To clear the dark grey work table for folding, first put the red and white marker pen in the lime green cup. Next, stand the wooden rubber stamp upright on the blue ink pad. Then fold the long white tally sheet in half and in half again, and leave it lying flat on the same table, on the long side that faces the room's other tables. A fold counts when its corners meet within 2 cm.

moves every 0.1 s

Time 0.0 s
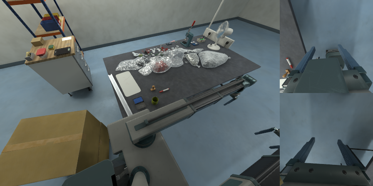C555 R704678270500600500461500592080e680615261 L670678348500600499539499408080e646615338

R499498500 L499498500500500500480
L494498504
L486498510500500501500
L476498518500500503500
L467498525501500504500
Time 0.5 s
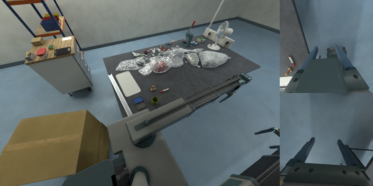C555 R704678270500600500461500592080e680615261 L664678352498600499539500408060e642615342

L462498530501500504500
L460497530500500504500
L461497529500500504500
L460497529500500504500
L460497529500500504500
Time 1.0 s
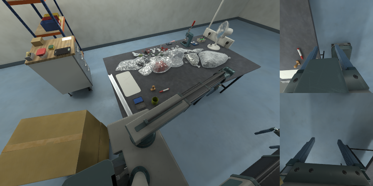C555 R704678270500600500461500592080e680615261 L641678370490600500539503408060e627615356

L460497528499500505500
L460497528499499505500
L459497528499499505500
R499498499 L459496527499499504500
L459496527499499504500
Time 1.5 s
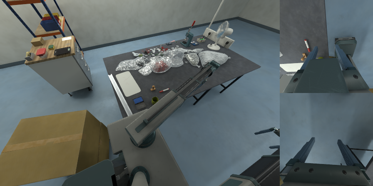C555 R704678270500600500461500592080e680615260 L619677386482598497540504409060e612615370

L459496527498499505500
L460496526498499505500
L459496526498499504500
L459496525498499504500
L459495525497499504500
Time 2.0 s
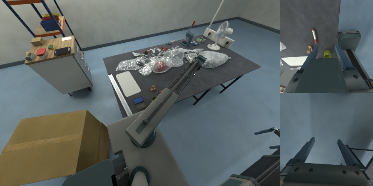C555 R704678270500600500461500592080e680615260 L597676400475596492542503409060e597615385

L459495525497499504500
L459495525497499504500
L460494525497499504500
L465495521497499504500
L473495515497499503500
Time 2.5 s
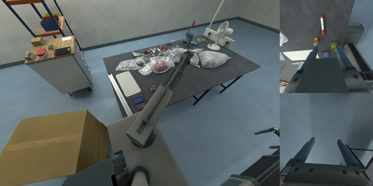C555 R704678270500600500461500592080e681615260 L577674413469594485543500410060e583615400

L483496509
hold
hold
hold
L499498499
hold
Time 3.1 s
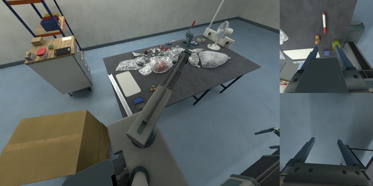C555 R704678270500600500461500592080e680615260 L574674415468593484543500410060e580615404

R500502499e501503500 L499501499e500503501
R500507499e501509500 L500507499e501509501
R499513499e500515500 L500513499e501515501
R499518499e500519500 L500518499e500519500
R499523499e500522500 L499523499e499522499
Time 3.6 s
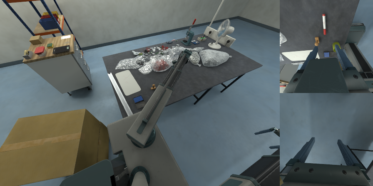C555 R704678270500600500461500592080e681615260 L574674415468593484543500410060e580615404

R500527499e501522500 L499527499e497522498
R500527499e501522500 L499527499e497522499
R499526499e500521500 L499525499e500521500
R499527499e500522500 L500525499e500522500
R499527500e500522501 L500525499e501522501
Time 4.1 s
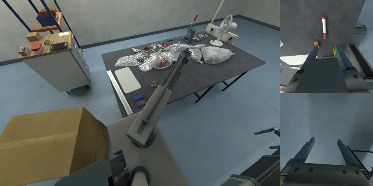C555 R704678270500600500461500592080e680614260 L574674415469594485543500410060e579614403

R500526500e500521501 L500524499e500521501
R500527499e501522500 L499526499e500522500
R499526499e500521500 L499524499e500521500
R499526499e500521500 L499525499e500521501
R499526499e500522500 L500525500e500522501
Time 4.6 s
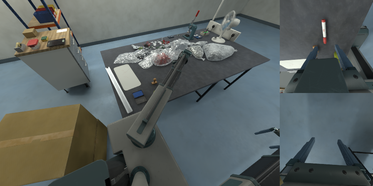C555 R704678270500600500461500592080e681614260 L574674415469594485543500410060e579614403

R500527499e500522500 L500525500e500522501
R500526499e500522500 L499525499e500522500
R499526499e500522500 L499524499e500522500
R499524499e500522500 L499522499e501522501
R500519499e500521500 L500517499e504521502
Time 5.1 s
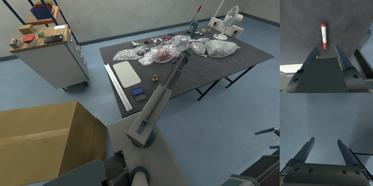C555 R704678270500600500461500592080e681615260 L574674415469594485543500410060e580615404

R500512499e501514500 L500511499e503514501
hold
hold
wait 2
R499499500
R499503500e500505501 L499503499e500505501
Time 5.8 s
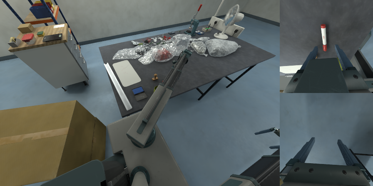C555 R704678270500600500461500592080e681615260 L574674415468593484543500410060e580615404

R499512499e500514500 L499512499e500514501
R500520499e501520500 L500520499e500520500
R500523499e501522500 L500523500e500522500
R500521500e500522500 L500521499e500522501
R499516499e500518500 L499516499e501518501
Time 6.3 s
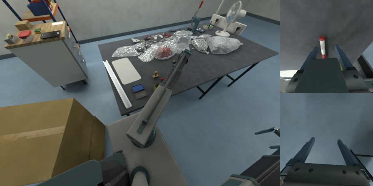C555 R704678270500600500461500592080e681615260 L574674415468593485543500410060e580615404

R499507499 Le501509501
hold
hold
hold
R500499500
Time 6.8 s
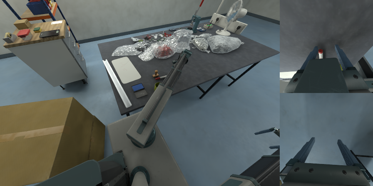C555 R704678270500600500461500592080e681615260 L574674415468593485543500410060e580615404

hold
R500494500e500496500 L500494499e501496501
R499487499e500489500 L500487499e501489501
R499481499e500483500 L500480499e501483501
R499480499e500482500 L499480500e500482501
R500486499e501488500 L499486500e500488501
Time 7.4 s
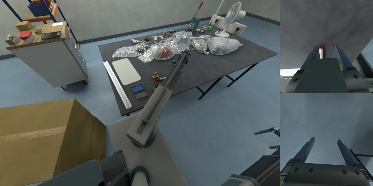C555 R704678270500600500461500592080e681615260 L574674415468593484543500410060e580615404

hold
L500498499
hold
hold
L491498499500502500500
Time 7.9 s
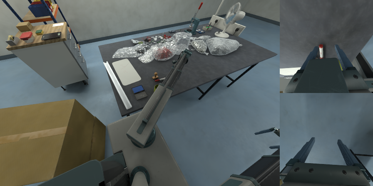C555 R704678270500600500461500592080e681615260 L573674415468593485543500410060e580615404

L482498499500504500500
L472498498500506500500
L466498498500507500500
L468498499500506500500
L478498499500505500500
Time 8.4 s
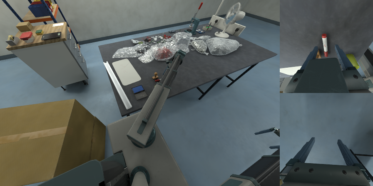C555 R704678270500600500461500592080e681615260 L559674415466593488533500406060e568615401

L489498499
L496498499
hold
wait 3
R499500499 L500500499
R499507499e500509500 L500507499e500509500
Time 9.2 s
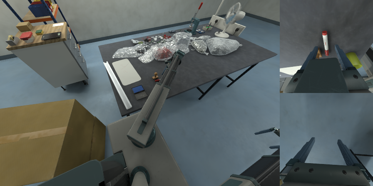C555 R704678270500600500461500592080e681615260 L557674415466593488532500405060e566615400

R500514500e500516500 L500514499e500516500
R500517500e501519500 L499517499e500519500
R499513499e500515500 L499513499e500515500
R499505499 L499505500e500507500
hold
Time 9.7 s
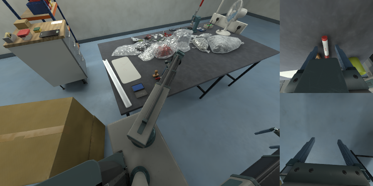C555 R704678270500600500461500592080e681615260 L557674415466593488532500405060e566615400

hold
L500498499
hold
L499499499
L495499499500501500500
L491498498500502500500
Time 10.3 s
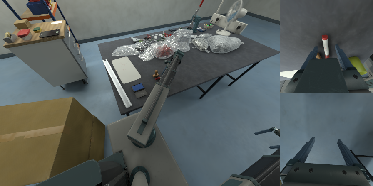C555 R704678270500600500461500592080e681615260 L556674415466593489531500405060e565615400

L493498498
L497499499
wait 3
R500499499
hold
hold
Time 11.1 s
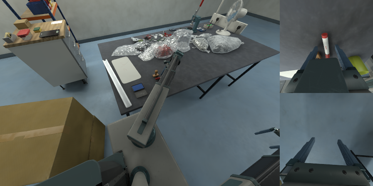C555 R704678270500600500461500592080e681615260 L554674414466593489530500405060e564615399

hold
L499498499500500500495
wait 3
L500498500500500500495
hold
L500498499501500500495
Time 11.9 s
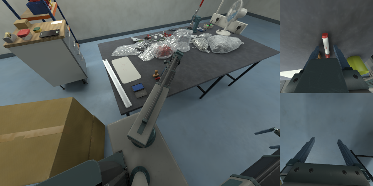C555 R704678270500600500461500592080e681615260 L554674414466593489530500405050e564615399

hold
L499498499500500500495
hold
L500498499500500499495
L500498499
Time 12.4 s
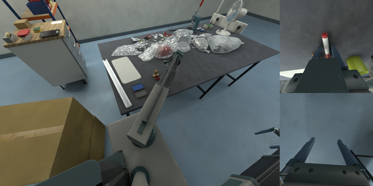C555 R704678270500600500461500592080e681615260 L554674414466593489530500405035e564615399

L499498500500500500495
L499498500
L499498499500500500495
hold
L500498499500500500495
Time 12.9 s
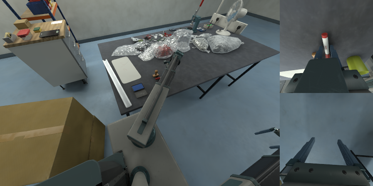C555 R704678270500600500461500592080e681615260 L554674414466593489530500405025e564615399

hold
L500498500500500500495
hold
L499498499501500500495
hold
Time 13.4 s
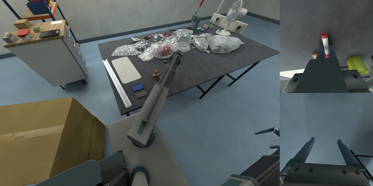C555 R704678270500600500461500592080e681615260 L554674414466593489530500405016e564615399

L500498499500500500495
hold
hold
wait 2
L499498499
R499493499e500495500 L499494499e499495500
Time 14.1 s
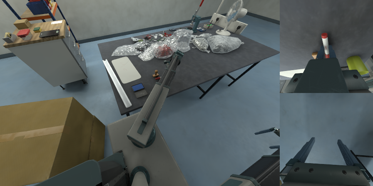C555 R704678270500600500461500592080e681615260 L554674414465593489530500405016e564615399

R499485499e500487500 L499486499e499487500
R499477499e500481500 L499478499e501481501
R500472500e500478500 L500472500e502478501
R500470500e501478501 L500470500e504478502
R499470499e500478500 L500470499e503478501
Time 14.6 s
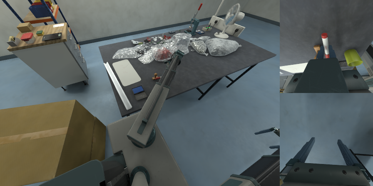C555 R704678270500600500461500592080e681616260 L554673414464593489530500405016e565616399

R499471499e500478500 L499472499e500478500
R500475499e500478500 L499476499e497478499
R500483499e501485500 L499485499e496485498
hold
hold
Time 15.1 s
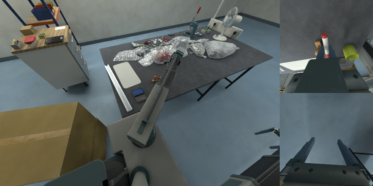C555 R704678270500600500461500592080e681615260 L554674414466593489530500405016e564615399

hold
hold
L500499499500500499500
L500501498496501495500
L498503497492503489500
R499498500 L497504495489504482500
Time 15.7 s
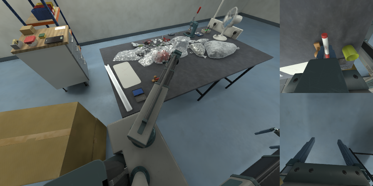C555 R704678270500600500461500592080e681615260 L554675414473595484528492404016e560615401

L497502492488505477500
L496498488488506473504
L495493486490506472500
L495488484493506471500
L494484483496506471500
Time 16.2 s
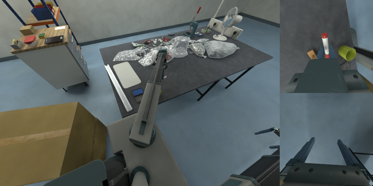C555 R704678270500600500461500592080e681615260 L552673408518593466505465406015e534615405

L493479481499505471500
L492475479501505471500
L491472476503504471500
L490469473505503471500
L489468470507503473500
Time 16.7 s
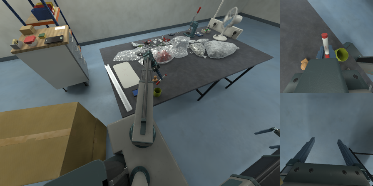C555 R704678270500600500461500592080e681615260 L549662398557574466481471406015e508615392

L488467468509502475500
L487469465509501477500
L487472465508500481500
L488479469506500487500
L491488477503500493500
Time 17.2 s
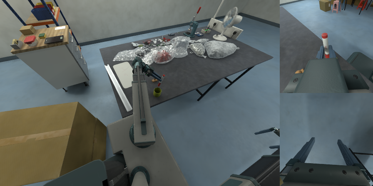C555 R704678270500600500461500592080e681615261 L541646379584549475472498404015e491615370

L495494487501501497500
hold
hold
hold
hold
L499498498
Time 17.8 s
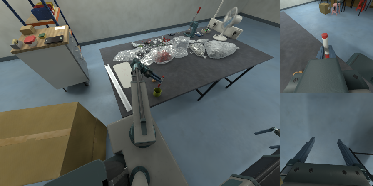C555 R704678270500600500461500592080e681615261 L540645376585547475471500404015e490615367

hold
hold
hold
R500500499 L499500499
R500506499e500507500 L499506499e499507499
R499514499e500515500 L499513499e500515499
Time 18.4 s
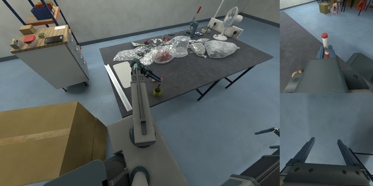C555 R704678270500600500461500592080e681614261 L540645375585547475471500404015e489614367

R499521499e499520500 L500520499e500520499
R500526499e500522500 L500526499e501522498
R500527499e500522500 L499527499e501522498
R499527500e500522500 L499525499e500522499
R499527500e500522500 L499523499e500522499
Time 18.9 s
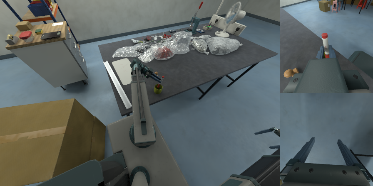C555 R704678270500600500461500592080e681614261 L540646375584548475471500404015e490614366

R500527499e500522500 L500523499e500522499
R500527499e500522500 L500523500e500522499
R499526499e500521500 L499522500e500521499
R499523500e500522500 L499519499e499522499
R500516500e500518500 L500513499e498518499
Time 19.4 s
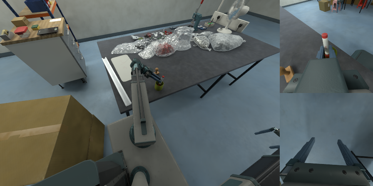C555 R704678270500600500461500592080e681614261 L540645375584547475471500404015e490614366

R500507499
hold
L499497499
hold
hold
L499499499501500500540
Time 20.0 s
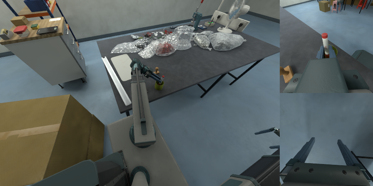C555 R704678270500600500461500592080e681615261 L540645375585547475471500404015e489615367

L499499499501500500540
L500498499500499500540
L500498499500500500537
L499499499500500500500
hold
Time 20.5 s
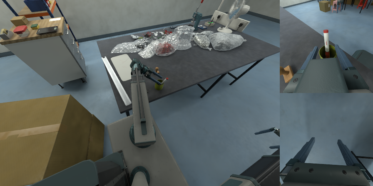C555 R704678270500600500461500592080e681615261 L540645375585547475472500404059e489615366

hold
hold
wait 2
R499498500 L500498499
R499494500e500495500 L500494499e500495500
R500487499e500488500 L500486499e500488501
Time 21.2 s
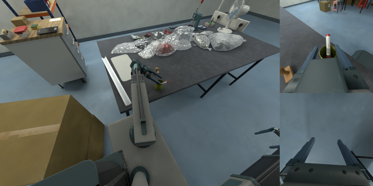C555 R704678270500600500461500592080e681615261 L540645375585547475472500404059e489615366

R500479499e500482500 L499479499e499482501
R500473499e500478500 L499473499e499478501
R499470499e500478500 L499471500e498478501
R499471499e500478500 L499472500e499478501
R500470499e500478500 L500473499e499478501
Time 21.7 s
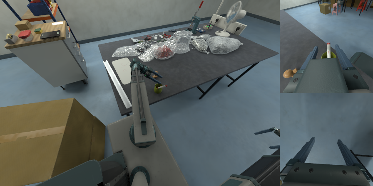C555 R704678270500600500461500592080e681616261 L540644376586545475472500404059e489616366

R500471500e500478500 L500474499e500478500
R500471500e500478500 L499475499e500478500
R499471499e499478500 L499475499e500478500
R499474499e499478500 L500478499e501478500
R499481499e500483500 L500484499e502483500
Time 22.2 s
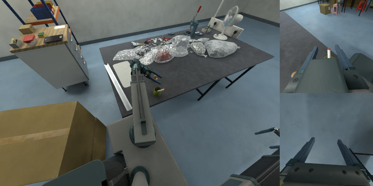C555 R704678270500600500461500592080e681616261 L540644375585546475472500404059e489616366

hold
hold
L498500500500500500510
L492502505500499502500
L484507511500499504500
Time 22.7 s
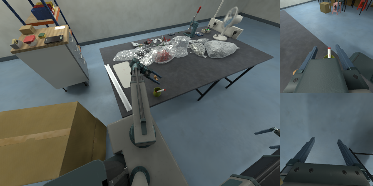C555 R704678270500600500461500592080e681615261 L539645376584548476472500404064e488615367

L477512519500498508500
L473517527500497510500
L474520532501496512500
L479522535502496513500
L488523536503496514500
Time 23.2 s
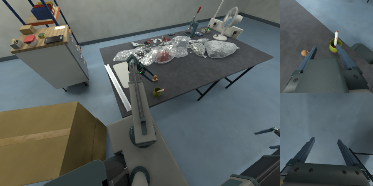C555 R704678270500600500461500592080e681615261 L526656394573565482479496402069e483615379

L497522538503496515500
L507520538503496514500
L515518537504496514500
L522516533505497512500
L526513530505497511500
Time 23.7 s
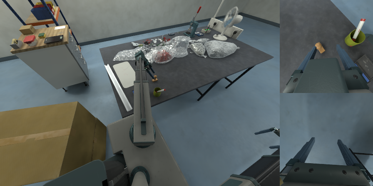C555 R704678270500600500461500592080e681615260 L533667414556583491486498401069e496615394

L524509523504497508500
L517504515503498505500
L509501507
hold
L500498499500500500500
hold
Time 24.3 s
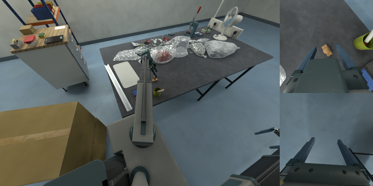C555 R704678270500600500461500592080e681615260 L540669420550586494489500401069e506615399

hold
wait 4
R500501499 L499501498
R500507499e500509500 L499508498e500509499
R500516499e500517500 L499516499e500517500
R499521500e500521500 L499521500e500521501
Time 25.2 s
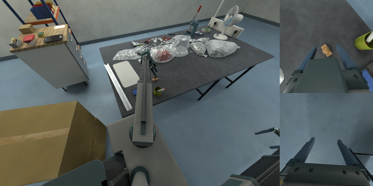C555 R704678270500600500461500592080e681615260 L539669420550586494489500401069e506615398

R499521500e499522500 L499521499e500522500
R499516499e500517500 L499516499e500517500
R500507499e500509500 L500507499e500509500
hold
hold
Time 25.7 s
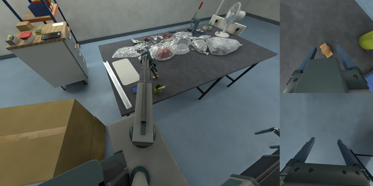C555 R704678270500600500461500592080e681615261 L539669420550586494489500401069e506615398

R499498499 L499498499
hold
L499498499500500500496
hold
hold
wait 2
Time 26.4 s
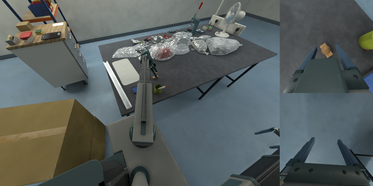C555 R704678270500600500461500592080e681615261 L539669420550586494489500401065e506615398

L500499499500500500496
hold
L499498499500500500496
L499498499
L499498499501500500496
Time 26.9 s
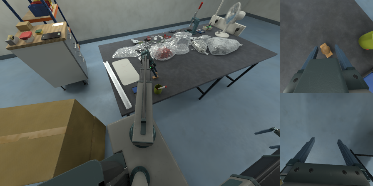C555 R704678270500600500461500592080e681615261 L539669420550586494489500401053e506615399

hold
L500498499500500500496
hold
L500498499500500500496
L499498499
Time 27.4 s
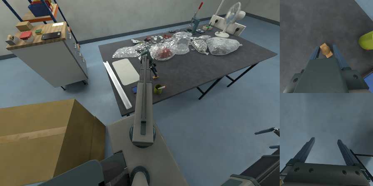C555 R704678270500600500461500592080e681615261 L539669420550586494489500401045e506615398

L499498499500500500496
hold
L499498499500500500496
hold
L500499499500500500496
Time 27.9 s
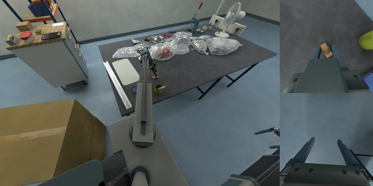C555 R704678270500600500461500592080e681615261 L539669420550586494489500401037e506615398

hold
L500498499500500500496
L499498499
L499498500501500500496
hold
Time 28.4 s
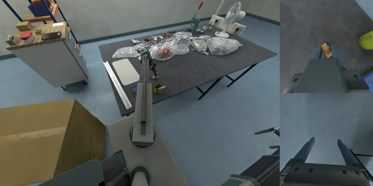C555 R704678270500600500461500592080e681615261 L539669420550586495489500401030e506615398

L499498499500500500500
hold
hold
hold
R499495499e500496500 L500494499e500496500
R499487499e500488500 L500487499e500488500
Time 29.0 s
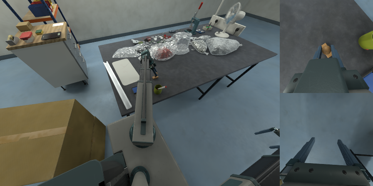C555 R704678270500600500461500592080e681616260 L539669420550586494489500401030e506616398

R500480499e500482500 L499480499e500482500
R500478499e500479500 L499477499e500479500
R499481499e500483500 L499481499e500483500
R499489499e499491500 L500489499e500491500
hold
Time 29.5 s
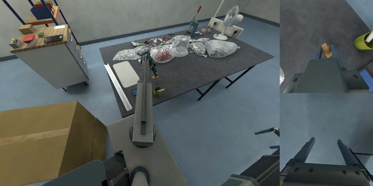C555 R704678270500600500461500592080e681615261 L539670420550586494489500401030e506615399

hold
hold
hold
L492498493
L483498485
L475498477500499500500
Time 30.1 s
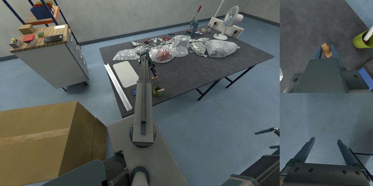C555 R704678270500600500461500592080e681615260 L537670418550586494489500401030e503615395

L469498472
L466498469500499500500
L465499469
L465499469500499500500
L466499470
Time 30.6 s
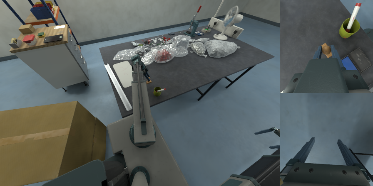C555 R704678270500600500461500592080e681615261 L518669401550586496491500400030e489615379

L466499470500499500500
L466499470
L466499469500499501500
L467499470
L473499476
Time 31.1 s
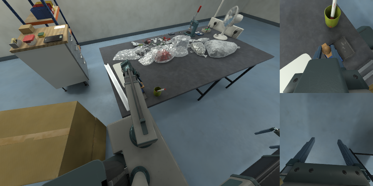C555 R704678270500600500461500592080e681615261 L500669385550586497493501400030e475615363

L481499483499500500500
L490499491
hold
hold
L500499499
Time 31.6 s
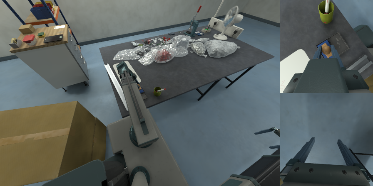C555 R704678270500600500461500592080e681615261 L495669381550586496493500400030e471615359

hold
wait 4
R500501499 L500501499
R500507499e500508500 L500507499e501508499
R500513499e500514500 L500513500e500514499
R499514499e499515500 L500514500e500515499
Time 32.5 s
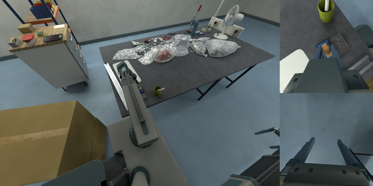C555 R704678270500600500461500592080e681615261 L495669381550586496493500400030e471615359

R499508499e499509500 L499508499e500509499
hold
hold
hold
L500499500501499500540
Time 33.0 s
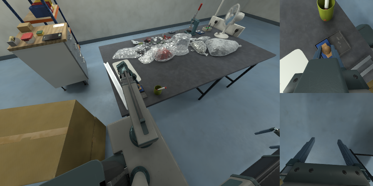C555 R704678270500600500461500592080e681615261 L495669381550586496493500400030e471615359

hold
L500499499500500500500
hold
hold
hold
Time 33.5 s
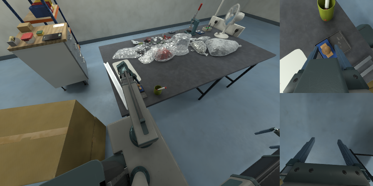C555 R704678270500600500461500592080e681615261 L495669381550586497494500400063e471615359

hold
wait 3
R500498500 L499498499
R500493500e500494500 L499493499e500494500
R500485499e500487500 L500486499e500487500
R499479499e500481500 L500480499e500481500
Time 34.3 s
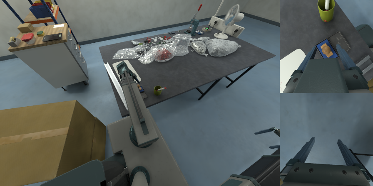C555 R704678270500600500461500592080e681615261 L495669381550586497494500400070e471615359

R499479499e500481500 L500480499e500481500
R500485499e500486500 L499485500e500486501
R500493499
hold
hold
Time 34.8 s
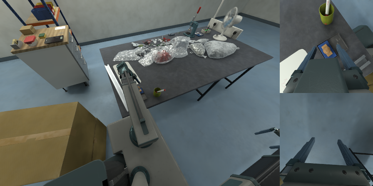C555 R704678270500600500461500592080e681615261 L495669381550586497494500400070e471615359

hold
L490500503499499502496
L480502509498497504500
L469504516498494505500
L461506522497492507496
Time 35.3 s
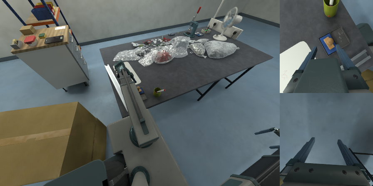C555 R704678270500600500461500592080e681615261 L485671386545589497500497400062e466615363

L459507527496492509500
L461507530497492509496
L465506532497491509500
L468506534497491510496
L472506539498491510500
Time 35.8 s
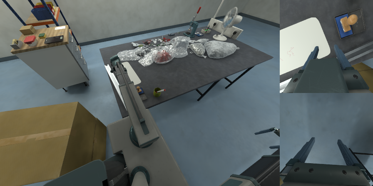C555 R704678270500600500461500592080e681615260 L465675404529596497518492402054e456615381

L476504541499491510496
L480504543499491510500
L485503545499491509500
L490502546500491509500
L493501546500492509500
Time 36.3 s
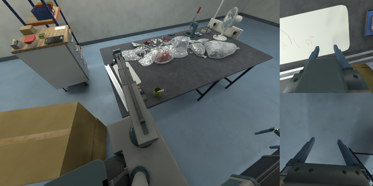C555 R704678270500600500461500592080e681615260 L457678429512599498535494407050e456615404

L497500547501492509500
L500500545501493508500
L502499536501494506500
L502499526501496504500
L502498513
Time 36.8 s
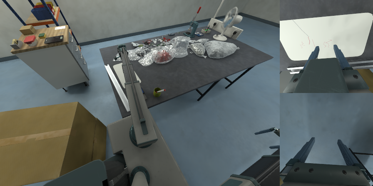C555 R704678270500600500461500592080e681615260 L457678449501600500545499411050e462615424

hold
hold
hold
hold
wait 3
L497498502
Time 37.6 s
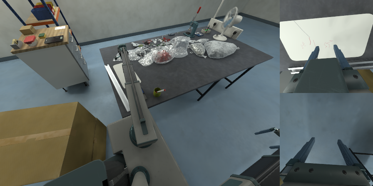C555 R704678270500600500461500592080e681615260 L457678449501600500545500411050e462615425

L494498504500501500500
hold
hold
L500498499
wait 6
R500501499 L500501499
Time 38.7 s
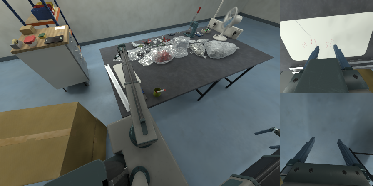C555 R704678270500600500461500592080e681615260 L456678451501600500544500410050e461615426

R500508499e500509500 L500507499e501509500
R500516499e500517500 L500516499e501517500
R499523499e499521500 L500522499e501521500
R499526499e499522500 L499525499e500522500
R500525499e500522500 L499525499e500522500
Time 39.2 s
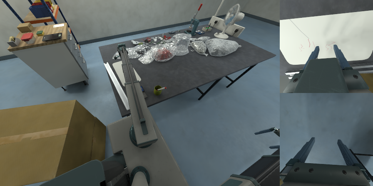C555 R704678270500600500461500592080e681615260 L456678451501600500544500410050e461615426

R500523499e500521500 L499522499e501521500
R500517499e500518500 L500516499e501518500
hold
hold
hold
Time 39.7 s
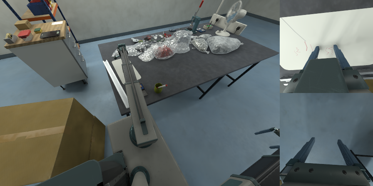C555 R704678270500600500461500592080e681615260 L456678451500600500544500410050e461615426

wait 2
L500499499
R499500499 L500500499
R499501499
R500500499
L499499499500501500497
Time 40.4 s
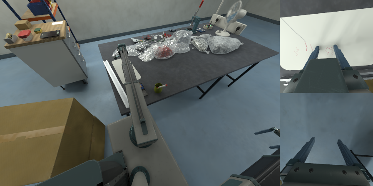C555 R704678270500600500461500592080e681615261 L456678451501600500544500410050e461615427

hold
hold
hold
hold
hold
L499499500500500500490
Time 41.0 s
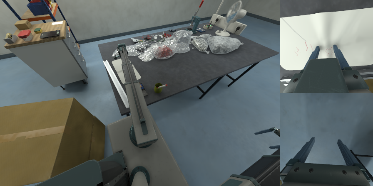C555 R704678270500600500461500592080e681615261 L456678451501600500544500410048e461615427

L499499500500500500490
L499499500500500500490
L499499499500500500490
L499499499500500500490
hold
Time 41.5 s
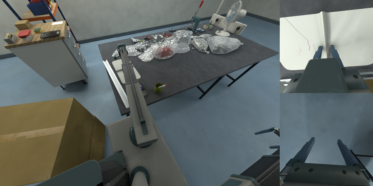C555 R704678270500600500461500592080e681615261 L456678451501600500544500410030e461615427

L499499500500500500490
L499499500500500500490
L499499500500500500490
L499499500500500500490
L500499500500500500490
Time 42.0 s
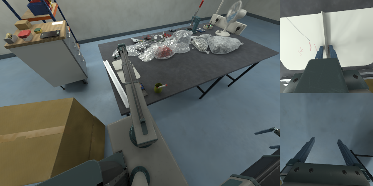C555 R704678270500600500461500592080e681615261 L456678451501600500544500410017e461615427

L500499500500500500490
L500499500500500500494
L499499500500500500494
hold
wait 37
R499496500 L500497500
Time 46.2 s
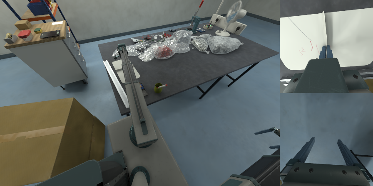C555 R704678270500600500461500592080e681615261 L456678451501600500544500410002e461615427

R499490500e500491500 L500491500e501491500
R500483499e500484500 L500483499e501484500
R500480499e500481500 L499479498e500481500
R500483499e500485500 L499483499e500485500
L499491499
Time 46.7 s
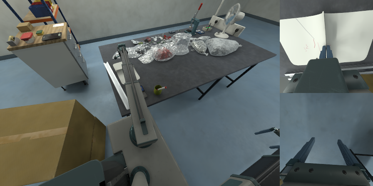C555 R704678270500600500461500592080e681615261 L456678451500600500544500410002e461615426

hold
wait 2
L500498499
R499499499500500500490 L500498499501500501500
L501498499505500503500
L501497498510500505500
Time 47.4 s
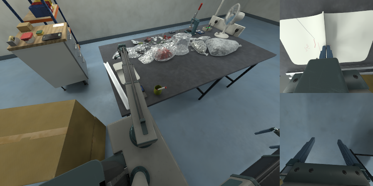C555 R704678270500600500461500592080e681615260 L456678451499600502544502410002e462615424

L502493498516500508500
L504488498522500510500
L505483497524500511500
L505477497524500511500
R500499499 L505472498524500512500
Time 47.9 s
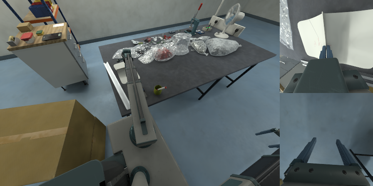C555 R704678270500600500461500592070e681615261 L458672450481590540540544419002e474615401

L507468497524500512500
L509463497524500512500
L512459496524499512500
L516455495523498511500
L521453493523498511500
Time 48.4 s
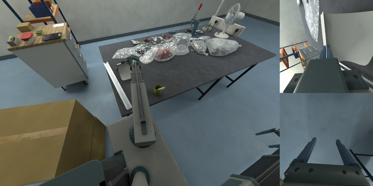C555 R704678270500600500461500592070e681615261 L464652448463559572527581448002e489615378

R499499500 L530458491519497510500
R499499503501501500500 L539466489515496508500
R498499508503503501500 L545474487511494506500
R497498513504505501500 L547481486507493504500
R497498517505506502500 L548486486505492503500
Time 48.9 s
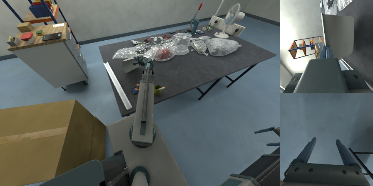C555 R704678273499600503464497593070e681615262 L483637443451535580518594470002e513615368

R496498521506507503500 L548490486504492502500
R494497525507509503500 L550491486503492502500
R493496529507510504500 L549493486502492502500
R491495534508511506500 L548495486501492501500
R490494539510512507500 L549497485501492500500
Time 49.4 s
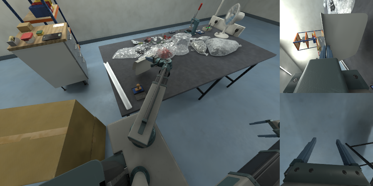C555 R700677289493598517482482597070e682615268 L513633435437528573518596479002e541615367

R488492544511514508500 L550498485501492500500
R486490548511515510500 L550500485500492499500
R484488551511515512500 L549502486499492499500
R483485552511516513500 L548502487498493499500
R481484552510515514500 L546503487498494498500
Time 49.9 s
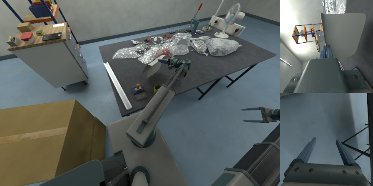C555 R693672316482590539515463592070e681615280 L540634427428529563522596481002e570615368

R479482551509514515500 L542504487498493498500
R479480549509514516500 L539505488498493497500
R478479549509513517500 L537506488498494497500
R477478547507512518500 L533510488497493495500
R475477547507511519500 L531516488496493493500
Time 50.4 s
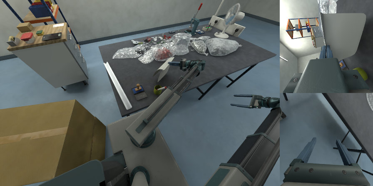C555 R682664341470577556546460579070e679615294 L560637421423534554528594481002e593615370

R474476545506510519500 L528524489493493489500
R473475544505509519500 L527531488491493485500
R472474543504507519500 L528534488491493483500
R470475541504506519500 L531534487491493482500
R468475540503505518500 L534535486490493480500
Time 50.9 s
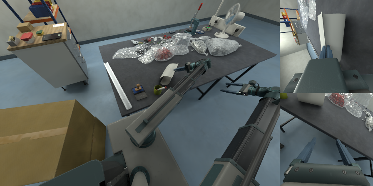C555 R666651368454556569572478566070e674615310 L578654414430562535556579473002e604615375

R467476537502504517500 L534535486490494478500
R469479532501502514500 L531533487490496477500
R471483527501501512500 L527531488490497476500
R474486523501500509500 L522527490490498475500
R477489518501499506500 L517520492491499477500
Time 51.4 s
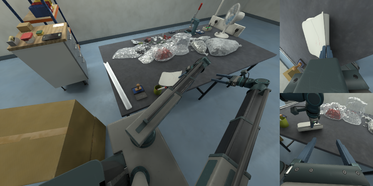C555 R650642385445542572578496563070e665615324 L595672408461591515584542467002e601615380

R480491514500498504500 L510510495494500485500
R483494510500498503500
R489496506
hold
hold
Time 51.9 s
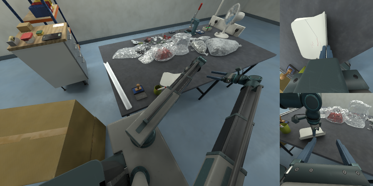C555 R643640391441540570577500564070e661615329 L597675407473596510589529465002e597615382

hold
hold
L501500498499500496500
L503503498497500491500
L503505498494500485500
R499498499 L504504497493499481500
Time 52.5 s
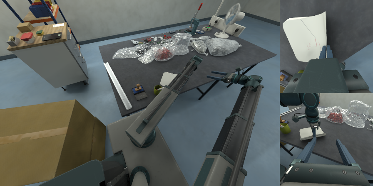C555 R643640391441539570577500564070e661615329 L599678406489599504592511464002e591615384

R496498500 L500501498492499479500
R493497503500499500500 L496497500492500479500
R484497508500497500500 L492493502492501479500
R475498512500496500500 L490488503492500479500
R466498516500495500500 L486484504492500479500
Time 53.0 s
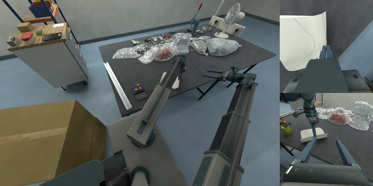C555 R636640394438539568574500567070e657615333 L596676407525596490590473465002e568615392

R460498517500495500500 L484481505492500479500
R455498519500494500500 L481478506492500480500
R454497518500494500500 L477475508492500481500
R452497518500493500500 L474474509493500482500
R452498516500493500500 L473474509494500484500
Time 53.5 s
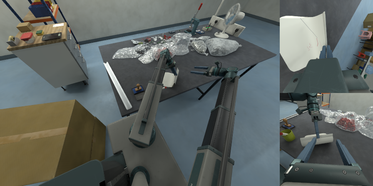C555 R609640406430539560565500576070e640615347 L584663412560576477571435472002e541615402

R452498515500493500500 L470474510494500485500
R452497514501494500500 L467475511495500486500
R452497513501494500500 L462479513496500489500
R454498511500494500500 L457483515497500492500
R459498509500494500500 L454488517498500495500
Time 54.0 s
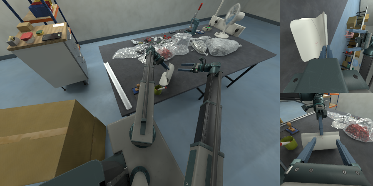C555 R584640414424539551555500583070e621615358 L563653420575560472556420478002e516615412

R466498506500495500500 L455493516
R478498503 L464496513
R488497501500499500500 L474497509500501500500
R495497499 L486498504
R498498499 L495498501500500500500
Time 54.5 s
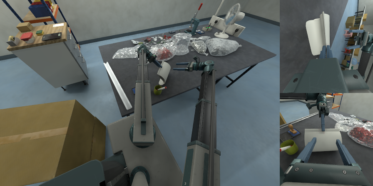C555 R575640415422540548552500585070e613615362 L549652426575559471555419478002e501615419

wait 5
R500497498
hold
hold
hold
R499499498 L499499499
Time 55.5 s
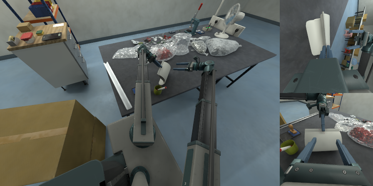C555 R576640415422539548552500585070e613615362 L549652426575559471555419478002e501615419

R499504498e500507501 L499504499e499507501
R499512499e500515501 L499512499e500515501
R500520500e500520502 L500520499e501520500
R500526499e499522502 L500526499e502522500
R499526499e499522502 L500526499e502522500
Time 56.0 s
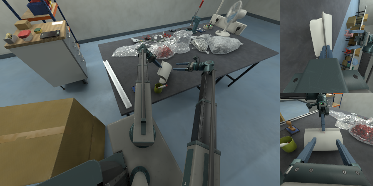C555 R576641415422540548552500585070e613615362 L549653426575560471556420478002e501615418

R499524499e499522501 L499524499e501522500
R500522499e500522501 L499522499e500522500
R500521498e500522501 L500521498e500522500
R500517498e501522500 L500518498e499522501
R499510499e501516500 L500511499e498516502
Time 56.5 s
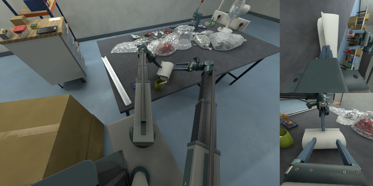C555 R575640415422540548552500585070e613615362 L549653425575560471555420478002e501615418

hold
L499497499
hold
R500498499
hold
L500498499
L503501498501500502500
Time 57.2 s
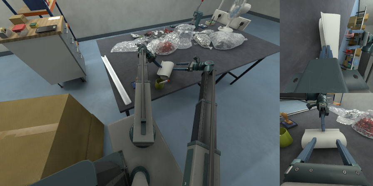C555 R575640415422539548552500585070e613615362 L549653426575559471555419478002e501615419

L506505496501500504500
L511509494502500506500
L515512493503500507500
L515511493504500507500
L513509494503500506500
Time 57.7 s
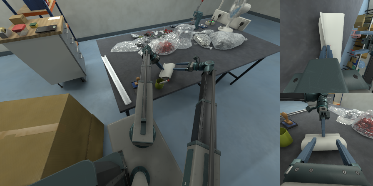C555 R575640415422539548552500585070e613615362 L555658423568568474563427475002e510615414

L507504496
L503500498500500501500
hold
hold
L499498499
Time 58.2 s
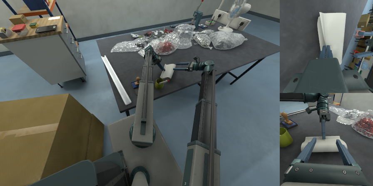C555 R575640415422539548552500585070e613615362 L557660422566571474566429474002e513615413

R500500499 L499500499
R500503499 L499503499
R499503499 L500503499
hold
hold
L500501499
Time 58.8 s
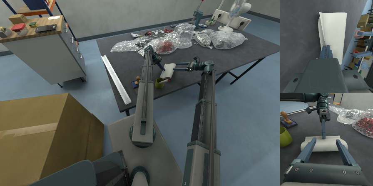C555 R575640415422539548552500585070e613615363 L557659423567570474565428474002e513615414

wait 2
L502501499501501501500
L504501499501502501500
L508501499500503501500
L512501499500504501500
L513501499500504501500
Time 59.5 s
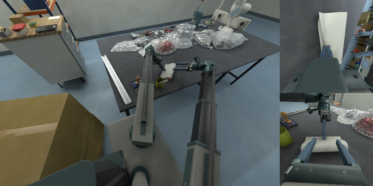C555 R575640415422539548552500585070e613615363 L558659423565570472565429472002e515615416

L511501499500503501500
hold
L508501500
L508501500501500500500
hold
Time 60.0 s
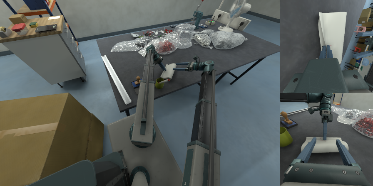C555 R576640416422539548552500585070e613615363 L560659423564570469564429470002e517615418

hold
R500501501
R498504502499500499500 L507501499
R496507503498500497500
R495511503497500495500
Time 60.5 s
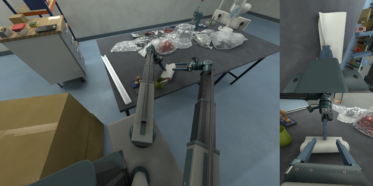C555 R574642416423543547552500585070e612615364 L560659423564570470564429470002e517615417

R495514503496500494500
R497517502495500493500
R501519500495500491500
R504520498495500490500
R506520498494500490500
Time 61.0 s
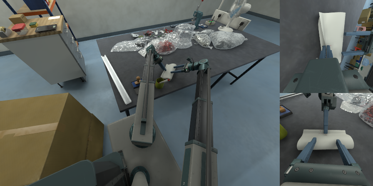C555 R574652417431558543552499585070e607615367 L560659423564570470564429470002e517615417

R507519498494500491500
R507516497495500492500
R505513497496500493500
R503510499497500495500
R502507500497500496500
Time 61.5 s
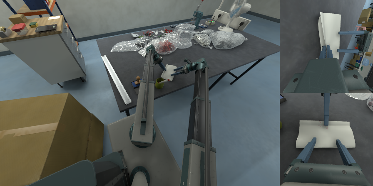C555 R576658416439569538552499585070e604615369 L560659423564570470564429470002e517615417

R501505500
R501503500499500499500
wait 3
R501501500500500499500
R501502500499500499500
L508501499501501500500
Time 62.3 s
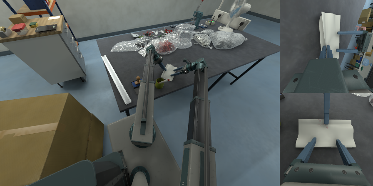C555 R576660416441572536552500585070e603615370 L560659423564571470564429470002e517615417

L509501499501502500500
L511501499500503500500
L512501499500504500500
L511501499
L509501499501502500500
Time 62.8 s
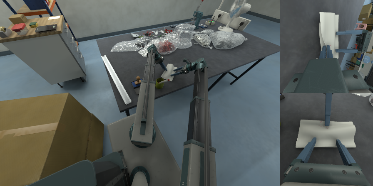C555 R576660416440572536552500585070e603615370 L562659423563571467562429467002e520615419

hold
hold
hold
R500497499502500502500
R499491499504500505510
R496484502505500509500
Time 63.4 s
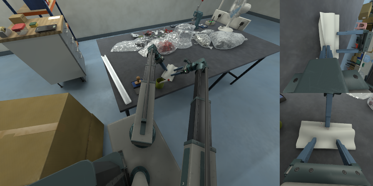C555 R576659415439570538552500585070e604615369 L563659423562570466562429466002e520615419

R494480507506500511500
R491484511505500508500
R488492513
R488502512499500499500
R491510509497500495500
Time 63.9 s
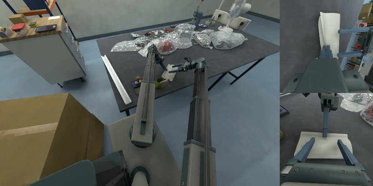C555 R571652420431559542552500585080e603615372 L563659423562570466562429466002e520615419

R496513504496500493500
R502513500496500493500
R508510496497500495500
R512507493497500496500
R515505491
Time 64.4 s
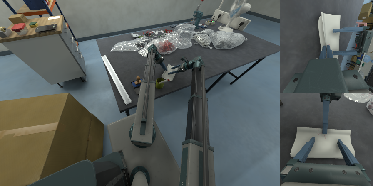C555 R571658421438569538552500585080e600615374 L563659423562570466562429466002e520615419

R517503490499500498500
R517502490
R514502491
R510502494499500499500
R507502496
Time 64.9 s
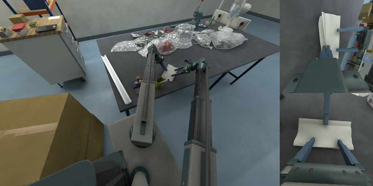C555 R578660416440571537552500585080e605615370 L563659423562570466562429466002e520615419

R505502498
hold
hold
R504497499501499502500
R506492497503499504500
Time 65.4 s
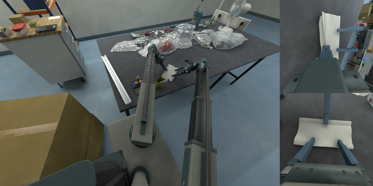C555 R579659415440571537552500585080e607615370 L563659423562570466562429466002e520615419

R511488494504498506500
R516487491504497507500
R518494490501497503500
R516504490498497498500
R509509494497498495500
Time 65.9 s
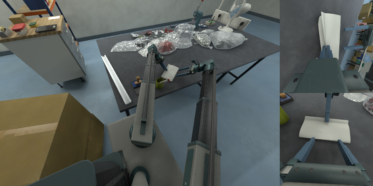C555 R586656411433565537548500587080e616615366 L563659423562570466562429466002e520615419

R505510497497499494500
R501508500498499495500
R499505501499500497500
R499502501499500499500
hold
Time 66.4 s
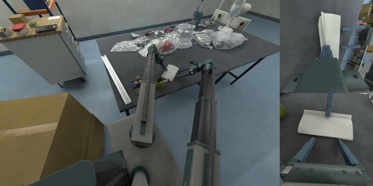C555 R587660410438571533547500588080e615615368 L563659423563570466562429466002e520615419

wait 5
R501500501
hold
hold
hold
R498500501500500500500 L503499499500500500500
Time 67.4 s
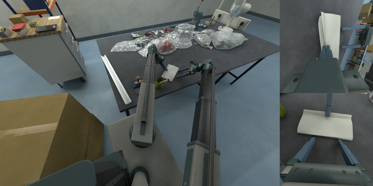C555 R587660411438572533547500588080e615615368 L563659423562570466562429466002e520615419

R496501502500500499500 L500497498499500499500
R493500503 L500497498
R491500505 L500497498500500499500
R487500507
R482500509 L498499501
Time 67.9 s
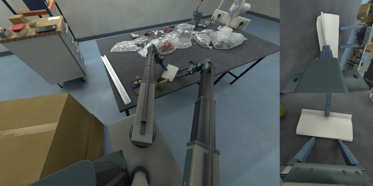C555 R586660412439572532547500588080e613615369 L562658422564569465561428467002e519615420

R479500511
R476500513
R499501502500500500500 L499501502
hold
hold
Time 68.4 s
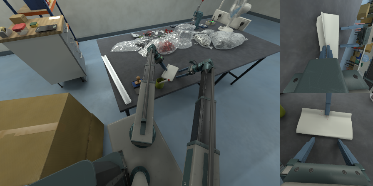C555 R587660411439572533547500588080e614615369 L562658423564569465560427467002e519615420

R497501502 L503500499
hold
R499501502 L502499499
hold
R498500502 L499499500
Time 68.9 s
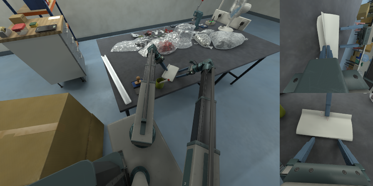C555 R587660411438572533547500588080e614615368 L563658422564569465560427467002e519615419

R499498502500500500500
R499497502500500501500
R498497502
R495497502500499500500 L500497499
R491497503 L500496499500501500500
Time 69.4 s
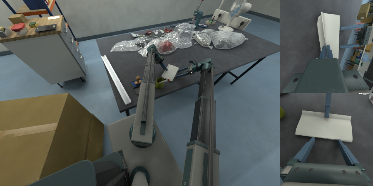C555 R585660412437571533546500589080e613615368 L562659422564569465560427467002e519615419

R490497504
R490498504 L500497499500500500500
R491498504 L500497498
R491497503
R493497503
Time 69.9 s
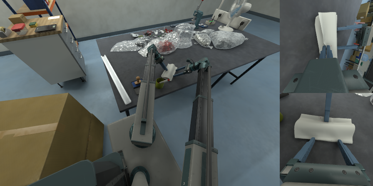C555 R580660414437571532546500589080e609615371 L562658422564569465560427467002e519615419

R495498502
R497498501 L500498499
L500499499501500501500
L500501499501500502500
L500501499501500502500
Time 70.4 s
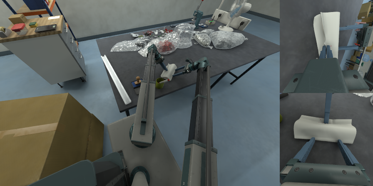C555 R580660415438571532546500589080e608615372 L563659422563570465561428466002e519615419

R499498499
L500500499501500501500
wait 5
R499498499
hold
hold
R502492498502501503500 L500501499501500502500
R503485498504501507500
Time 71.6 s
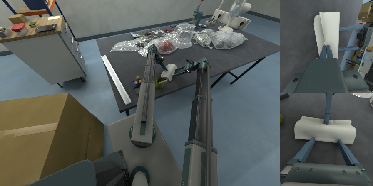C555 R580659415436569534547500588080e609615371 L563659422563570465561428466002e520615419

R499480500505502510500 L500502499
R491478505506502511500
R484483509505502508500
R479490511503502504500
R478499511500501500500
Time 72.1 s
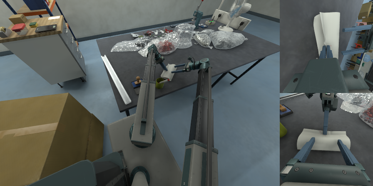C555 R574650418428556541550500587080e608615370 L563659422562570466561429466001e520615419

R481506510498501497500
R486512508496500494500
R492515504495500492500
R500513500496500492500
R505510497497500494500
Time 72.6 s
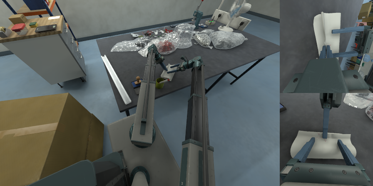C555 R568656422435566538550500586080e599615375 L563659422563570466561429466001e520615419

R509507494497500495500
R513505492498499497500
R516502491499499498500
R516501492499499499500
R515501492499499499500
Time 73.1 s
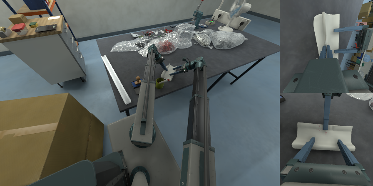C555 R574659418438570535549501587080e603615373 L563659422563570466561429466002e520615419

R513501493500499499500
R510501494500499498500
R507502495
R506502496499500498500
R506503496 L499502500
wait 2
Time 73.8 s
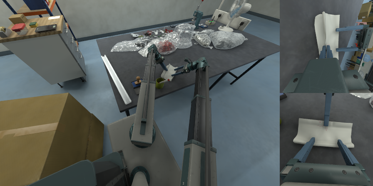C555 R578659416438571534548500588080e606615372 L563659422562570466561429466002e520615419

R505500498499500500500
R505498500500500501500
R507498501
R508500501 L500502499
R506502500
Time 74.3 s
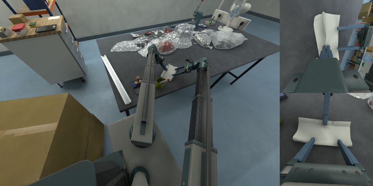C555 R580659417437570534548500588080e608615373 L563659422563570466561429466002e520615419

R504503500499500498500
R502504500499500497500
R501503500499501497500
R501503500499501498500
hold
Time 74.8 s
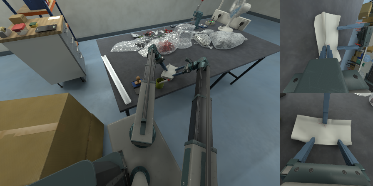C555 R580660417439572533548500588080e608615373 L563659422562570466561429466002e520615419

hold
R499499501500500501500
R498494501502500503500
R496486499504501507500
R493481496505501510500
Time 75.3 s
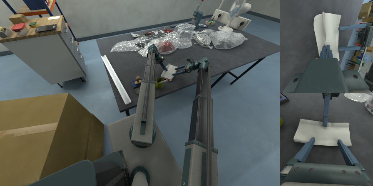C555 R579656416434565536548500587080e609615372 L563659422563570466561429466001e520615419

R489481490505500509500
R485484484504500507500
R484489481503500505500
R487494482
R493497489
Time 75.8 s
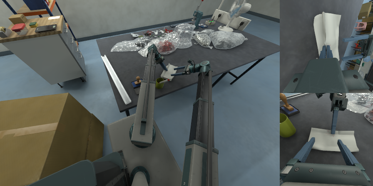C555 R572651408428557540548500588080e606615361 L563659422563570466561429466001e520615419

hold
hold
R500499500
hold
R500503500499500498500
R501508499497500495500
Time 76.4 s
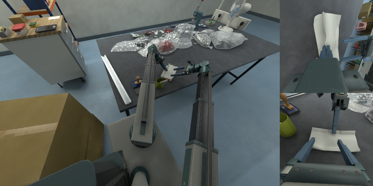C555 R572652408429558539548500588080e606615361 L563659422563570466561429466001e520615419

R502513498496500493500
R503515498495500492500
R503514498496500492500
R503511498497500493500
R503508498497500495500
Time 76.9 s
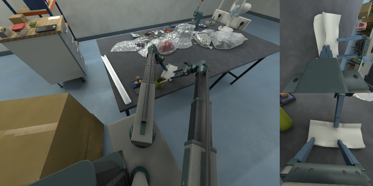C555 R573658407437569535548500588080e602615362 L563659422563570466561429466002e520615419

R502505499498500497500
R502502499499500498500
hold
R501500499
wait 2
L500499499500500500526
L500496499499500499500
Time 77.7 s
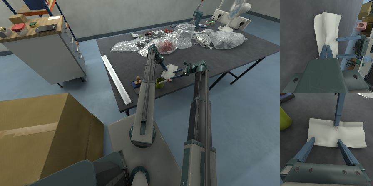C555 R573660407438571534548500588080e601615363 L563659422563570466561428466002e520615419

L500493499498500498500
L499491500498500497500
L498492500498500497500
L495496502499500498500
L496495502
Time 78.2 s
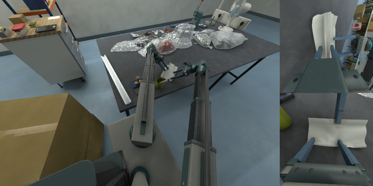C555 R573660407439571534548500588080e601615362 L562656422566565463557424468028e517615420

L495495502499500498500
L491493504499499497500
L487492506498498497500
L485490507498496496500
L485488508497494494500
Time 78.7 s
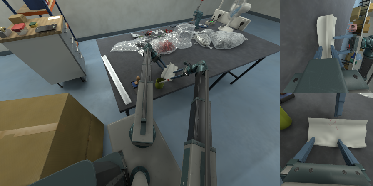C555 R573660407439571534548500588080e601615362 L557653425571560464554420473028e510615423

L487486506497494494500
L491487504497495494500
L496491502
L499495500500499498500
hold
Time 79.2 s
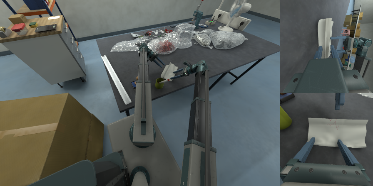C555 R573660407439571534548500588080e601615362 L553649427578553467549415479028e503615423

hold
L505492496494497499540
L510485491486494498540
L514478487479492498540
L516473484473490498540
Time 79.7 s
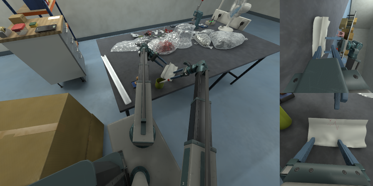C555 R573660407439571534548500588080e602615362 L556644424582545464548412500040e504615422

L513480484471489503539
L508490486472490508500
L505498488473490512500
L503504488474489515500
L502507488475489517500
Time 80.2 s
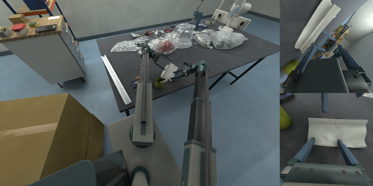C555 R573660407439571534548500588080e601615362 L561639418583538460555431548079e507615417

L501509489475489518500
L501510490476488519500
L500511490477487519500
L499511491479487519500
L498512492482488518500
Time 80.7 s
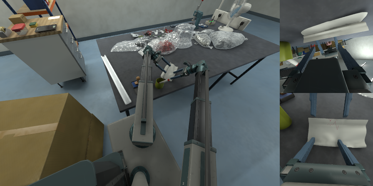C555 R573660407439571534548500588080e601615362 L561646412577549459554487583079e511615413

L499516495492492515500
L500520498502497513500
L498520500506500511500
L495518501506500510500
L494514503505500508500
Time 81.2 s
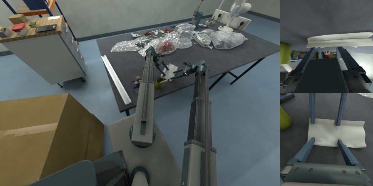C555 R573660407439571534548500588080e601615362 L560657411566566463548500588079e516615409

L493509503503500506500
L492505504502500503500
L491502505501500502500
L493501503
L495499502500500500500
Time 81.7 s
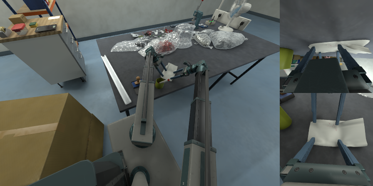C555 R573660407439571534548500588080e601615362 L556660413562571466549500587079e515615410

L497492500498500496500
L500484500496500492500
L505476502494500488500
L511471506492500486500
L521474517493500488500
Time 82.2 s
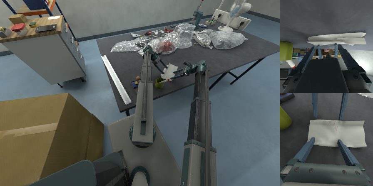C555 R573660407439571534548500588080e602615362 L558651415572557460549500587079e511615415

L530482527495500492500
L531492531498500497500
L526501529501500501500
L516511519504500506500
L506519509506499510500
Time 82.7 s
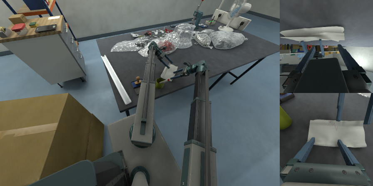C555 R573660407439571534548500588080e601615362 L572650429573554459549500587079e522615430

L499521504507499511500
L496519502506500510500
L494514502505500508500
L492509503503500506500
L491505504502500504500
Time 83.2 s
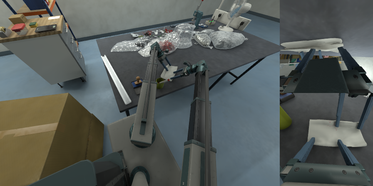C555 R573660407439571534548500588080e601615362 L570659431563569465549500587079e526615429

L490502505
L491501505501500501500
L494500503
hold
hold
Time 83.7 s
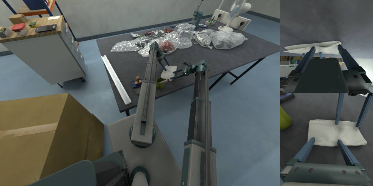C555 R573660407438571534548500588080e601615363 L567660433562571465549500587079e524615430

hold
R501497499 L498497500
R500491499e500492500 L499491500e499492500
R500482499e500484500 L500482499e500484500
R500474499e501479500 L500474499e499479500
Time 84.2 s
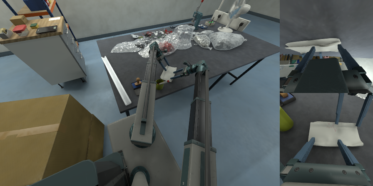C555 R573660407439571534548500588080e601616362 L567660433562571465549500587079e524616430

R500471499e502478500 L500471499e498478501
R499472499e501478500 L500472499e498478501
R499477499e498478502 L500477498e501478499
R499485499e498485502 L499485499e501485499
hold
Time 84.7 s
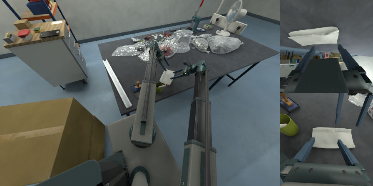C555 R573660407439572534548500588080e601615362 L567660433561571466549500587079e524615430

hold
hold
L500497498
hold
R505498497500501500500 L500500499501500502460
R514498493500502500500 L501504501503500504460
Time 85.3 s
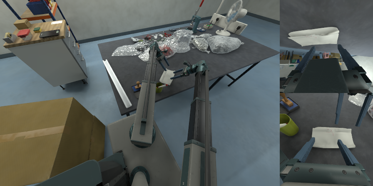C555 R574660406439572534549500587080e602615362 L567661433561572466549500587079e524615430

R526498488500504500500 L501508502504500506460
R537497483500505500500 L499511502505500509500
R543497480500506500500 L499514502506500511460
R545498479500507500500 L499516502508500513468
R545498479500507499500 L498515502508500514500
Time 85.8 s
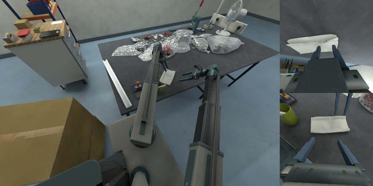C555 R594660398442571540557501582080e617615351 L567668435547584474549500587039e532615427

R546498480500507499500 L499514500508500514500
R545498480500507500500 L500511499508500513500
R544498480500507500500 L500508499507500512500
R540498482500506500500 L499505500505500510500
R531498486500505500500 L499502499504500506500
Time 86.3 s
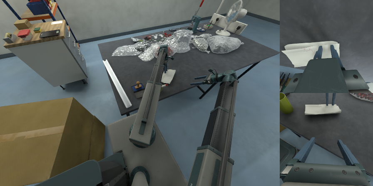C555 R618660388448571547567500574080e635615338 L566675435526595485549500587027e543615421

R518498491 L499500499502500503500
R507499496
L500496499498500497500
L501491498495500491500
L505485497492500486500
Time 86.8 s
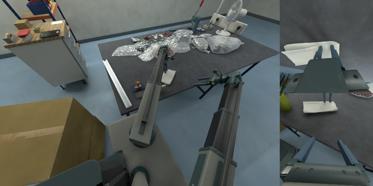C555 R623660385449571548569501572080e639615336 L567674435530594484549500587027e541615421

L512480495491500483500
L520480493492500485500
R500498498 L528484490494500490500
L532490488497500495500
L530497489500500499500
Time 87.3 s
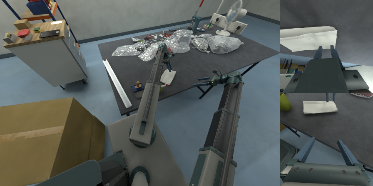C555 R623660385449572548569501572080e639615335 L579667431549583472549500587027e541615424

L524501491502500503500
L515505494504500506500
L508508496505500508500
L504509497506500510500
L503509497506500510500
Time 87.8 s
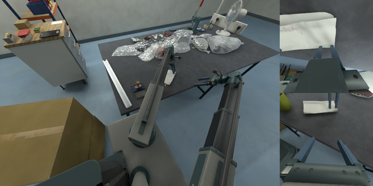C555 R623660385449572548569501572080e639615335 L587672428538590478549500587027e554615419

L503507497505500509500
L503505497504500508500
L502504498504500507500
L502502498504500505500
L500500499502500503500
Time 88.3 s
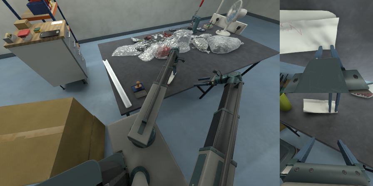C555 R623660385449572548569501572080e639615335 L588676428525596486549500587027e562615414

L500497499499500499500
R499498500 L500492499496500492500
L499486499493500486500
L497481499491500483500
L496477499490500482500
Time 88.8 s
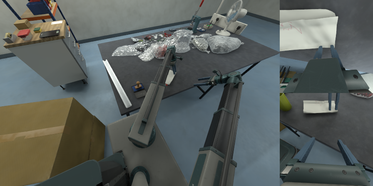C555 R623660385449571548569501572080e639615336 L588671428540589478549500587027e553615418

L495474500490500482500
L494474500491500484500
L494477499493500487500
L496483499495500492500
L498491499498500496500
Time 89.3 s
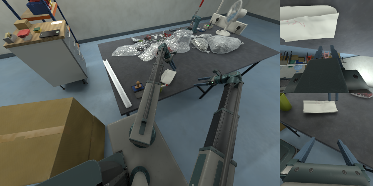C555 R623660385449571548569501572080e639615336 L585660428561571466549500587027e540615425

hold
L499497498500500500500
hold
hold
L492497502500498500540
L482496505500496499540
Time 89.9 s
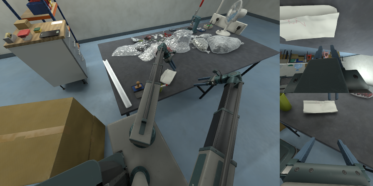C555 R623660385449571548569501572080e639615336 L584660428562570466548500588027e538615425

L471495509500495498540
L465494511500494498540
L462494513499493498540
L462494513500492498527
L461494514500492498500
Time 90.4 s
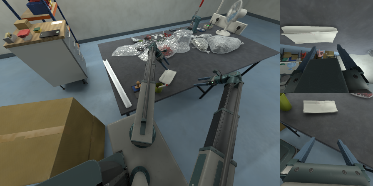C555 R623660385449571548569501572080e639615335 L568658434568568473538499593073e519615426

L462494513500493498500
L469495511500495498500
L478496507500496499500
L489497503
hold
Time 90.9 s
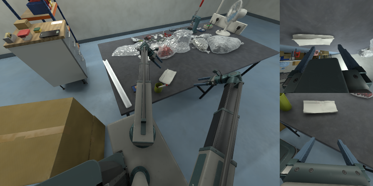C555 R623660385449571548569501572080e639615335 L552657440573565480528498596080e505615428

hold
L503499490500501501460
L508501480501503502460
R500498498 L513502469501504503460
L516504462501505504460
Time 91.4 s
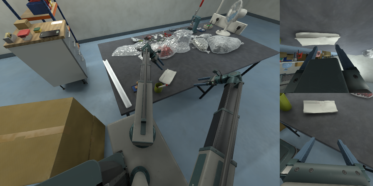C555 R623660385449572548569501572080e639615335 L556658431570568477532499595055e509615422

L518504459501506504465
L518504458501507504500
L516504459501507504500
L516504458501507504500
L515504459502507504500
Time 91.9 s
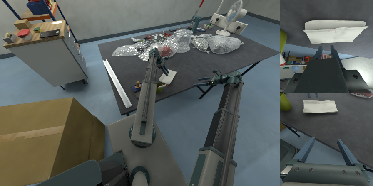C555 R623660385449572548569501572080e639615335 L565662408561574471544500590028e521615404

L515505461502507504500
L515509470503504508500
L515514481506502511500
L510516490508501513500
L504516496508500514500
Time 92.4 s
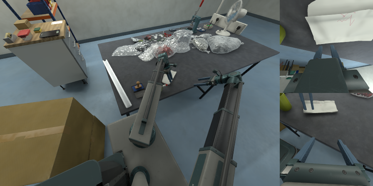C555 R623660385449572548569501572080e639615336 L572668397547585474549500587028e535615389

L500513499507499513500
L499510500506500511500
L497507500505500509500
L496505501505500507500
L496503501504500507500
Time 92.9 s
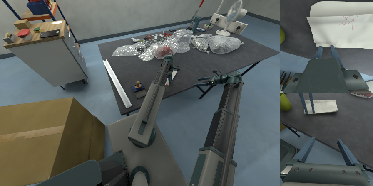C555 R623660385449572548569501572080e639615336 L571675398528595485549500587028e544615384

L496503501504500506500
L497501500503500504500
L499499499500500501500
L499494499496500494500
L497488500493500487500
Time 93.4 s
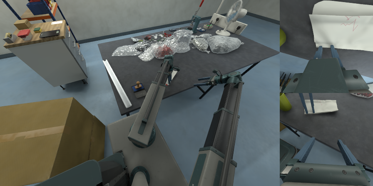C555 R623660385449572548569501572080e639615336 L570674398529594484548500587028e544615384

L490483503491500484500
L483480508491500483500
L476481513493500486500
L471486515495500491500
L471494515498500497500
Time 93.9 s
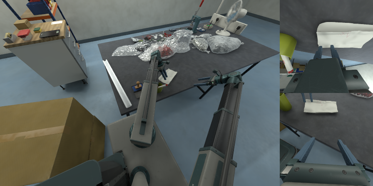C555 R623660385449571548569501572080e639615335 L559667405550582473548500588028e524615396

L475502513501500503500
L483508508504500508500
L490512504507500511500
L495513501507500513500
L497511500507500513500
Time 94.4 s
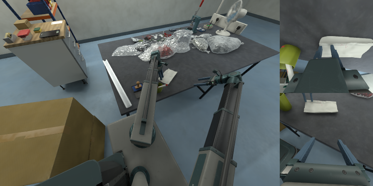C555 R623660385449572548569501572080e639615335 L552673408535592480548500588028e524615397

L498508500507500511500
L498506500506500509500
L498503500504500507500
hold
L499499500501500501500
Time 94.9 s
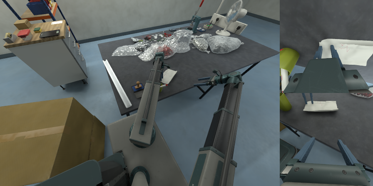C555 R623660385449572548569501572080e639615336 L551676409523596487548500587028e530615392

L499498500500500500500
L499494499496500494500
L498488500493500487500
L497483502491500483500
L495479504490500482500
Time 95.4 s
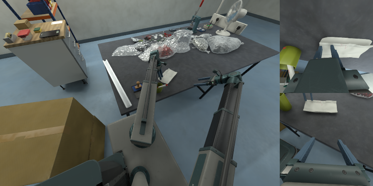C555 R623660385449571548569501572080e639615335 L550671410541588477548500588028e522615398

L492476508490500483500
L490476510492500485500
L493484507495500490500
hold
hold
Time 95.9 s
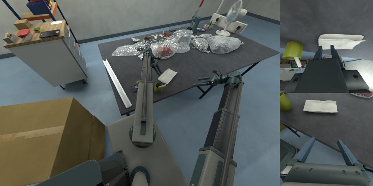C555 R623660385449571548569501572080e639615335 L547664413556577469549500587028e510615408

L500498498
L500498500500500500540
L501496508500498499540
L503494517499495497540
L505491528499493495540
L506489537499491494540
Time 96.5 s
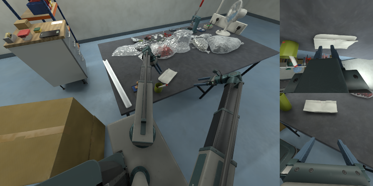C555 R623660385449572548569501572080e639615335 L549662420561574472543499590028e509615413

L505487541498490493540
L505486540498490493540
L504488532499492494540
L503491521499495496526
L501494510500497498500
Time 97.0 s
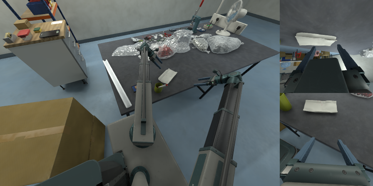C555 R623660385449572548569501572080e639615335 L551657440572566479529499596079e505615427

hold
L499497499
L499497499500500500500
L500498499
L505500496501503501500
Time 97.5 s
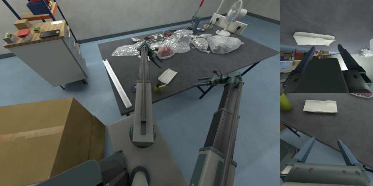C555 R623660385449572548569501572080e639615335 L551657440573566480528498596079e504615428

L511503494501507503500
L517505492502511505500
L521507491503514505500
L522507491503516506500
L522507492502516506500
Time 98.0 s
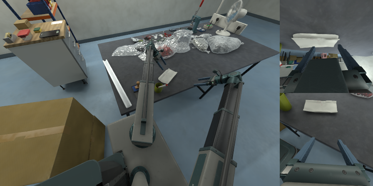C555 R623660385449572548569501572080e639615335 L560660437563571470545498589079e519615432

L521507494502515506500
L519507495503514506500
L512510495505509508500
L506514496508503511500
L502515497510500512500
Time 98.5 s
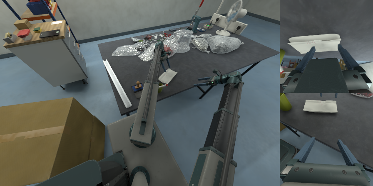C555 R623660385449572548569501572080e639615335 L569668434543583464564500577079e536615432

L500514498510500512500
L499512499510500511500
L499509499509500510500
L500506499507500509500
L500504499506500507500
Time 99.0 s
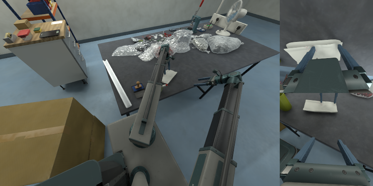C555 R623660385449572548569501572080e639615335 L569675434525594479564500577079e546615424

L500502499505500505500
hold
L500499499501500501500
L499498499500500500500
L499495499496500496500
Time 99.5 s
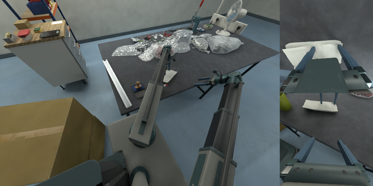C555 R623660385449572548569501572080e639615336 L569676434520596483564500577079e548615421

L500491500493500492500
L499486500490500488500
L499481499488500486500
L497478501488499485500
L494476503488498485500
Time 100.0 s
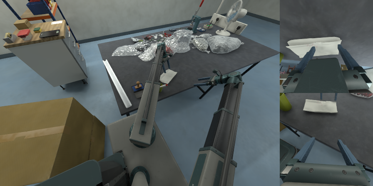C555 R623660385449571548569501572080e639615335 L569669435541585466564500577079e537615431

L488479503492494488500
L483485503496489491500
L480487503497485493500
L479487504497484493500
L478486506497484493500
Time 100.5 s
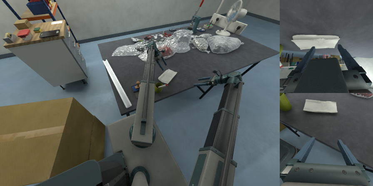C555 R623660385449571548569501572080e639615335 L560661437562573470546498589079e518615431

L478486507497485493500
L481488506498488494500
L486491504499492496500
L493494502499496498500
hold
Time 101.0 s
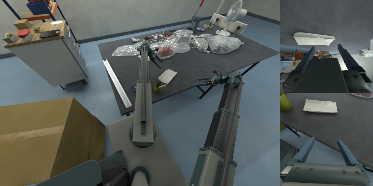C555 R623660385449571548569501572080e639615335 L552657440573566480528498596079e505615428

hold
hold
hold
hold
hold
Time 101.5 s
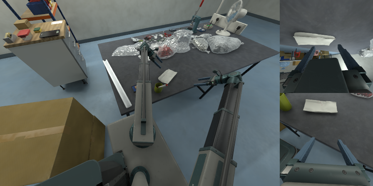C555 R623660385449572548569501572080e639615335 L551657440573566480528499596079e505615428

hold
hold
hold
hold
hold
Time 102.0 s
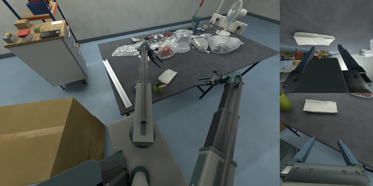C555 R623660385449572548569501572080e639615335 L551657440573566480528499596079e505615428

done
